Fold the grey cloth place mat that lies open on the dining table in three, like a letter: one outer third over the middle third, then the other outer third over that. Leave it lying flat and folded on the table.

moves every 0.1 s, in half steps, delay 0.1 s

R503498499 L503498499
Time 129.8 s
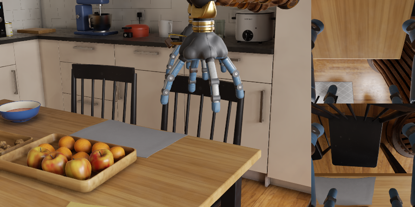C516 R538575634500600500519500402195t500390679i609500679m500609679r391500679e634508673 L531572524500600500481500598196t500610679i610500679m500390679r390500679e626495566

Ri503500499r497500499
Ri513500494r487500494
Ri523500489r477500489
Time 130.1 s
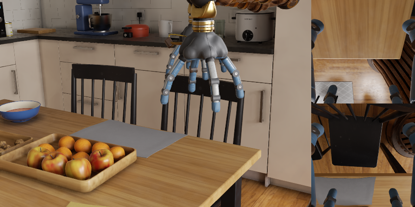C516 R538575634500600500519500402195t500390679i611500678m500609679r389500678e634508673 L531572524500600500481500598196t500610679i610500679m500390679r390500679e626495566

Ri530500482r470500482
Ri521500487r479500487
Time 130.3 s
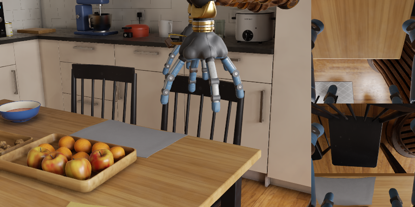C516 R538575634500600500519500402195t500390679i628500671m500609679r372500671e634508673 L531572524500600500481500598196t500610679i610500679m500390679r390500679e626495566

Ri513500490r487500490
hold
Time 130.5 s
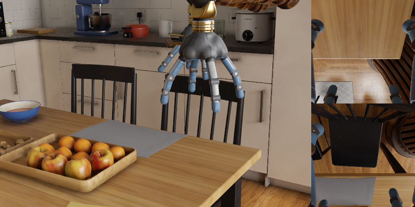C516 R538575634500600500519500402195t500390679i643500661m500609679r357500661e634508673 L531572524500600500481500598196t500610679i610500679m500390679r390500679e626495566

Ri503500497r497500497
hold
Ri503500497e504510489
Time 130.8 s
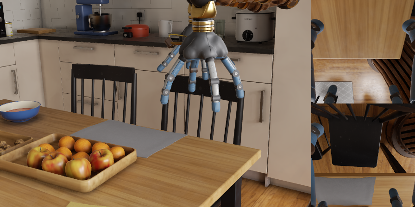C516 R538575634500600500519500402195t500390679i644500660m500609679r356500660e634508673 L531572524500600500481500598196t500610679i610500679m500390679r390500679e626495566

Rr496500497e510524470
Ri504500496e512534458
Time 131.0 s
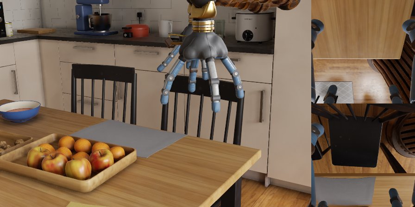C516 R538575634500600500519500402195t500390679i643500660m500609679r357500660e635508672 L531572524500600500481500598196t500610679i610500679m500390679r390500679e626495566

Rr498500498e511534453
Re509532453
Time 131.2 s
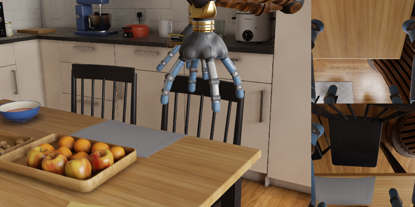C516 R538575634500600499519499402195t500390679i643500660m500609679r354500658e636512668 L531572524500600500481500598196t500610679i610500679m500390679r390500679e626495566

Re508532452
Re506532451
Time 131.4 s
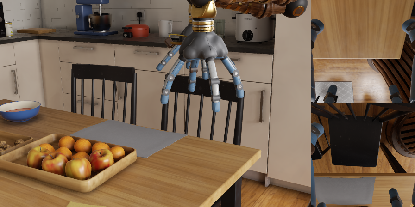C516 R538575634500600499519499402195t500390679i643500660m500609679r354500657e637516662 L531572524500600500481500598196t500610679i610500679m500390679r390500679e626495566

Re503528453
Re503526453
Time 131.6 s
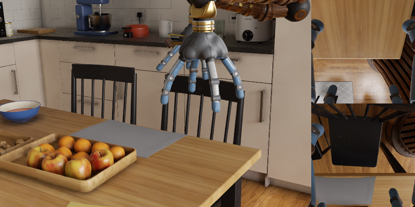C516 R538575634500600499519499402195t500390679i643500660m500609679r354500657e638519657 L531572524500600500481500598196t500610679i610500679m500390679r390500679e626495566

Re501526452
Re499524451
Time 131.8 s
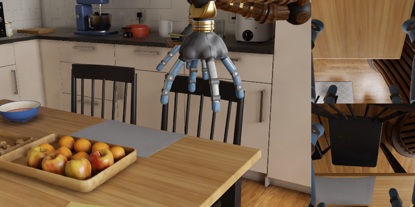C516 R538575634500600499519499402195t500390679i643500660m500609679r354500657e639522652 L531572524500600500481500598196t500610679i610500679m500390679r390500679e626495566

Re499522451
Re497520453
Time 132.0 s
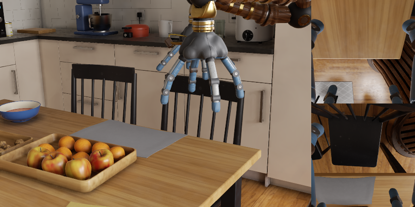C516 R538575634500600499519499402195t500390679i643500660m500609679r354500657e639525646 L531572524500600500481500598196t500610679i610500679m500390679r390500679e626495566

Re496520454
Re494518456
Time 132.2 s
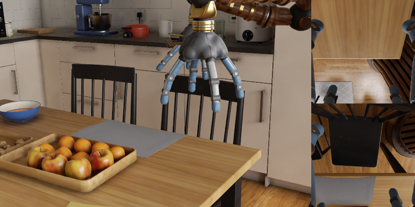C516 R538575634500600499519499402195t500390679i643500660m500609679r354500657e640527641 L531572524500600500481500598196t500610679i610500679m500390679r390500679e626495566

Re494518456
Re493516458
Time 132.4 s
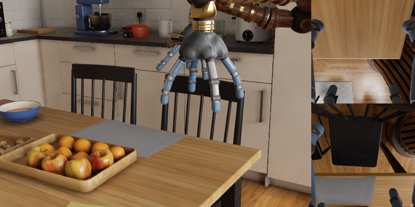C516 R538575634500600499519499402195t500390679i643500660m500609679r354500657e639529636 L531572524500600500481500598196t500610679i610500679m500390679r390500679e626495566

Re492514460
Re492512460
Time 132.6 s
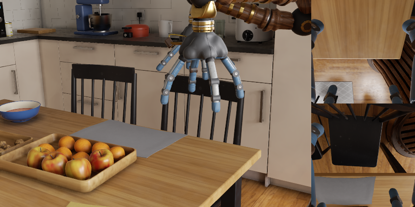C516 R538575634500600500519500402195t500390679i643500660m500609679r354500657e639530632 L531572524500600500481500598196t500610679i610500679m500390679r390500679e626495566

Re492512461
Re491510463
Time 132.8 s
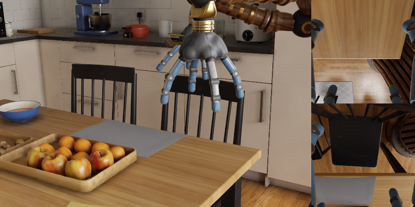C516 R538575634500600500519500402195t500390679i643500660m500609679r354500657e638531628 L531572524500600500481500598196t500610679i610500679m500390679r390500679e626495566

Re490508465
Re490508467
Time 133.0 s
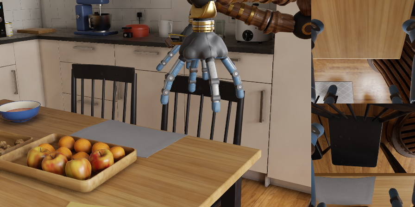C516 R538575634500600500519500402195t500390679i643500660m500609679r354500657e638533624 L531572524500600500481500598196t500610679i610500679m500390679r390500679e626495566

Re491508470
Re490506472
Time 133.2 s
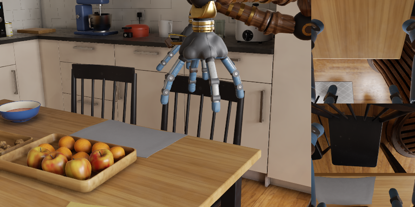C516 R538575634500600500519500402195t500390679i643500660m500609679r354500657e637533620 L531572524500600500481500598196t500610679i610500679m500390679r390500679e626495566

Re490506472
Re490506473
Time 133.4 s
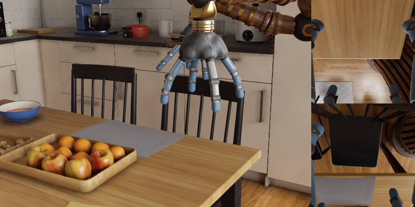C516 R538575634500600500519500402195t500390679i643500660m500609679r354500657e637534617 L531572524500600500481500598196t500610679i610500679m500390679r390500679e626495566

R500498494500498500500t500505500i503500498m500495500 L504500495
R495500484500494500500t500511500m500490500 L509498486
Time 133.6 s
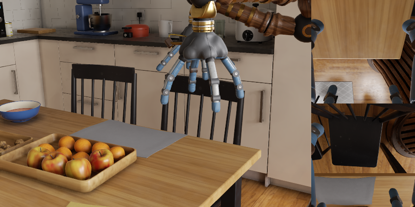C516 R538575634500600500519500402195t500391679i644500660m500609679r354500657e636534615 L531572524500600500481500598196t500610679i610500679m500390679r390500679e626495566

R487504468500488500500t500512500m500489500 L518498472
R475508448502482501500t500509500m500489500 L527500456
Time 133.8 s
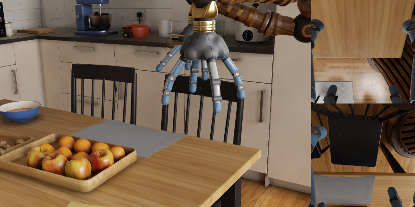C516 R537575632500600499522499403183t500399679i645500658m500601679r354500657e635535614 L532572522500600500481500598196t500610679i610500679m500390679r390500679e627495566

R465510427502474501500t500506500m500489500 L537500439
R458514412500468500500t500505500m500489500 L546498425
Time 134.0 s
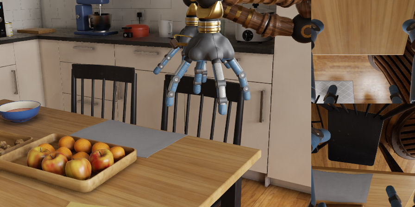C516 R533576625500600500530500405170t500405679i646500658m500595679r354500657e634535614 L536572517500600500481500598196t500610679i610500679m500390679r390500679e628497565

R453514406500466500500t500505500m500489500 L551498416e495496503
R454514405500464500500t500507500m500489500 L552500414e484486510
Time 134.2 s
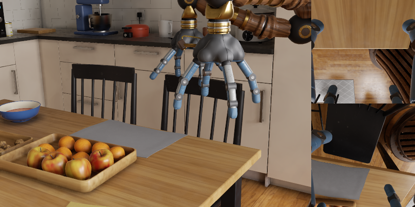C516 R528578615500600500542500409160t500408679i646500657m500587679r354500657e630535612 L541572508500600500481500598196t500610679i610500679m500390679r390500679e629499563

R453514406499464502500t500508500m500489500 L551500416e473480512
R453516406499466502500t500508500m500489500 L553500416e474492502
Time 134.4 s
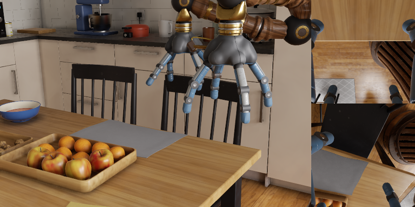C516 R523580605501600500555500416148t500413679i646500657m500580679r354500657e624536608 L547572499500600500481500598196t500610679i610500679m500390679r390500679e628497564

R454514405499466502500t500508500m500489500 L549498422
R454514405499464502500t500508500m500489500 L542498430
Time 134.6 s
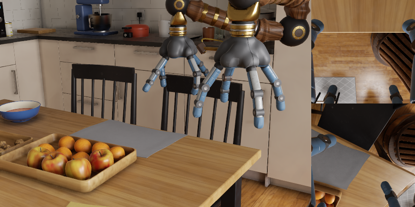C516 R517582594501600500565500424136t500418679i646500657m500574679r354500657e619536604 L552572490500600500481500598196t500610679i610500679m500390679r390500679e625496565

R454514405499464502500t500508500m500488500 L535500446
R453514406499466502500t500508500m500488500 L525500464
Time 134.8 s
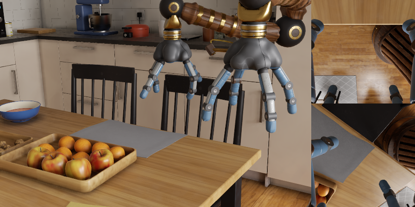C516 R512584584501600500575500434124t500423679i646500657m500567679r354500657e614536599 L556571483500600500481500598196t500610679i610500679m500390679r390500679e624498562

R456514411499468502500t500508500m500488500 L513500479
R461512420499470502500t500511500m500487500
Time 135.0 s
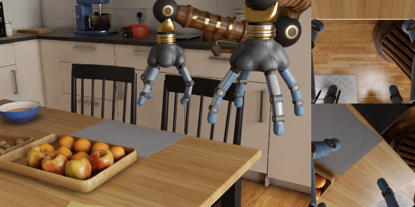C516 R507586573501600500583500445111t500429679i646500657m500559679r354500657e608535594 L558572480500600500481500598196t500610679i610500679m500390679r390500679e624500561

R471508436499476502500t500512500m500487500
R482504458499484502500t500512500m500493500
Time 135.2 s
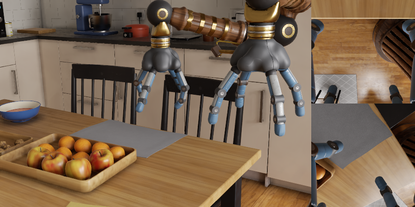C516 R502587565501600500589500455096t500436679i646500657m500552679r354500657e604534588 L558572479500600500481500598196t500610679i610500679m500390679r390500679e623500561

R490500478499492502500t500513500m500494500
R497498491t500513500m500496500
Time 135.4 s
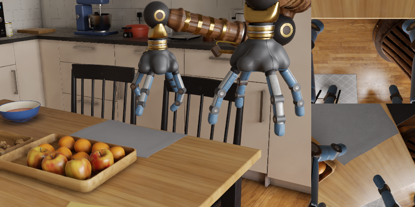C516 R501588561501600500591500459084t500444679i646500657m500547679r354500657e601533586 L558572479500600500481500598196t500610679i610500679m500390679r390500679e624500561

Rt500503499m500496499
Rt500509497i496500503m500484495r504500504
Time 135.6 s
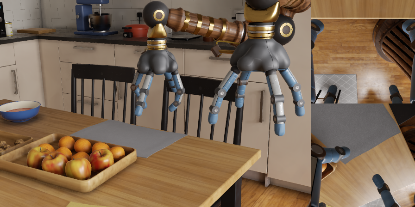C516 R500588561500600500592500460072t500452679i646500657m500544679r354500657e600533585 L559572479500600500481500598196t500610679i610500679m500390679r390500679e624500561

Rt500505500i501500500m500499500r501500500
Rt500507498i499500501m500492497r502500502
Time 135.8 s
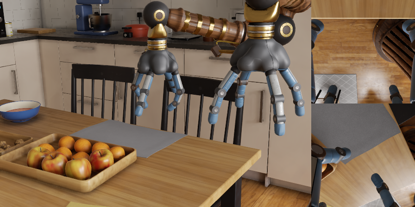C516 R500588561500600500591500460061t500455678i644500659m500536677r355500659e600533585 L558572480500600500481500598196t500610679i610500679m500390679r390500679e624500561

Rt500501501i502500498m500507502r498500498
R504498499 L505498497
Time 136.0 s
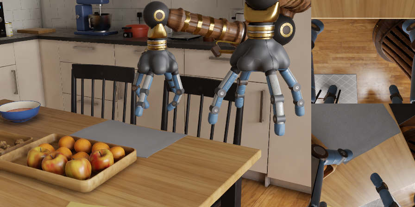C516 R500588561500600500591500460058t500459677i645500658m500536677r355500659e601533585 L558572479500600500481500598196t500610679i610500679m500390679r390500679e624500561

hold
Rr496500497
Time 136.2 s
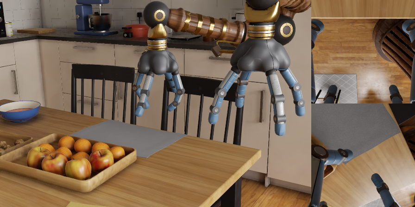C516 R500588561500600500591500459064t500458678i645500658m500541678r357500660e601533585 L559572479500600500481500598196t500610679i610500679m500390679r390500679e624500561

L503500499
Rr498500498
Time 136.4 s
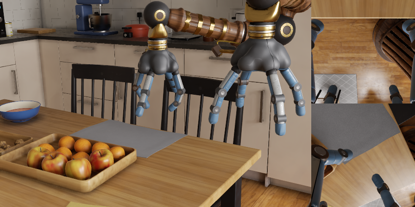C516 R500588561500600500591500459065t500458679i646500657m500542679r355500659e601533585 L559571479500600500481500598196t500610679i610500679m500390679r390500679e624500561

hold
R503506499e497508497 L503508499e499512496
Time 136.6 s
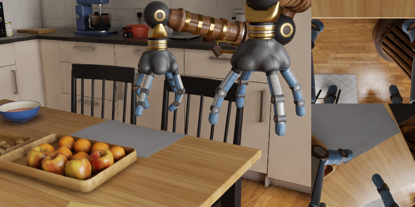C516 R500588561500600500591500459065t500458679i646500657m500542679r354500657e601533585 L559572479500600500481500598196t500610679i610500679m500390679r390500679e624500561

R503522499e497522497 L503524499e499528496
R503538499e496536499 L503538499e497538497
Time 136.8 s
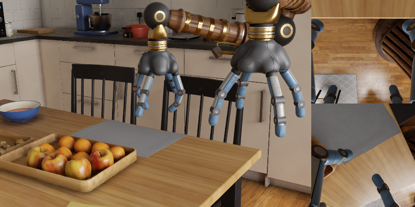C516 R500589561500600500591500459065t500458679i646500657m500542679r354500658e601534585 L559573479500600500481500598196t500610679i610500679m500390679r390500679e624501561

R501546498e498540499 L501548498e497542497
R503546499e498540499 L501548498e499542497
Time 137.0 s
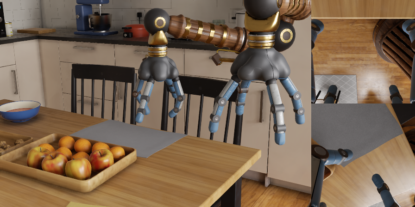C516 R500594561500600500591500459065t500458679i646500657m500542679r354500658e601538585 L559578479500600500481500598196t500610679i610500679m500390679r390500679e624505560

R503542499e498540499 L503542499e498540499
R503538499e498540499 L504538499e498540499
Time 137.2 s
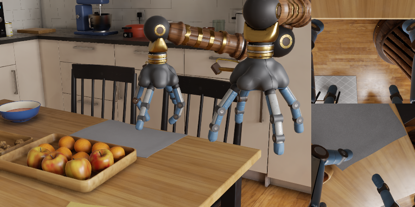C516 R500600561500600500591500459065t500458679i646500657m500542679r354500658e601542586 L559584479500600500481500598196t500610679i610500679m500390679r390500679e624510560

R503528499e497540497 L504530499e498540499
R503514499e496528494 L503516499e496530499
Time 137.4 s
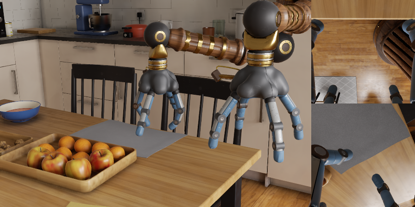C516 R500604561500600500591500459065t500458679i646500657m500542679r354500658e601547586 L559588479500600500481500598196t500610679i610500679m500390679r390500679e624514560

hold
hold
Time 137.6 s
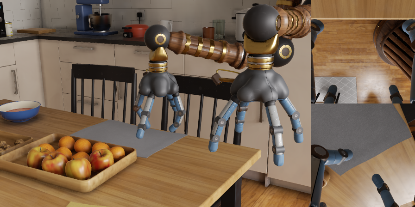C516 R500605561500600500591500460065t500458679i646500657m500542679r354500658e601550585 L559589479500600500481500598196t500610679i610500679m500390679r390500679e624518560

hold
hold
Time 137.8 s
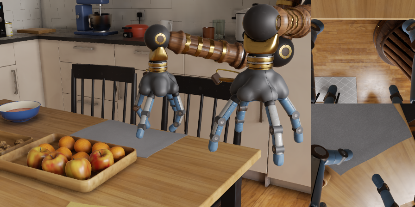C516 R500605561500600500591500459065t500458679i646500657m500542679r354500658e601550585 L559589479500600500481500598196t500610679i610500679m500390679r390500679e624518560

R499508496500498500500
R499522491
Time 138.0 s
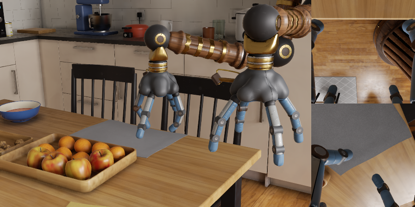C516 R500605561500600500591500460065t500458679i646500657m500542679r354500658e601550585 L559589479500600500481500598196t500610679i610500679m500390679r390500679e624518560

R499540489500498500500
R497550489
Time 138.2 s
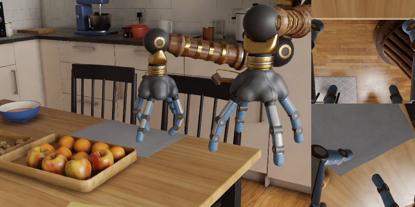C516 R500609560500600500592500460065t500458679i646500657m500542679r354500658e600550585 L559589479500600500481500598196t500610679i610500679m500390679r390500679e624518560

R501544492501498503500
R501530496
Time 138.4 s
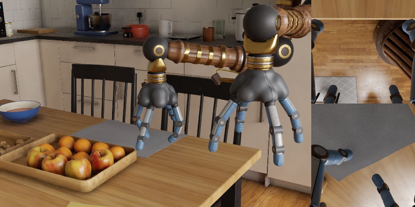C516 R499614559501600500592499461065t500458679i646500657m500542679r354500658e600550585 L559589479500600500481500598196t500610679i610500679m500390679r390500679e624518560

R503514499
hold
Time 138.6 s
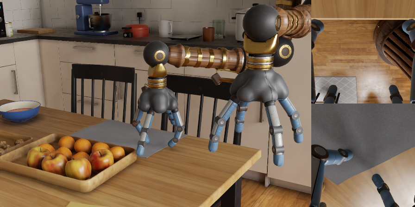C516 R499617558500600500592500462065t500458679i646500657m500542679r354500658e600550585 L559589479500600500481500598196t500610679i610500679m500390679r390500679e624518560

hold
hold
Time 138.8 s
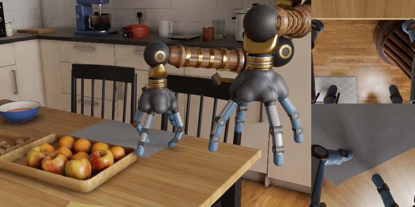C516 R500617558500600500592501461065t500458679i646500657m500542679r354500658e601550585 L559589479500600500481500598196t500610679i610500679m500390679r390500679e624518560

R503502499
R503508499
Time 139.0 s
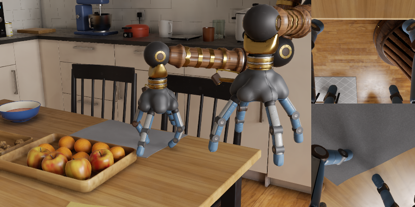C516 R499617558499600500592501461065t500458679i646500657m500542679r354500658e601550585 L559589479500600500481500598196t500610679i610500679m500390679r390500679e624518560

R503510499
R503508499
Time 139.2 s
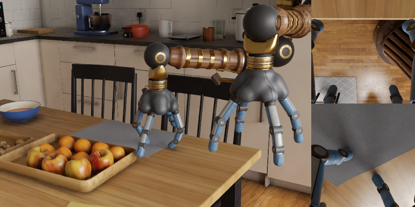C516 R500618558499600500592501462065t500458679i646500657m500542679r354500658e601550585 L559589479500600500481500598196t500610679i610500679m500390679r390500679e624518560

R503498499
Rt500499501
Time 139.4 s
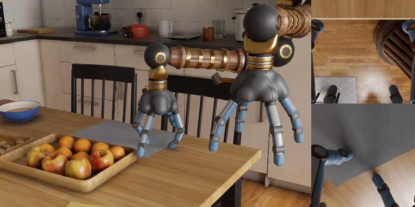C516 R500618558499600500592501461065t500458678i646500657m500542678r354500658e601550585 L559589479500600500481500598196t500610679i610500679m500390679r390500679e624518560

hold
hold
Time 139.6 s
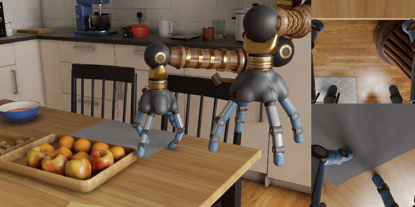C516 R500618558499600500592501461066t500458679i646500657m500543679r354500658e601550585 L559589479500600500481500598196t500610679i610500679m500390679r390500679e624518560

Rt500499500
hold
Rt500505500m500495500
hold
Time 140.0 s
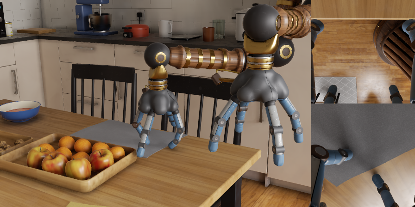C516 R500618558499600500592501462066t500457679i646500657m500543679r354500658e601550585 L559589479500600500481500598196t500610679i610500679m500390679r390500679e624518560

Rt500505500m500495500
Rt500505500m500495500
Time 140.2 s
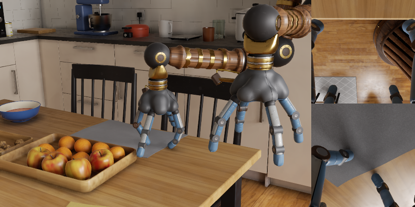C516 R500618558499600500592501462059t500461679i646500657m500539679r354500658e601550585 L559589479500600500481500598196t500610679i610500679m500390679r390500679e624518560

Rt500505500m500495500
Rt500505500m500495500
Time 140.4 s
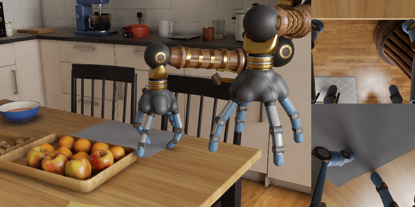C516 R500618558499600500592501461054t500463679i646500657m500537679r354500658e601550585 L559589479500600500481500598196t500610679i610500679m500390679r390500679e624518560

Rt500505500m500495500
Rt500505500m500495500
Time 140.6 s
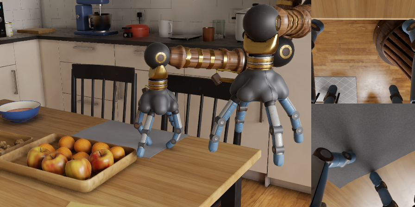C516 R500618558499600500592501461048t500467679i646500657m500534679r354500658e601550585 L559589479500600500481500598196t500610679i610500679m500390679r390500679e624518560

Rt500505500m500495500
Rt500506500m500495500
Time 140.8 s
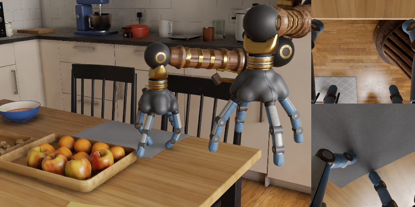C516 R500618558499600500592501462042t500470679i646500657m500531679r354500658e601550585 L559589479500600500481500598196t500610679i610500679m500390679r390500679e624518560

R503502499t500506500m500494500
R503504499t500506500m500494500
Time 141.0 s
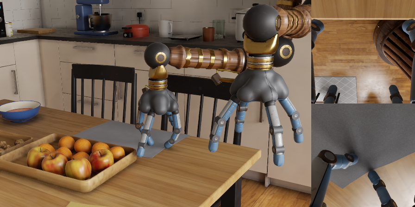C516 R500618558499600500592501462036t500473679i646500657m500528679r354500658e601550585 L559589479500600500481500598196t500610679i610500679m500390679r390500679e624518560

Rt500505500m500494500
R502504501t500505500m500494500
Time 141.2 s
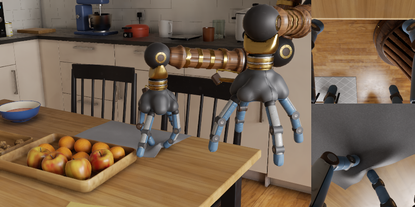C516 R500618558499600500592501462028t500477679i646500657m500525679r354500658e601550585 L559589479500600500481500598196t500610679i610500679m500390679r390500679e624518560

Rt500505500m500494500
Rt500505500m500494500
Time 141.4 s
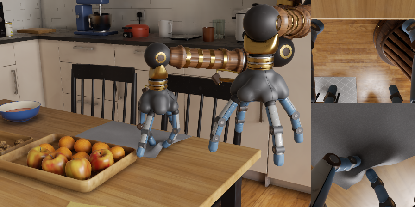C516 R500618558499600500592501462021t500480679i646500657m500521679r354500658e601550585 L559589479500600500481500598196t500610679i610500679m500390679r390500679e624518560

Rt500505500m500494500
Rt500505500m500494500
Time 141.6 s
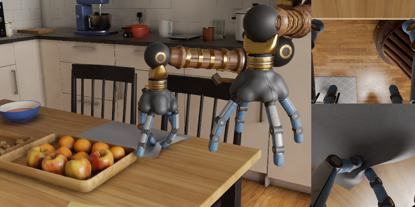C516 R499618558499600500592501462014t500484679i646500657m500517679r354500658e601550585 L559589479500600500481500598196t500610679i610500679m500390679r390500679e624518560

Rt500505500m500494500
Rt500505500m500494500
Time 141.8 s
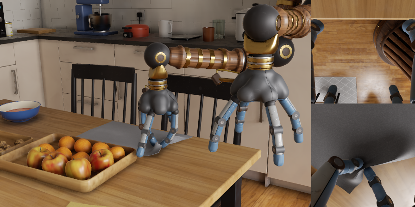C516 R499618558499600500592501462007t500487679i646500657m500514679r354500658e601550585 L559589479500600500481500598196t500610679i610500679m500390679r390500679e624518560

Rt500505500m500494500
Rt500502500m500492501
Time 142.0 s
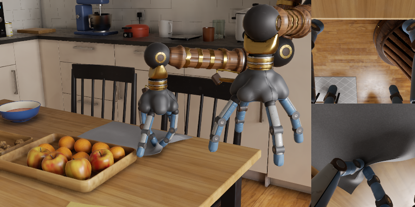C516 R500618558499600500592501462002t500490679i646500657m500511680r354500658e601550585 L559589479500600500481500598196t500610679i610500679m500390679r390500679e624518560

Rt500504498i500500501m500492498
R502506501t500511494i498500502m500487491r504500504
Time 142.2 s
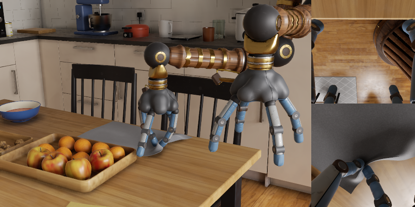C516 R500618558499600500592501462001t500489681i646500657m500509681r354500658e601550585 L559589479500600500481500598196t500610679i610500679m500390679r390500679e624518560

R499506502500500500500t500517491i493500506m500481486r508500506
Rt500517490i493500506m500479485r508500506
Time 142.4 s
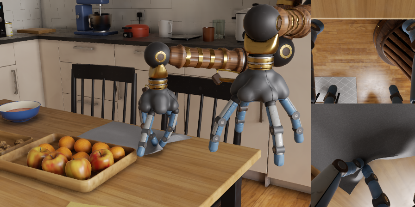C516 R500618558500600500592500462000t500489680i646500658m500509681r355500659e601550585 L559589479500600500481500598196t500610679i610500679m500390679r390500679e624518560

R502504501t500515491i492500506r508500506
Ri492500506r508500506
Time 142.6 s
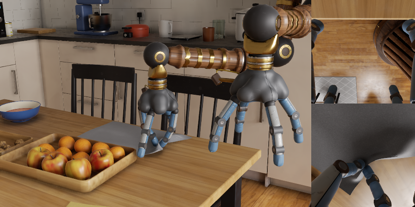C516 R500618558500600500592500462000t500491680i641500662m500510681r362500664e600550585 L559589479500600500481500598196t500610679i610500679m500390679r390500679e624518560

Ri492500506r508500505
Ri492500505r508500505
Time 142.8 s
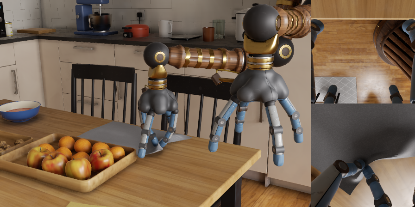C516 R500618558500600500592500462000t500492679i636500665m500510681r366500667e600550585 L559589479500600500481500598196t500610679i610500679m500390679r390500679e624518560

Ri492500505r508500505
R499494502497500497500i492500505r508500505
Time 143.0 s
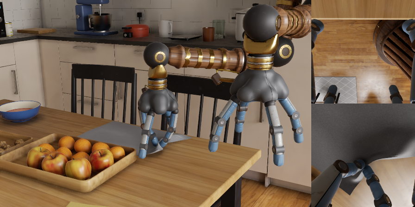C516 R500618558500600500592500462000t500492679i631500669m500510681r371500670e600550585 L559589479500600500481500598196t500610679i610500679m500390679r390500679e624518560

R499480504492502493500i492500505r509500505
R492468506487504489500i492500504r506500503
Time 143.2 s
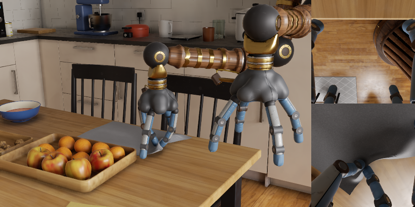C516 R500618558501600499592499462000t500492679i626500672m500510681r376500673e600550585 L559589479500600500481500598196t500610679i610500679m500390679r390500679e624518560

R486464510485504482500
R479470512484506478500i496500502r503500501
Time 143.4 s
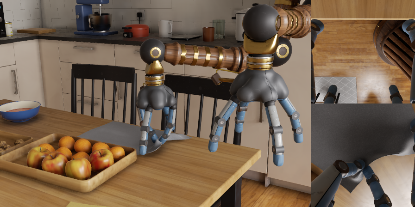C516 R499614559505600494592493460000t500492679i621500675m500510681r381500676e598550584 L559589479500600500481500598196t500610679i610500679m500390679r390500679e624518560

R472480516485508476500i497500501
R464486520485510476500r502500501
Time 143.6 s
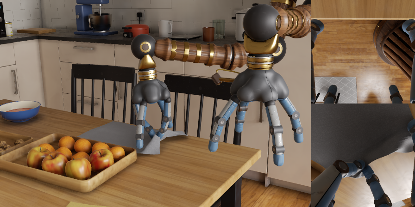C516 R497611560513598488590483459000t500492679i618500676m501510681r382500676e591547581 L559589479500600500481500598196t500610679i610500679m500390679r390500679e624518560

R458490524487512477500
R455494527487512477500
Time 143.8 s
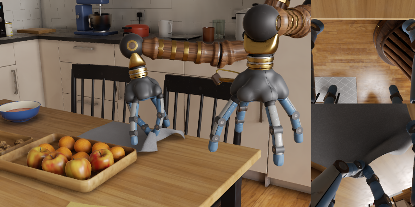C516 R493610562522596481586472457000t500492679i616500677m501510681r384500677e582544579 L559589479500600500481500598196t500610679i610500679m500390679r390500679e624518560

R454498529487512477500
R455500527488512479500
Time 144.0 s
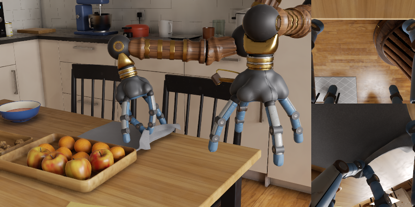C516 R488609565530592475581462455000t500492679i616500677m501510680r384500677e572539578 L559589479500600500481500598196t500610679i610500679m500390679r390500679e624518560

R458500526489514482500
R460502525492514485500
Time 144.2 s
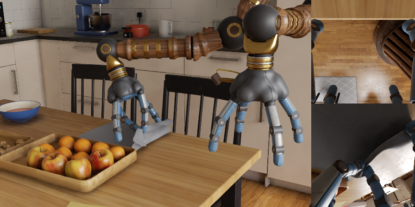C516 R483610568537588469575452454000t500492679i616500677m502510680r384500677e560532580 L559589479500600500481500598196t500610679i610500679m500390679r390500679e624518560

R465502522493514489500
R471502518496514494500
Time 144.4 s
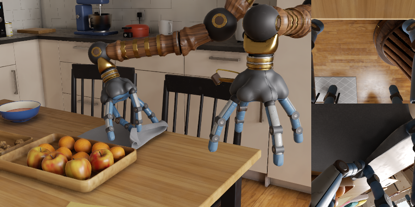C516 R478610570541583463569445452000t500492679i616500677m502510680r384500677e551525584 L559589479500600500481500598196t500610679i610500679m500390679r390500679e624518560

R478502516500512500500
R486500510501508503500
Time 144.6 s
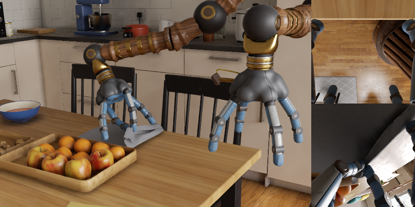C516 R475611573542581459564442450000t500492679i616500677m502510680r384500677e544520588 L559589479500600500481500598196t500610679i610500679m500390679r390500679e624518560

R494500504
R497500501
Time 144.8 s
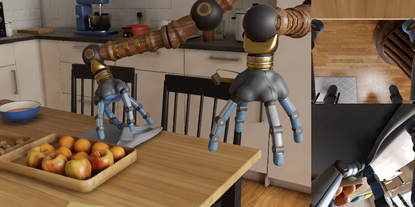C516 R473611574540581458563442448000t500492679i616500677m502510680r384500677e543519589 L559589479500600500481500598196t500610679i610500679m500390679r390500679e624518560

hold
hold
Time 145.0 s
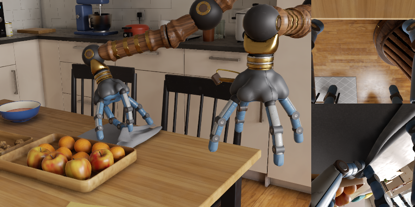C516 R472611574540581458563442448000t500492679i616500677m502510680r384500677e542518590 L559589479500600500481500598196t500610679i610500679m500390679r390500679e624518560

hold
hold
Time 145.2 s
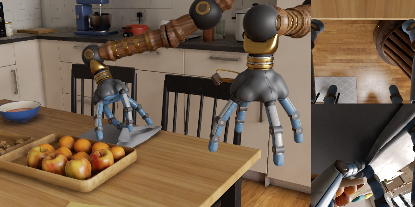C516 R472611574540582458563442447000t500492679i616500677m502510680r384500677e542518590 L559589479500600500481500598196t500610679i610500679m500390679r390500679e624518560

hold
hold
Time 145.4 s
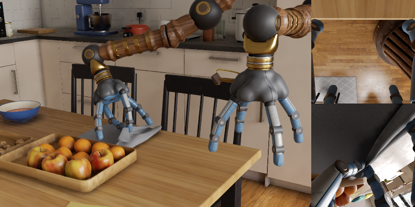C516 R472611574540582458563443447000t500492679i616500677m503510680r384500677e542518590 L559589479500600500481500598196t500610679i610500679m500390679r390500679e624518560

R505496497
hold
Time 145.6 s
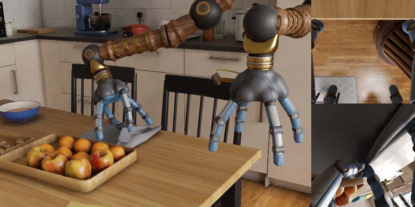C516 R472611574539582458563443447000t500492679i616500677m503510680r384500677e542518590 L559589479500600500481500598196t500610679i610500679m500390679r390500679e624518560

R503496497
hold
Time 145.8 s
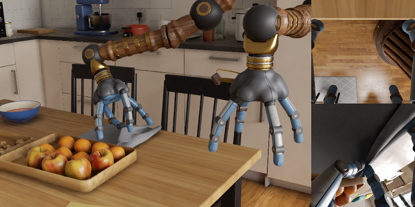C516 R472611574539582458563443447000t500492679i616500677m503510680r384500677e542519589 L559589479500600500481500598196t500610679i610500679m500390679r390500679e624518560

hold
hold
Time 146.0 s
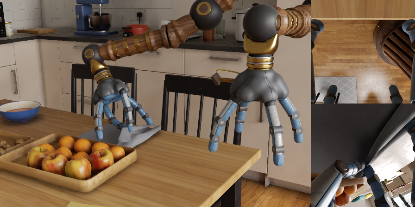C516 R472611574539582458563443447000t500492679i616500677m503510680r384500677e542519589 L559589479500600500481500598196t500610679i610500679m500390679r390500679e624518560

hold
hold
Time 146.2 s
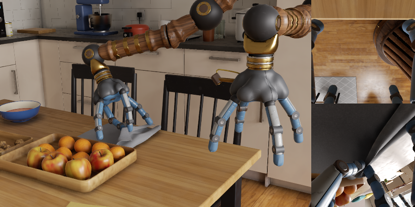C516 R472611574539582458563443447000t500492679i616500677m503510680r384500677e542519589 L559589479500600500481500598196t500610679i610500679m500390679r390500679e624518560

hold
hold
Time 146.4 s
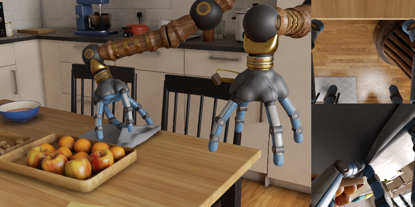C516 R472611574539582458563443447000t500492679i616500677m503510680r384500677e542519589 L559589479500600500481500598196t500610679i610500679m500390679r390500679e624518560

hold
hold
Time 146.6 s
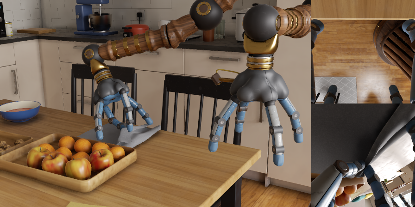C516 R472611574539582458563443447000t500492679i616500677m503510680r384500677e542519589 L559589479500600500481500598196t500610679i610500679m500390679r390500679e624518560

hold
hold
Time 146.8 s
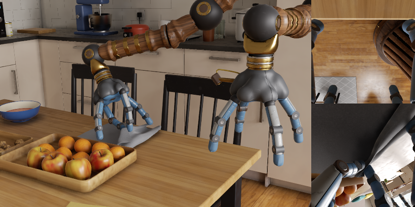C516 R472611574539582458563443447000t500492679i616500677m503510680r384500677e542519589 L559589479500600500481500598196t500610679i610500679m500390679r390500679e624518560

hold
hold
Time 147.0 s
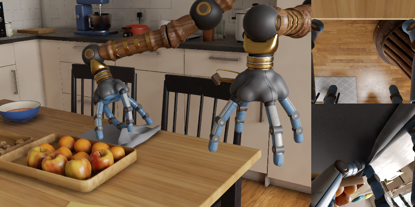C516 R472611574539582458563443447000t500492679i616500677m503510680r384500677e542519589 L559589479500600500481500598196t500610679i610500679m500390679r390500679e624518560

R500496500501500503500t500512493i501500499m497480487r499500499
R497494503503500503500t500496498i512500494m497497494r488500494
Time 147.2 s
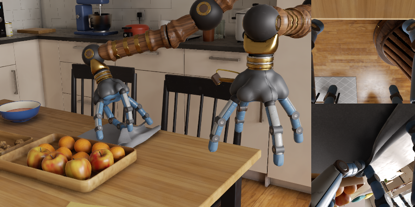C516 R472611574539582458563443447000t500492679i616500677m503510680r384500677e542519589 L559589479500600500481500598196t500610679i610500679m500390679r390500679e624518560

R494494506505498504500t500475501i517500491m497521498r476500486
R489492509508498507500t500466501i523500486m497532500r478500486
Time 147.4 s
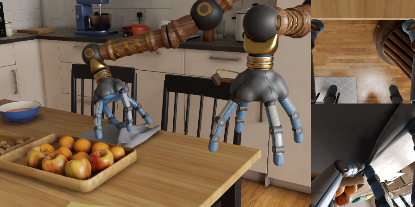C516 R471611574539583459563444447000t500492678i619500675m503511680r381500676e543519589 L559589479500600500481500598196t500610679i610500679m500390679r390500679e624518560

R481488513514496515500t500473501i516500489m499531502r482500486
R475488517521494520500t500487499i513500490r491500492
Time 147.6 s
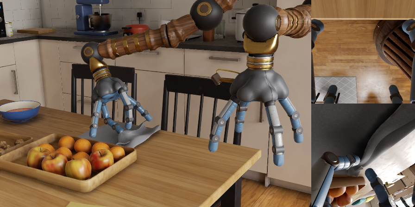C516 R470610576537585461565447446036t500470680i633500668m500526678r364500666e543519589 L559589479500600500481500598196t500610679i610500679m500390679r390500679e624518560

R480486523525492521500r495500495
R491484527525490521500t500499500m500502500r498500498e533528475
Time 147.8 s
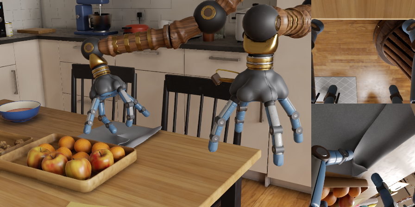C516 R466609578531590469570456444063t500458679i642500661m500541679r356500659e546522586 L559589479500600500481500598196t500610679i610500679m500390679r390500679e624518560

R522486530526486517500
R550486533528484509500
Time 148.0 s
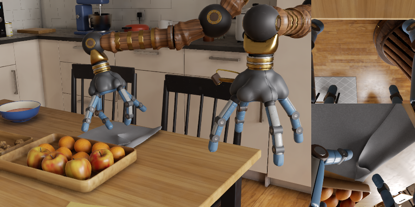C516 R465608582525594478575467443066t500457679i646500658m500543679r355500658e550525584 L559589479500600500481500598196t500610679i610500679m500390679r390500679e624518560

R571486534530484506500
R577484534530482504500
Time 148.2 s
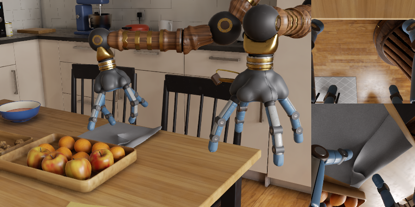C516 R469606586521597490580477445066t500457679i646500657m500543679r354500657e559532582 L559589479500600500481500598196t500610679i610500679m500390679r390500679e624518560

R580486537530482504500
R578488537529484501500
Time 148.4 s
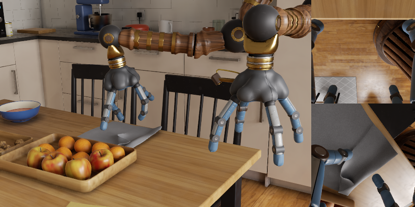C516 R477605590519598502584485448066t500457679i646500657m500543679r354500657e569538583 L559589479500600500481500598196t500610679i610500679m500390679r390500679e624518560

R577488536527484501500
R568488529525486502500
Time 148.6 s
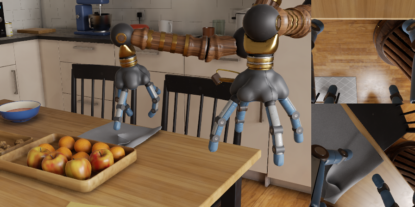C516 R486603595516598514587493452066t500457679i646500657m500543679r354500657e579543585 L559589479500600500481500598196t500610679i610500679m500390679r390500679e624518560

R552492521519490500500
R532496513511494497500
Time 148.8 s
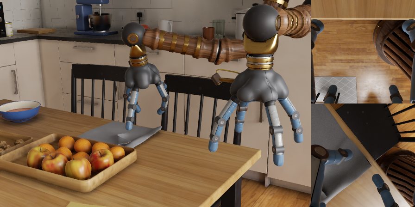C516 R493602599513596524590499456066t500457679i646500657m500543679r354500657e587547587 L559589479500600500481500598196t500610679i610500679m500390679r390500679e624518560

R515498505507496498500
hold
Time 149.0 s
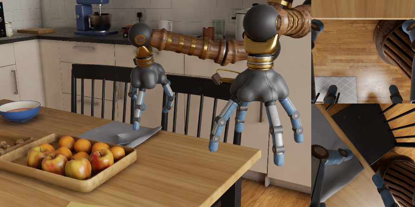C516 R496601601513595529591500459066t500457679i646500657m500543679r354500657e591548588 L559589479500600500481500598196t500610679i610500679m500390679r390500679e624518560

hold
hold
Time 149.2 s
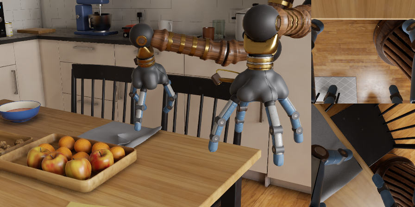C516 R497601601513595530592501460066t500457679i646500657m500543679r354500657e591548589 L559589479500600500481500598196t500610679i610500679m500390679r390500679e624518560

R503508499
R503520497
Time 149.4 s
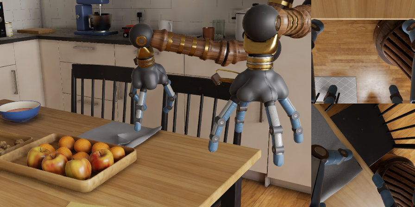C516 R497601601513595530591500460066t500457679i646500657m500543679r354500657e591548588 L559589479500600500481500598196t500610679i610500679m500390679r390500679e624518560

R503530492
R497534491
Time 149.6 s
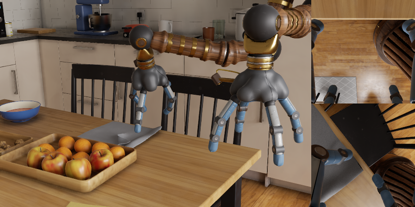C516 R497604601513594530591500459066t500457679i646500657m500543679r354500657e591548589 L559589479500600500481500598196t500610679i610500679m500390679r390500679e624518560

R482526490
R469512492
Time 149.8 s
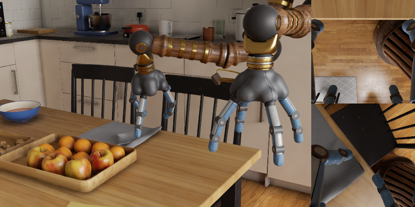C516 R496608600513594530591500459066t500457679i646500657m500543679r354500657e591548588 L559589479500600500481500598196t500610679i610500679m500390679r390500679e624518560

R460502493
R456498494e454480479
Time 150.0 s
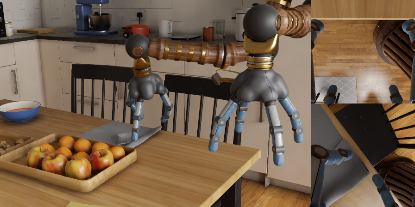C516 R493610599513594530591500459066t500457679i646500657m500543679r354500657e587547587 L559589479500600500481500598196t500610679i610500679m500390679r390500679e624518560

R454496493
R456496492
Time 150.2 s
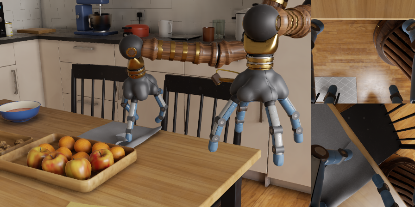C516 R488610599514594530591500459066t500457679i646500657m500543679r354500657e583545585 L559589479500600500481500598196t500610679i610500679m500390679r390500679e624518560

R458498494499500502500
R458498494
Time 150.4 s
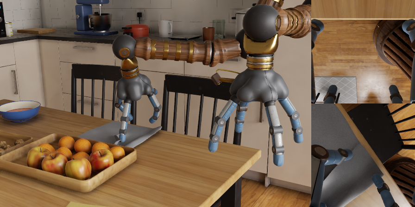C516 R483610598514594530591500459066t500457679i646500657m500543679r354500657e577543583 L559589479500600500481500598196t500610679i610500679m500390679r390500679e624518560

R456496494
R456496494
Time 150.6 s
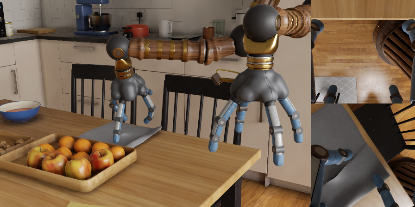C516 R478610597514595530591500459066t500457679i646500657m500543679r354500657e572540582 L559589479500600500481500598196t500610679i610500679m500390679r390500679e624518560

R456496494
R458494494
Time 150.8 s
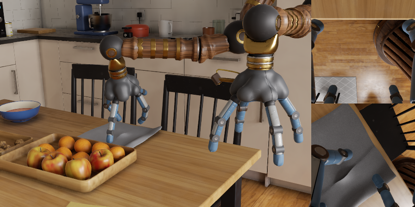C516 R472610597514594530591500459066t500457679i646500657m500543679r354500657e567537581 L559589479500600500481500598196t500610679i610500679m500390679r390500679e624518560

R464480501
R472464510
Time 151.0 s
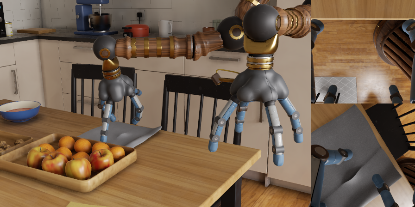C516 R467610596514594530591500459066t500457679i646500657m500543679r354500657e562534581 L559589479500600500481500598196t500610679i610500679m500390679r390500679e624518560

R472458516494502504500
R467464523487504508500
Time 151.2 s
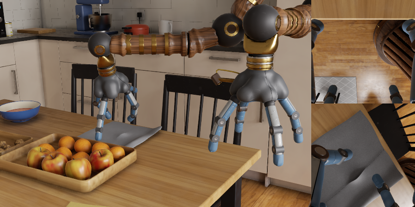C516 R464606597514595530591500459066t500457679i646500657m500543679r354500657e559531581 L559589479500600500481500598196t500610679i610500679m500390679r390500679e624518560

R456488523479506512500
R448510518474508515500
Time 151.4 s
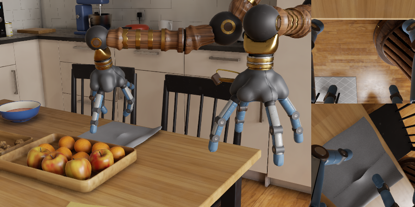C516 R460602600511596525591500458066t500457679i646500657m500543679r354500657e556530582 L559589479500600500481500598196t500610679i610500679m500390679r390500679e624518560

R448518516472508514500
R456518513475506513500
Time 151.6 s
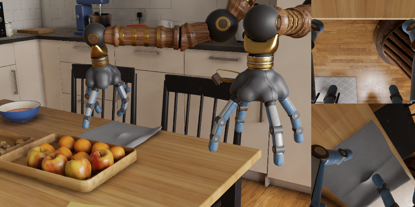C516 R454604602507599515589500455066t500457679i646500657m500543679r354500657e553528585 L559589479500600500481500598196t500610679i610500679m500390679r390500679e624518560

R468512508482506511500
R482504504489504509500
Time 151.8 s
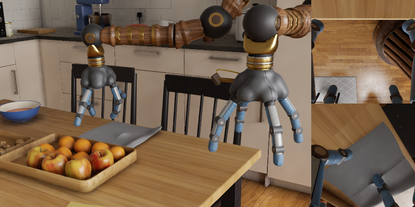C516 R448606603504600505588499453066t500457679i646500657m500543679r354500657e549525587 L559589479500600500481500598196t500610679i610500679m500390679r390500679e624518560

R494500500
hold
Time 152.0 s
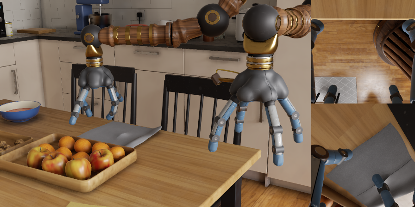C516 R445607603501600500587499451066t500457679i646500657m500543679r354500657e548524589 L559589479500600500481500598196t500610679i610500679m500390679r390500679e624518560

R503498499
hold
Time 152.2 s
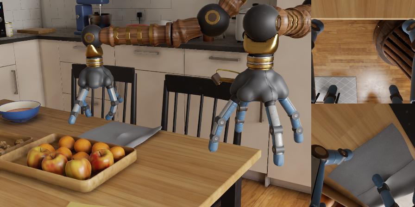C516 R445607603500600500587500451066t500457679i646500657m500543679r354500657e548524589 L559589479500600500481500598196t500610679i610500679m500390679r390500679e624518560

hold
hold
R502506501500496500500
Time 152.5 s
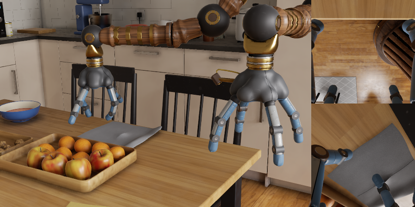C516 R445607603500600500587500451066t500457679i646500657m500543679r354500657e548524589 L559589479500600500481500598196t500610679i610500679m500390679r390500679e624518560

R502516501500492500500
R500530500500492500500
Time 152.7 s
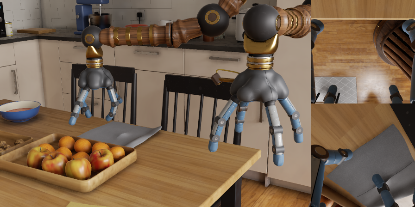C516 R445609604500600500588500453066t500457679i646500657m500543679r354500657e548524589 L559589479500600500481500598196t500610679i610500679m500390679r390500679e624518560

R503540499e486486504
R503534499
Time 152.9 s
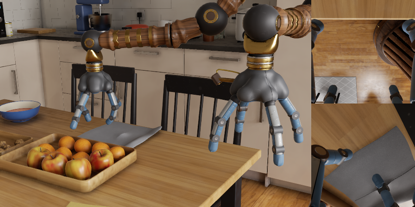C516 R445613604501600500590499456066t500457679i646500657m500543679r354500657e547523590 L559589479500600500481500598196t500610679i610500679m500390679r390500679e624518560

R501522498
R503512499
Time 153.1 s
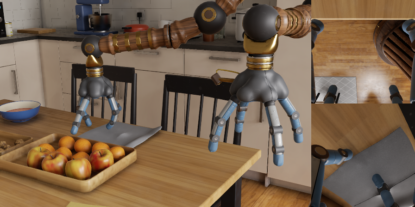C516 R445617604501600500590499456066t500457679i646500657m500543679r354500657e546522590 L559589479500600500481500598196t500610679i610500679m500390679r390500679e624518560

R504510499
hold
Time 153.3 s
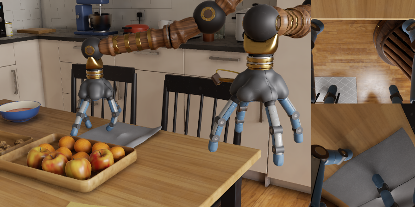C516 R445618604501600500590499456066t500457679i646500657m500543679r354500657e545522591 L559589479500600500481500598196t500610679i610500679m500390679r390500679e624518560

hold
hold
Rt500505500m500495500
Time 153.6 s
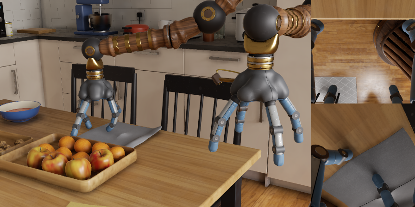C516 R445618604500600500590500456066t500458679i646500657m500543679r354500657e545522591 L559589479500600500481500598196t500610679i610500679m500390679r390500679e624518560

hold
Rt500505500m500495500
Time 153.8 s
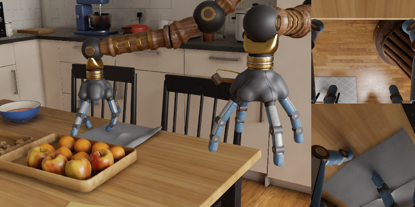C516 R444618604500600500590500456061t500460679i646500657m500540679r354500657e545522591 L559589479500600500481500598196t500610679i610500679m500390679r390500679e624518560

Rt500505500m500495500
R505502497t500505500m500495500
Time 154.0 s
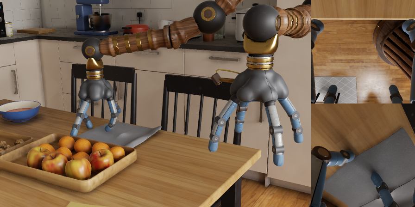C516 R444618604500600500590500456056t500462679i646500657m500538679r354500657e545522591 L559589479500600500481500598196t500610679i610500679m500390679r390500679e624518560

R504504499t500505500m500495500
R504504499t500505500m500495500
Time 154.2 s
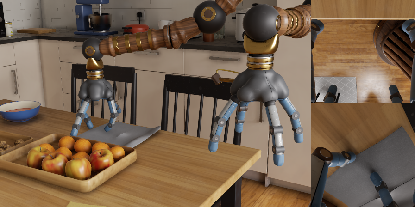C516 R444618604500600500590500456050t500466679i646500657m500535679r354500657e545522591 L559589479500600500481500598196t500610679i610500679m500390679r390500679e624518560

Rt500505500m500495500
Rt500505500m500495500
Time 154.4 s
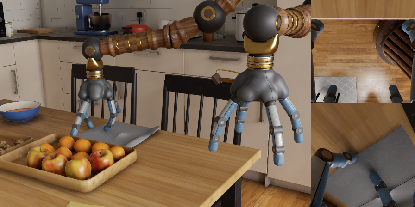C516 R444618604500600500590500456045t500468679i646500657m500533679r354500657e545522591 L559589479500600500481500598196t500610679i610500679m500390679r390500679e624518560

Rt500505500m500495500
Rt500505500m500495500
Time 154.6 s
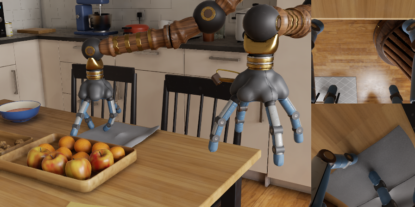C516 R444618604500600500590500456040t500471679i646500657m500530679r354500657e545522591 L559589479500600500481500598196t500610679i610500679m500390679r390500679e624518560

Rt500506500m500495500
Rt500505500m500495500
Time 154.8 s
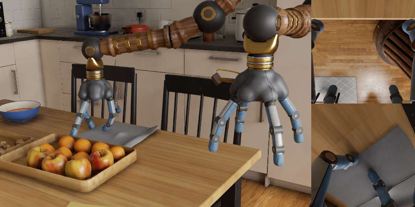C516 R444618604500600500590500456034t500474679i646500657m500528679r354500657e545522591 L559589479500600500481500598196t500610679i610500679m500390679r390500679e624518560

Rt500506500m500494500
Rt500506500m500494500
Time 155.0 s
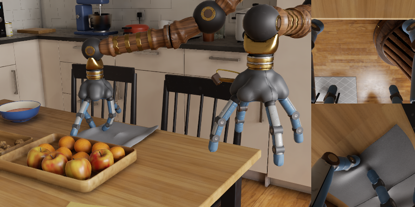C516 R444618604500600500590500456028t500478679i646500657m500525679r354500657e545522591 L559589479500600500481500598196t500610679i610500679m500390679r390500679e624518560

Rt500506500m500494500
Rt500506500m500494500
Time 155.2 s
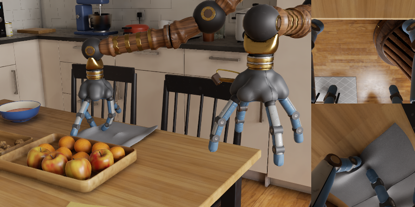C516 R444618604500600500590500456021t500482679i646500657m500522679r354500657e545522591 L559589479500600500481500598196t500610679i610500679m500390679r390500679e624518560

Rt500506500m500494500
R504506499t500506499m500494499
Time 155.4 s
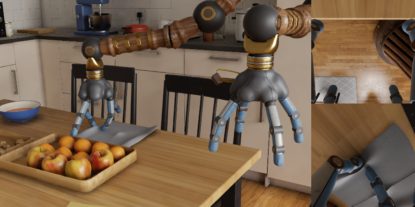C516 R445618604500600500590500456015t500485679i646500657m500520680r354500657e545521591 L559589479500600500481500598196t500610679i610500679m500390679r390500679e624518560

Rt500506499m500493499
Rt500506500m500493499
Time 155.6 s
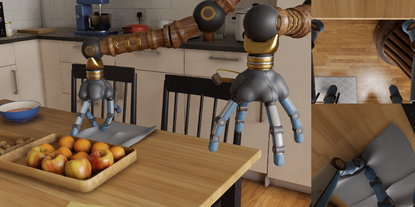C516 R445618604500600500590499456009t500489679i646500657m500517680r354500657e545521591 L559589479500600500481500598196t500610679i610500679m500390679r390500679e624518560

R504504499t500505500
Rt500505501m500493499
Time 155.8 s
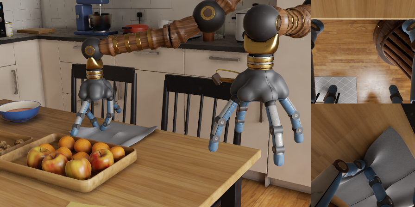C516 R445618604501600500590499456003t500493679i646500657m500515680r354500657e545521591 L559589479500600500481500598196t500610679i610500679m500390679r390500679e624518560

R504504499t500503498m500494497r501500501
Rt500509494i497500503m500485492r504500504
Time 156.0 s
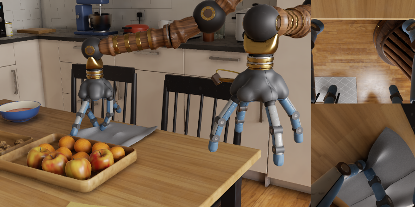C516 R444618604500600500590500456002t500494680i646500657m500515681r354500657e545521591 L559589479500600500481500598196t500610679i610500679m500390679r390500679e624518560

Rt500514491i493500506m500478487r507500506
Rt500515491i491500508m500477487r508500506
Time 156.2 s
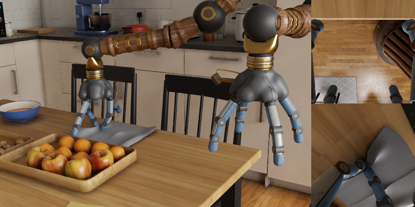C516 R445618604500600500590500456001t500494679i645500659m500514680r356500659e545522591 L559589479500600500481500598196t500610679i610500679m500390679r390500679e624518560

Ri492500506r508500506
R504504499i492500506r508500506
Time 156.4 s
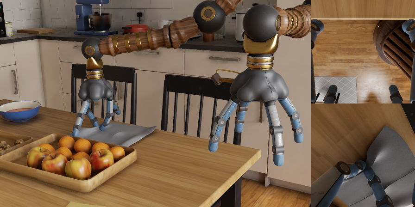C516 R445618604500600500590500456000t500494679i639500664m500514680r362500664e545522591 L559589479500600500481500598196t500610679i610500679m500390679r390500679e624518560

Ri493500505r508500505
Rr508500505
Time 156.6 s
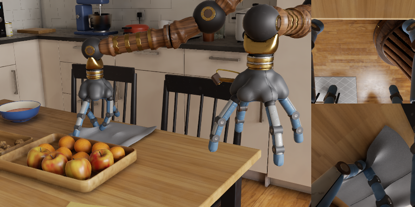C516 R445618604500600500590500456000t500494679i631500670m500514680r366500667e545522591 L559589479500600500481500598196t500610679i610500679m500390679r390500679e624518560

R505496497503498505500r508500505
R509480497505498510500i501500499r508500505
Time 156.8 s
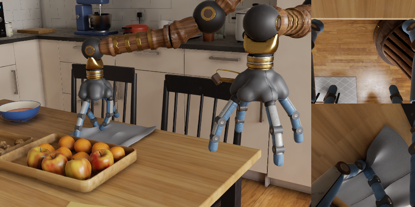C516 R444618604500600500590500456000t500494679i628500672m500513680r371500670e545522591 L559589479500600500481500598196t500610679i610500679m500390679r390500679e624518560

R515468494508500515500r509500505
R521464488510502520500r508500504
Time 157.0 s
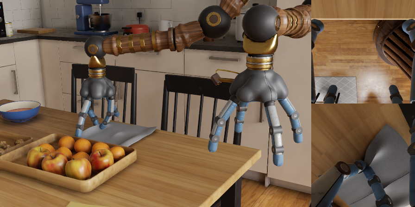C516 R445616604495600502590505456000t500494679i626500673m501513680r377500673e549526589 L559589479500600500481500598196t500610679i610500679m500390679r390500679e624518560

R527470484511504523500r506500503
R534478480513504523500
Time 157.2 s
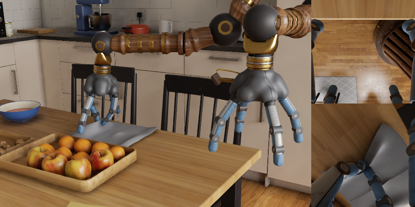C516 R447612603487599506588514456000t500494679i624500674m501513680r382500676e558532587 L559589479500600500481500598196t500610679i610500679m500390679r390500679e624518560

R540486475515504526500r502500501
R547494471515506526500
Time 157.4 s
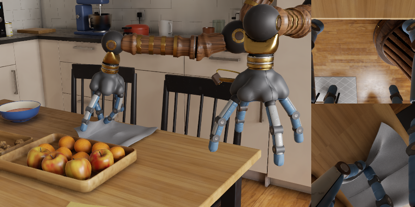C516 R451610601478597512586525455000t500494679i624500674m501513680r384500677e568538586 L559589479500600500481500598196t500610679i610500679m500390679r390500679e624518560

R553496467513506525500
R556498466513506523500
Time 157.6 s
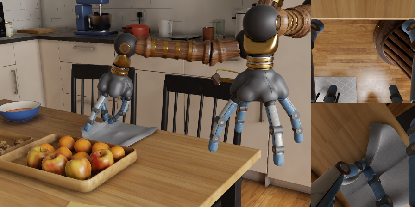C516 R456609598469594517582535455000t500494680i624500674m501513680r384500677e579544586 L559589479500600500481500598196t500610679i610500679m500390679r390500679e624518560

R555502468514506521500
R551504468514506521500
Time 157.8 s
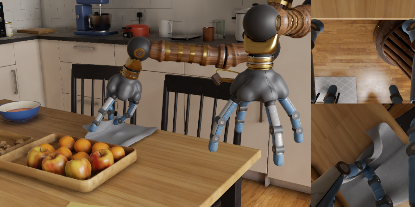C516 R461609595462590523577544455000t500493680i624500674m501513680r384500677e590548587 L559589479500600500481500598196t500610679i610500679m500390679r390500679e624518560

R546504471511508518500
R542504474508508513500
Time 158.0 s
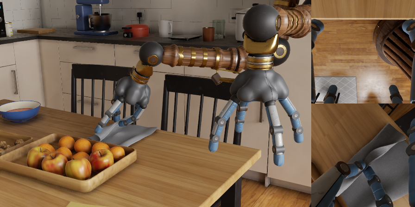C516 R466610592455585528572553455000t500494680i624500674m501513680r384500677e599550590 L559589479500600500481500598196t500610679i610500679m500390679r390500679e624518560

R537504478506506508500
R529502482503506503500
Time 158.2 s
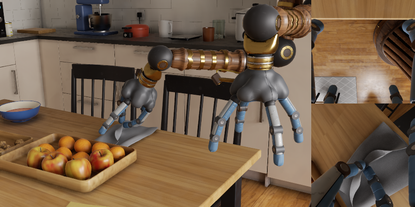C516 R470610589453582531568557454000t500493680i624500674m501513680r384500677e604552592 L559589479500600500481500598196t500610679i610500679m500390679r390500679e624518560

R521500488
R513500492
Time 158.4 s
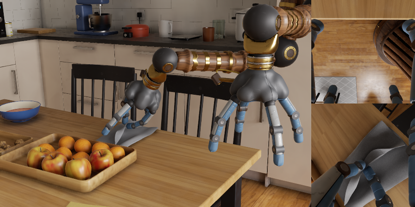C516 R473610588452582533567558453000t500493680i624500674m501513680r384500677e607552593 L559589479500600500481500598196t500610679i610500679m500390679r390500679e624518560

R508500494
hold
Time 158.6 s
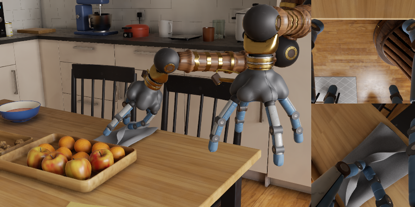C516 R474611587453582533567558453000t500493680i624500674m501512680r384500677e608552593 L559589479500600500481500598196t500610679i610500679m500390679r390500679e624518560

hold
hold
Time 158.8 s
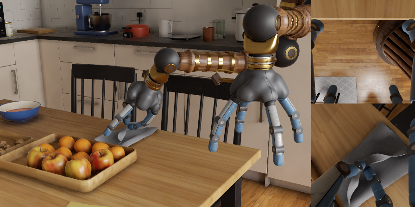C516 R474611587453582533567558453000t500493680i624500674m501513680r384500677e608552593 L559589479500600500481500598196t500610679i610500679m500390679r390500679e624518560

hold
hold
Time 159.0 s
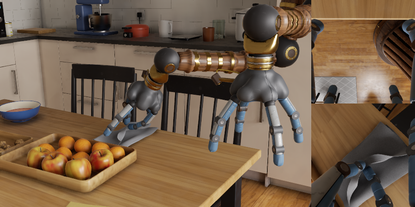C516 R474611587453582533567558453000t500493680i624500674m501513680r384500677e608552593 L559589479500600500481500598196t500610679i610500679m500390679r390500679e624518560

hold
hold
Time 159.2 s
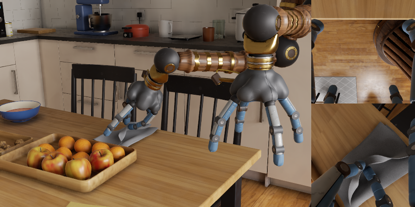C516 R474611587453582533567557453000t500494680i624500674m500513680r384500677e608552593 L559589479500600500481500598196t500610679i610500679m500390679r390500679e624518560

hold
hold
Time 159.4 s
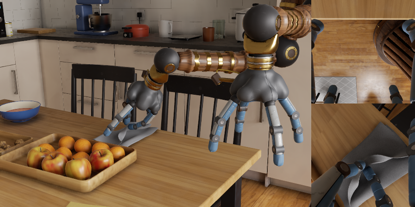C516 R474611587453582533567557453000t500494680i624500674m500513680r384500677e608552593 L559589479500600500481500598196t500610679i610500679m500390679r390500679e624518560

hold
hold
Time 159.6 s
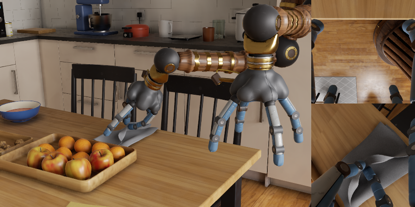C516 R474611587453582533567557453000t500494680i624500674m500513680r384500677e608552593 L559589479500600500481500598196t500610679i610500679m500390679r390500679e624518560

hold
hold
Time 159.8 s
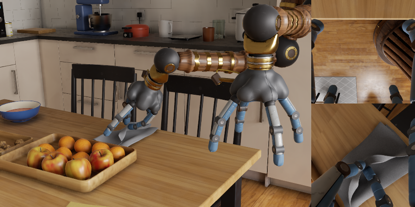C516 R474611587453582533567557453000t500493680i624500674m500513680r384500677e608552593 L559589479500600500481500598196t500610679i610500679m500390679r390500679e624518560

R505498497498500499500i504500498
R508496494497500497500t500508494m500486490r496500498
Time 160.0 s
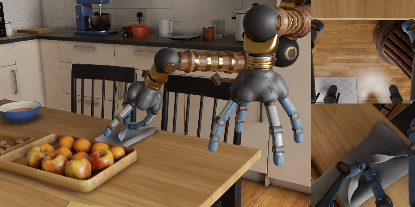C516 R474611587453582533567557453000t500493680i624500674m500513680r384500677e608552593 L559589479500600500481500598196t500610679i610500679m500390679r390500679e624518560

R511494493497500495500t500484502i512500492m500506497r483500491
R516492490494500492500t500470500i516500488m500526500r476500485
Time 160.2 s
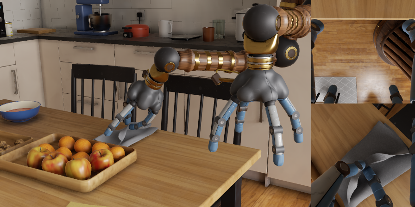C516 R475610586454583532568556452000t500493679i627500672m500513679r382500676e608552593 L559589479500600500481500598196t500610679i610500679m500390679r390500679e624518560

R524490485490498484500t500470500m500531501r479500486
R530488480486496479500t500481499r486500489
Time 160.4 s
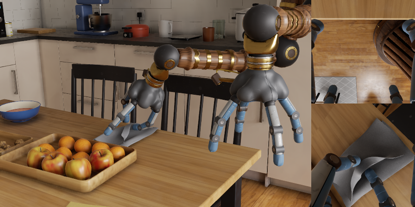C516 R477610585457586529570552451035t500472680i637500666m500526678r365500666e608552593 L559589479500600500481500598196t500610679i610500679m500390679r390500679e624518560

R527486475481496475500t500490499i505500496r492500493
R515486473477494473500i505500496r497500497
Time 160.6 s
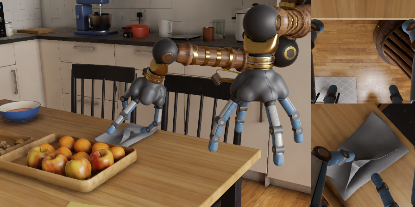C516 R481609583465591523575543450060t500461679i639500664m500541679r357500660e607552593 L559589479500600500481500598196t500610679i610500679m500390679r390500679e624518560

R485484470475490479500i505500496r496500496
R453484463473486485500i505500496
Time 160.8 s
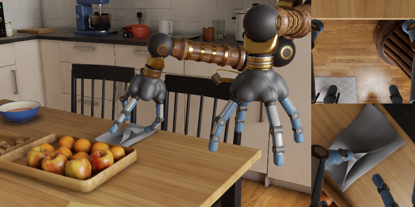C516 R482608579472595514580531449066t500458679i642500661m500543679r357500660e604552591 L559589479500600500481500598196t500610679i610500679m500390679r390500679e624518560

R435482460472484489500
R429484460473484491500e413470465
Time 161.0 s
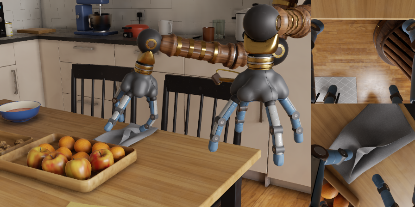C516 R475606575477597503584522451066t500457679i645500659m500543679r357500660e597550588 L559589479500600500481500598196t500610679i610500679m500390679r390500679e624518560

R427484461473486493500i502500498e412464467
R429482460473486493500
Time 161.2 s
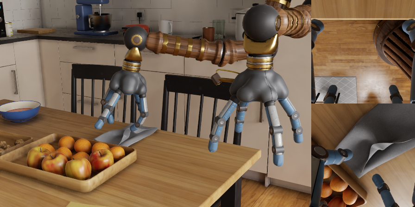C516 R467605570481598492588514455066t500457679i644500659m500543679r357500660e587547585 L559589479500600500481500598196t500610679i610500679m500390679r390500679e624518560

R434484465475486494500
R439486467478488497500
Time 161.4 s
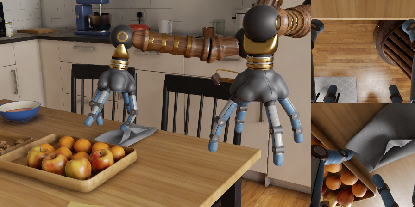C516 R459603565485597481591506459066t500457679i644500659m500543679r357500660e577542582 L559589479500600500481500598196t500610679i610500679m500390679r390500679e624518560

R457488477484492499500
R475492485490494499500
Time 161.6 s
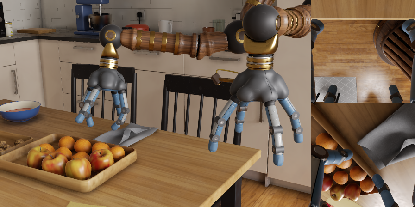C516 R453602561487595473593502462066t500457679i644500660m500543679r357500660e568537580 L559589479500600500481500598196t500610679i610500679m500390679r390500679e624518560

R492496493
hold
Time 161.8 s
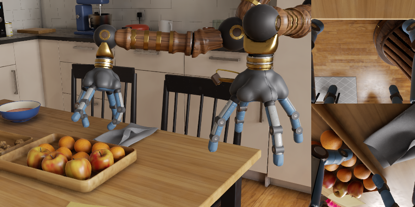C516 R451602560489595470593500464066t500457679i644500660m500543679r357500660e564535580 L559589479500600500481500598196t500610679i610500679m500390679r390500679e624518560

hold
hold
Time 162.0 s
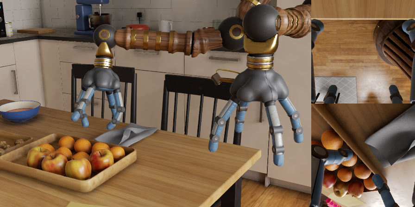C516 R451602560488595470593500464066t500457679i644500660m500543679r357500660e564535580 L559589479500600500481500598196t500610679i610500679m500390679r390500679e624518561

hold
R500500500
hold
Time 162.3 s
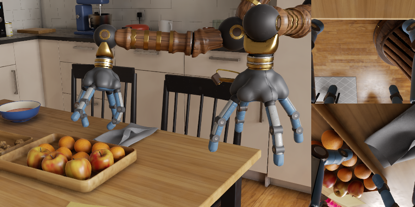C516 R451602560488595470593500464066t500457679i644500660m500543679r357500660e564535580 L559589479500600500481500598196t500610679i610500679m500390679r390500679e624518560

hold
hold
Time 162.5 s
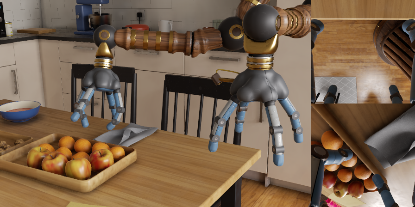C516 R451602560488595470593500464066t500457679i644500660m500543679r357500660e564534580 L559589479500600500481500598196t500610679i610500679m500390679r390500679e624518560

R501502496493504502500
R498508493487510506500
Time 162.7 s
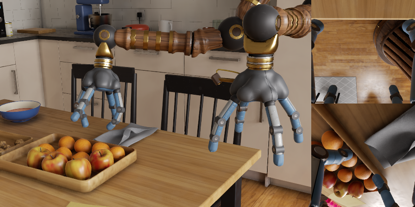C516 R450602560488594469593500464066t500457679i644500660m500543679r357500660e564535580 L559589479500600500481500598196t500610679i610500679m500390679r390500679e624518560

R497512489482514509500
R502510482480514510500
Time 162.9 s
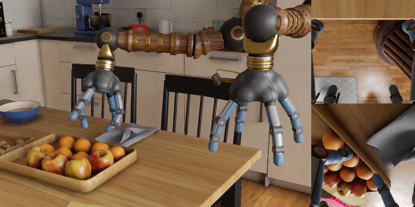C516 R450603559484592464591500459066t500457679i644500660m500543679r357500660e565536581 L559589479500600500481500598196t500610679i610500679m500390679r390500679e624518560

R518504478485510508500
R532498473492504506500
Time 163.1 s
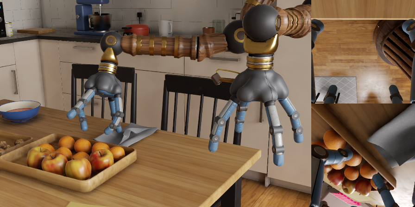C516 R450605557480589459589500455066t500457679i644500660m500543679r357500660e568537581 L559589479500600500481500598196t500610679i610500679m500390679r390500679e624518560

R537494470494500504500
R538494468
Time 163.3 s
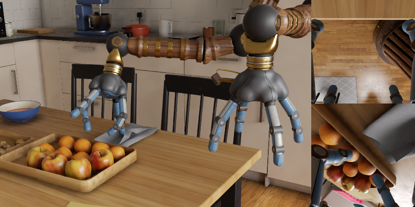C516 R454604554477587457589500454066t500457679i644500660m500543679r357500660e573540581 L559589479500600500481500598196t500610679i610500679m500390679r390500679e624518560

R537494470496500501500
R538494468496500501500
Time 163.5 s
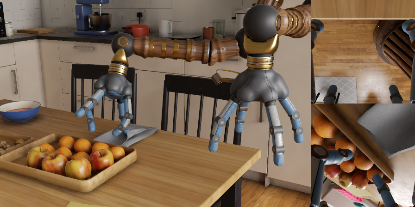C516 R458604550477587456589500454066t500457679i644500660m500543679r357500660e578542582 L559589479500600500481500598196t500610679i610500679m500390679r390500679e624518560

R537494470495500503500
R537490470
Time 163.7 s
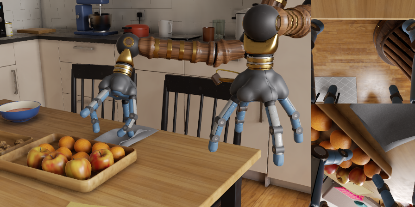C516 R462603547476586455589500454066t500457679i644500660m500543679r357500660e582544582 L559589479500600500481500598196t500610679i610500679m500390679r390500679e624518560

R533476475
R525460481e515504494
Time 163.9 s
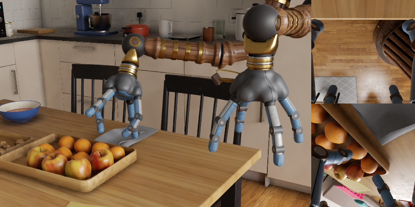C516 R466602544476585454589500454066t500457679i644500660m500543679r357500660e586546583 L559589479500600500481500598196t500610679i610500679m500390679r390500679e624518560

R522450503503500497500e503500491
R521446526511500493500
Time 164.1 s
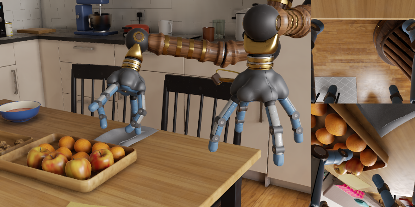C516 R468597543476585454589500454066t500457679i644500660m500543679r357500660e589547583 L559589479500600500481500598196t500610679i610500679m500390679r390500679e624518560

R520454555519502487500
R518466580527502484500i503500497
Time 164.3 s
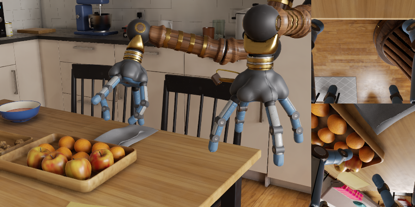C516 R470591547478588459588500453066t500457679i644500660m500543679r357500660e589547583 L559589479500600500481500598196t500610679i610500679m500390679r390500679e624518560

R518470592529502482500
R517470594529504482500
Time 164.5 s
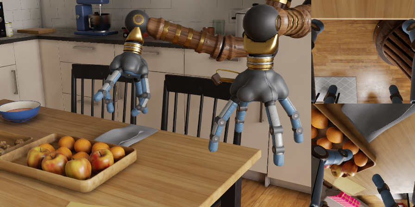C516 R472588557483593468588500452066t500457679i644500660m500543679r357500660e587546583 L559589479500600500481500598196t500610679i610500679m500390679r390500679e624518560

R518472592531504483500
R517470590531504483500
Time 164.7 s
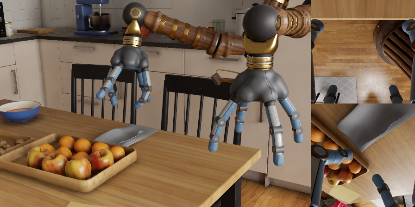C516 R474585568488597478587500451066t500457679i644500660m500543679r357500660e584545583 L559589479500600500481500598196t500610679i610500679m500390679r390500679e624518560

R516474579527504484500
R514478566523502487500
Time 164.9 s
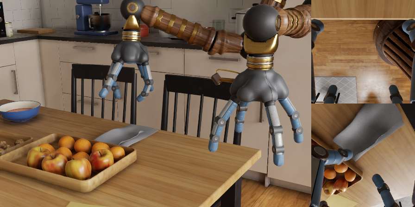C516 R476582578493599489586500449066t500457679i644500660m500543679r357500660e581544584 L559589479500600500481500598196t500610679i610500679m500390679r390500679e624518560

R510484547518502489500
R508490528511502493500
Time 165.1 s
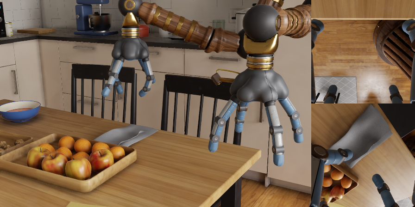C516 R477580585497600496586501449066t500457679i644500660m500543679r357500660e579543584 L559589479500600500481500598196t500610679i610500679m500390679r390500679e624518560

R504496514506500496500
hold
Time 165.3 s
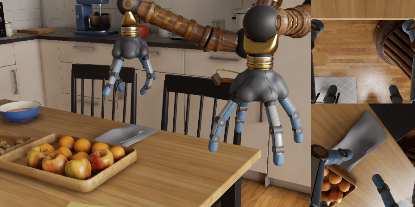C516 R478580588499600499585500448066t500457679i644500660m500543679r357500660e577543584 L559589479500600500481500598196t500610679i610500679m500390679r390500679e624518560

hold
hold
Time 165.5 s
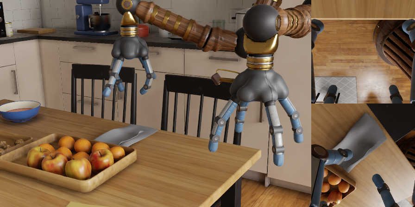C516 R478580588500600500586500448066t500457679i644500660m500543679r357500660e577542584 L559589479500600500481500598196t500610679i610500679m500390679r390500679e624518560

hold
hold
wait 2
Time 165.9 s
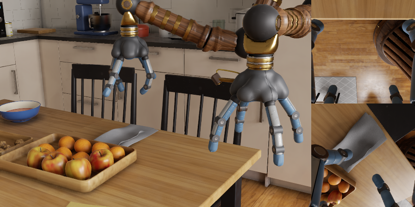C516 R478580588500600500586500448066t500457679i644500660m500543679r357500660e577542584 L559589479500600500481500598196t500610679i610500679m500390679r390500679e624518560

hold
hold
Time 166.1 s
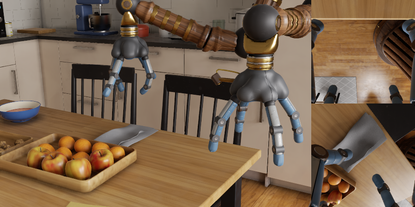C516 R478580588500600500586500448066t500457679i644500660m500543679r357500660e577542584 L559589479500600500481500598196t500610679i610500679m500390679r390500679e624518560

hold
hold
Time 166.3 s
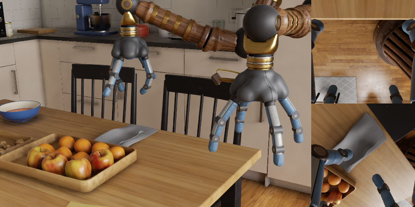C516 R478580588500600500586500448066t500457679i644500660m500543679r357500660e577542584 L559589479500600500481500598196t500610679i610500679m500390679r390500679e624518560

hold
hold
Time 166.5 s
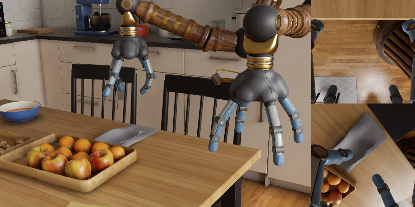C516 R478580588500600500586500448066t500457679i644500660m500543679r357500660e577542584 L559589479500600500481500598196t500610679i610500679m500390679r390500679e624518560

hold
hold
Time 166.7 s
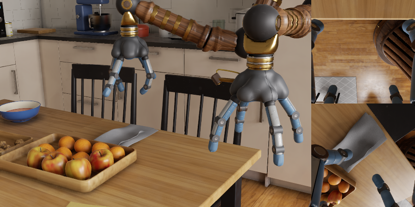C516 R478580588500600500586500448066t500457679i644500660m500543679r357500660e577542584 L559589479500600500481500598196t500610679i610500679m500390679r390500679e624518560

done
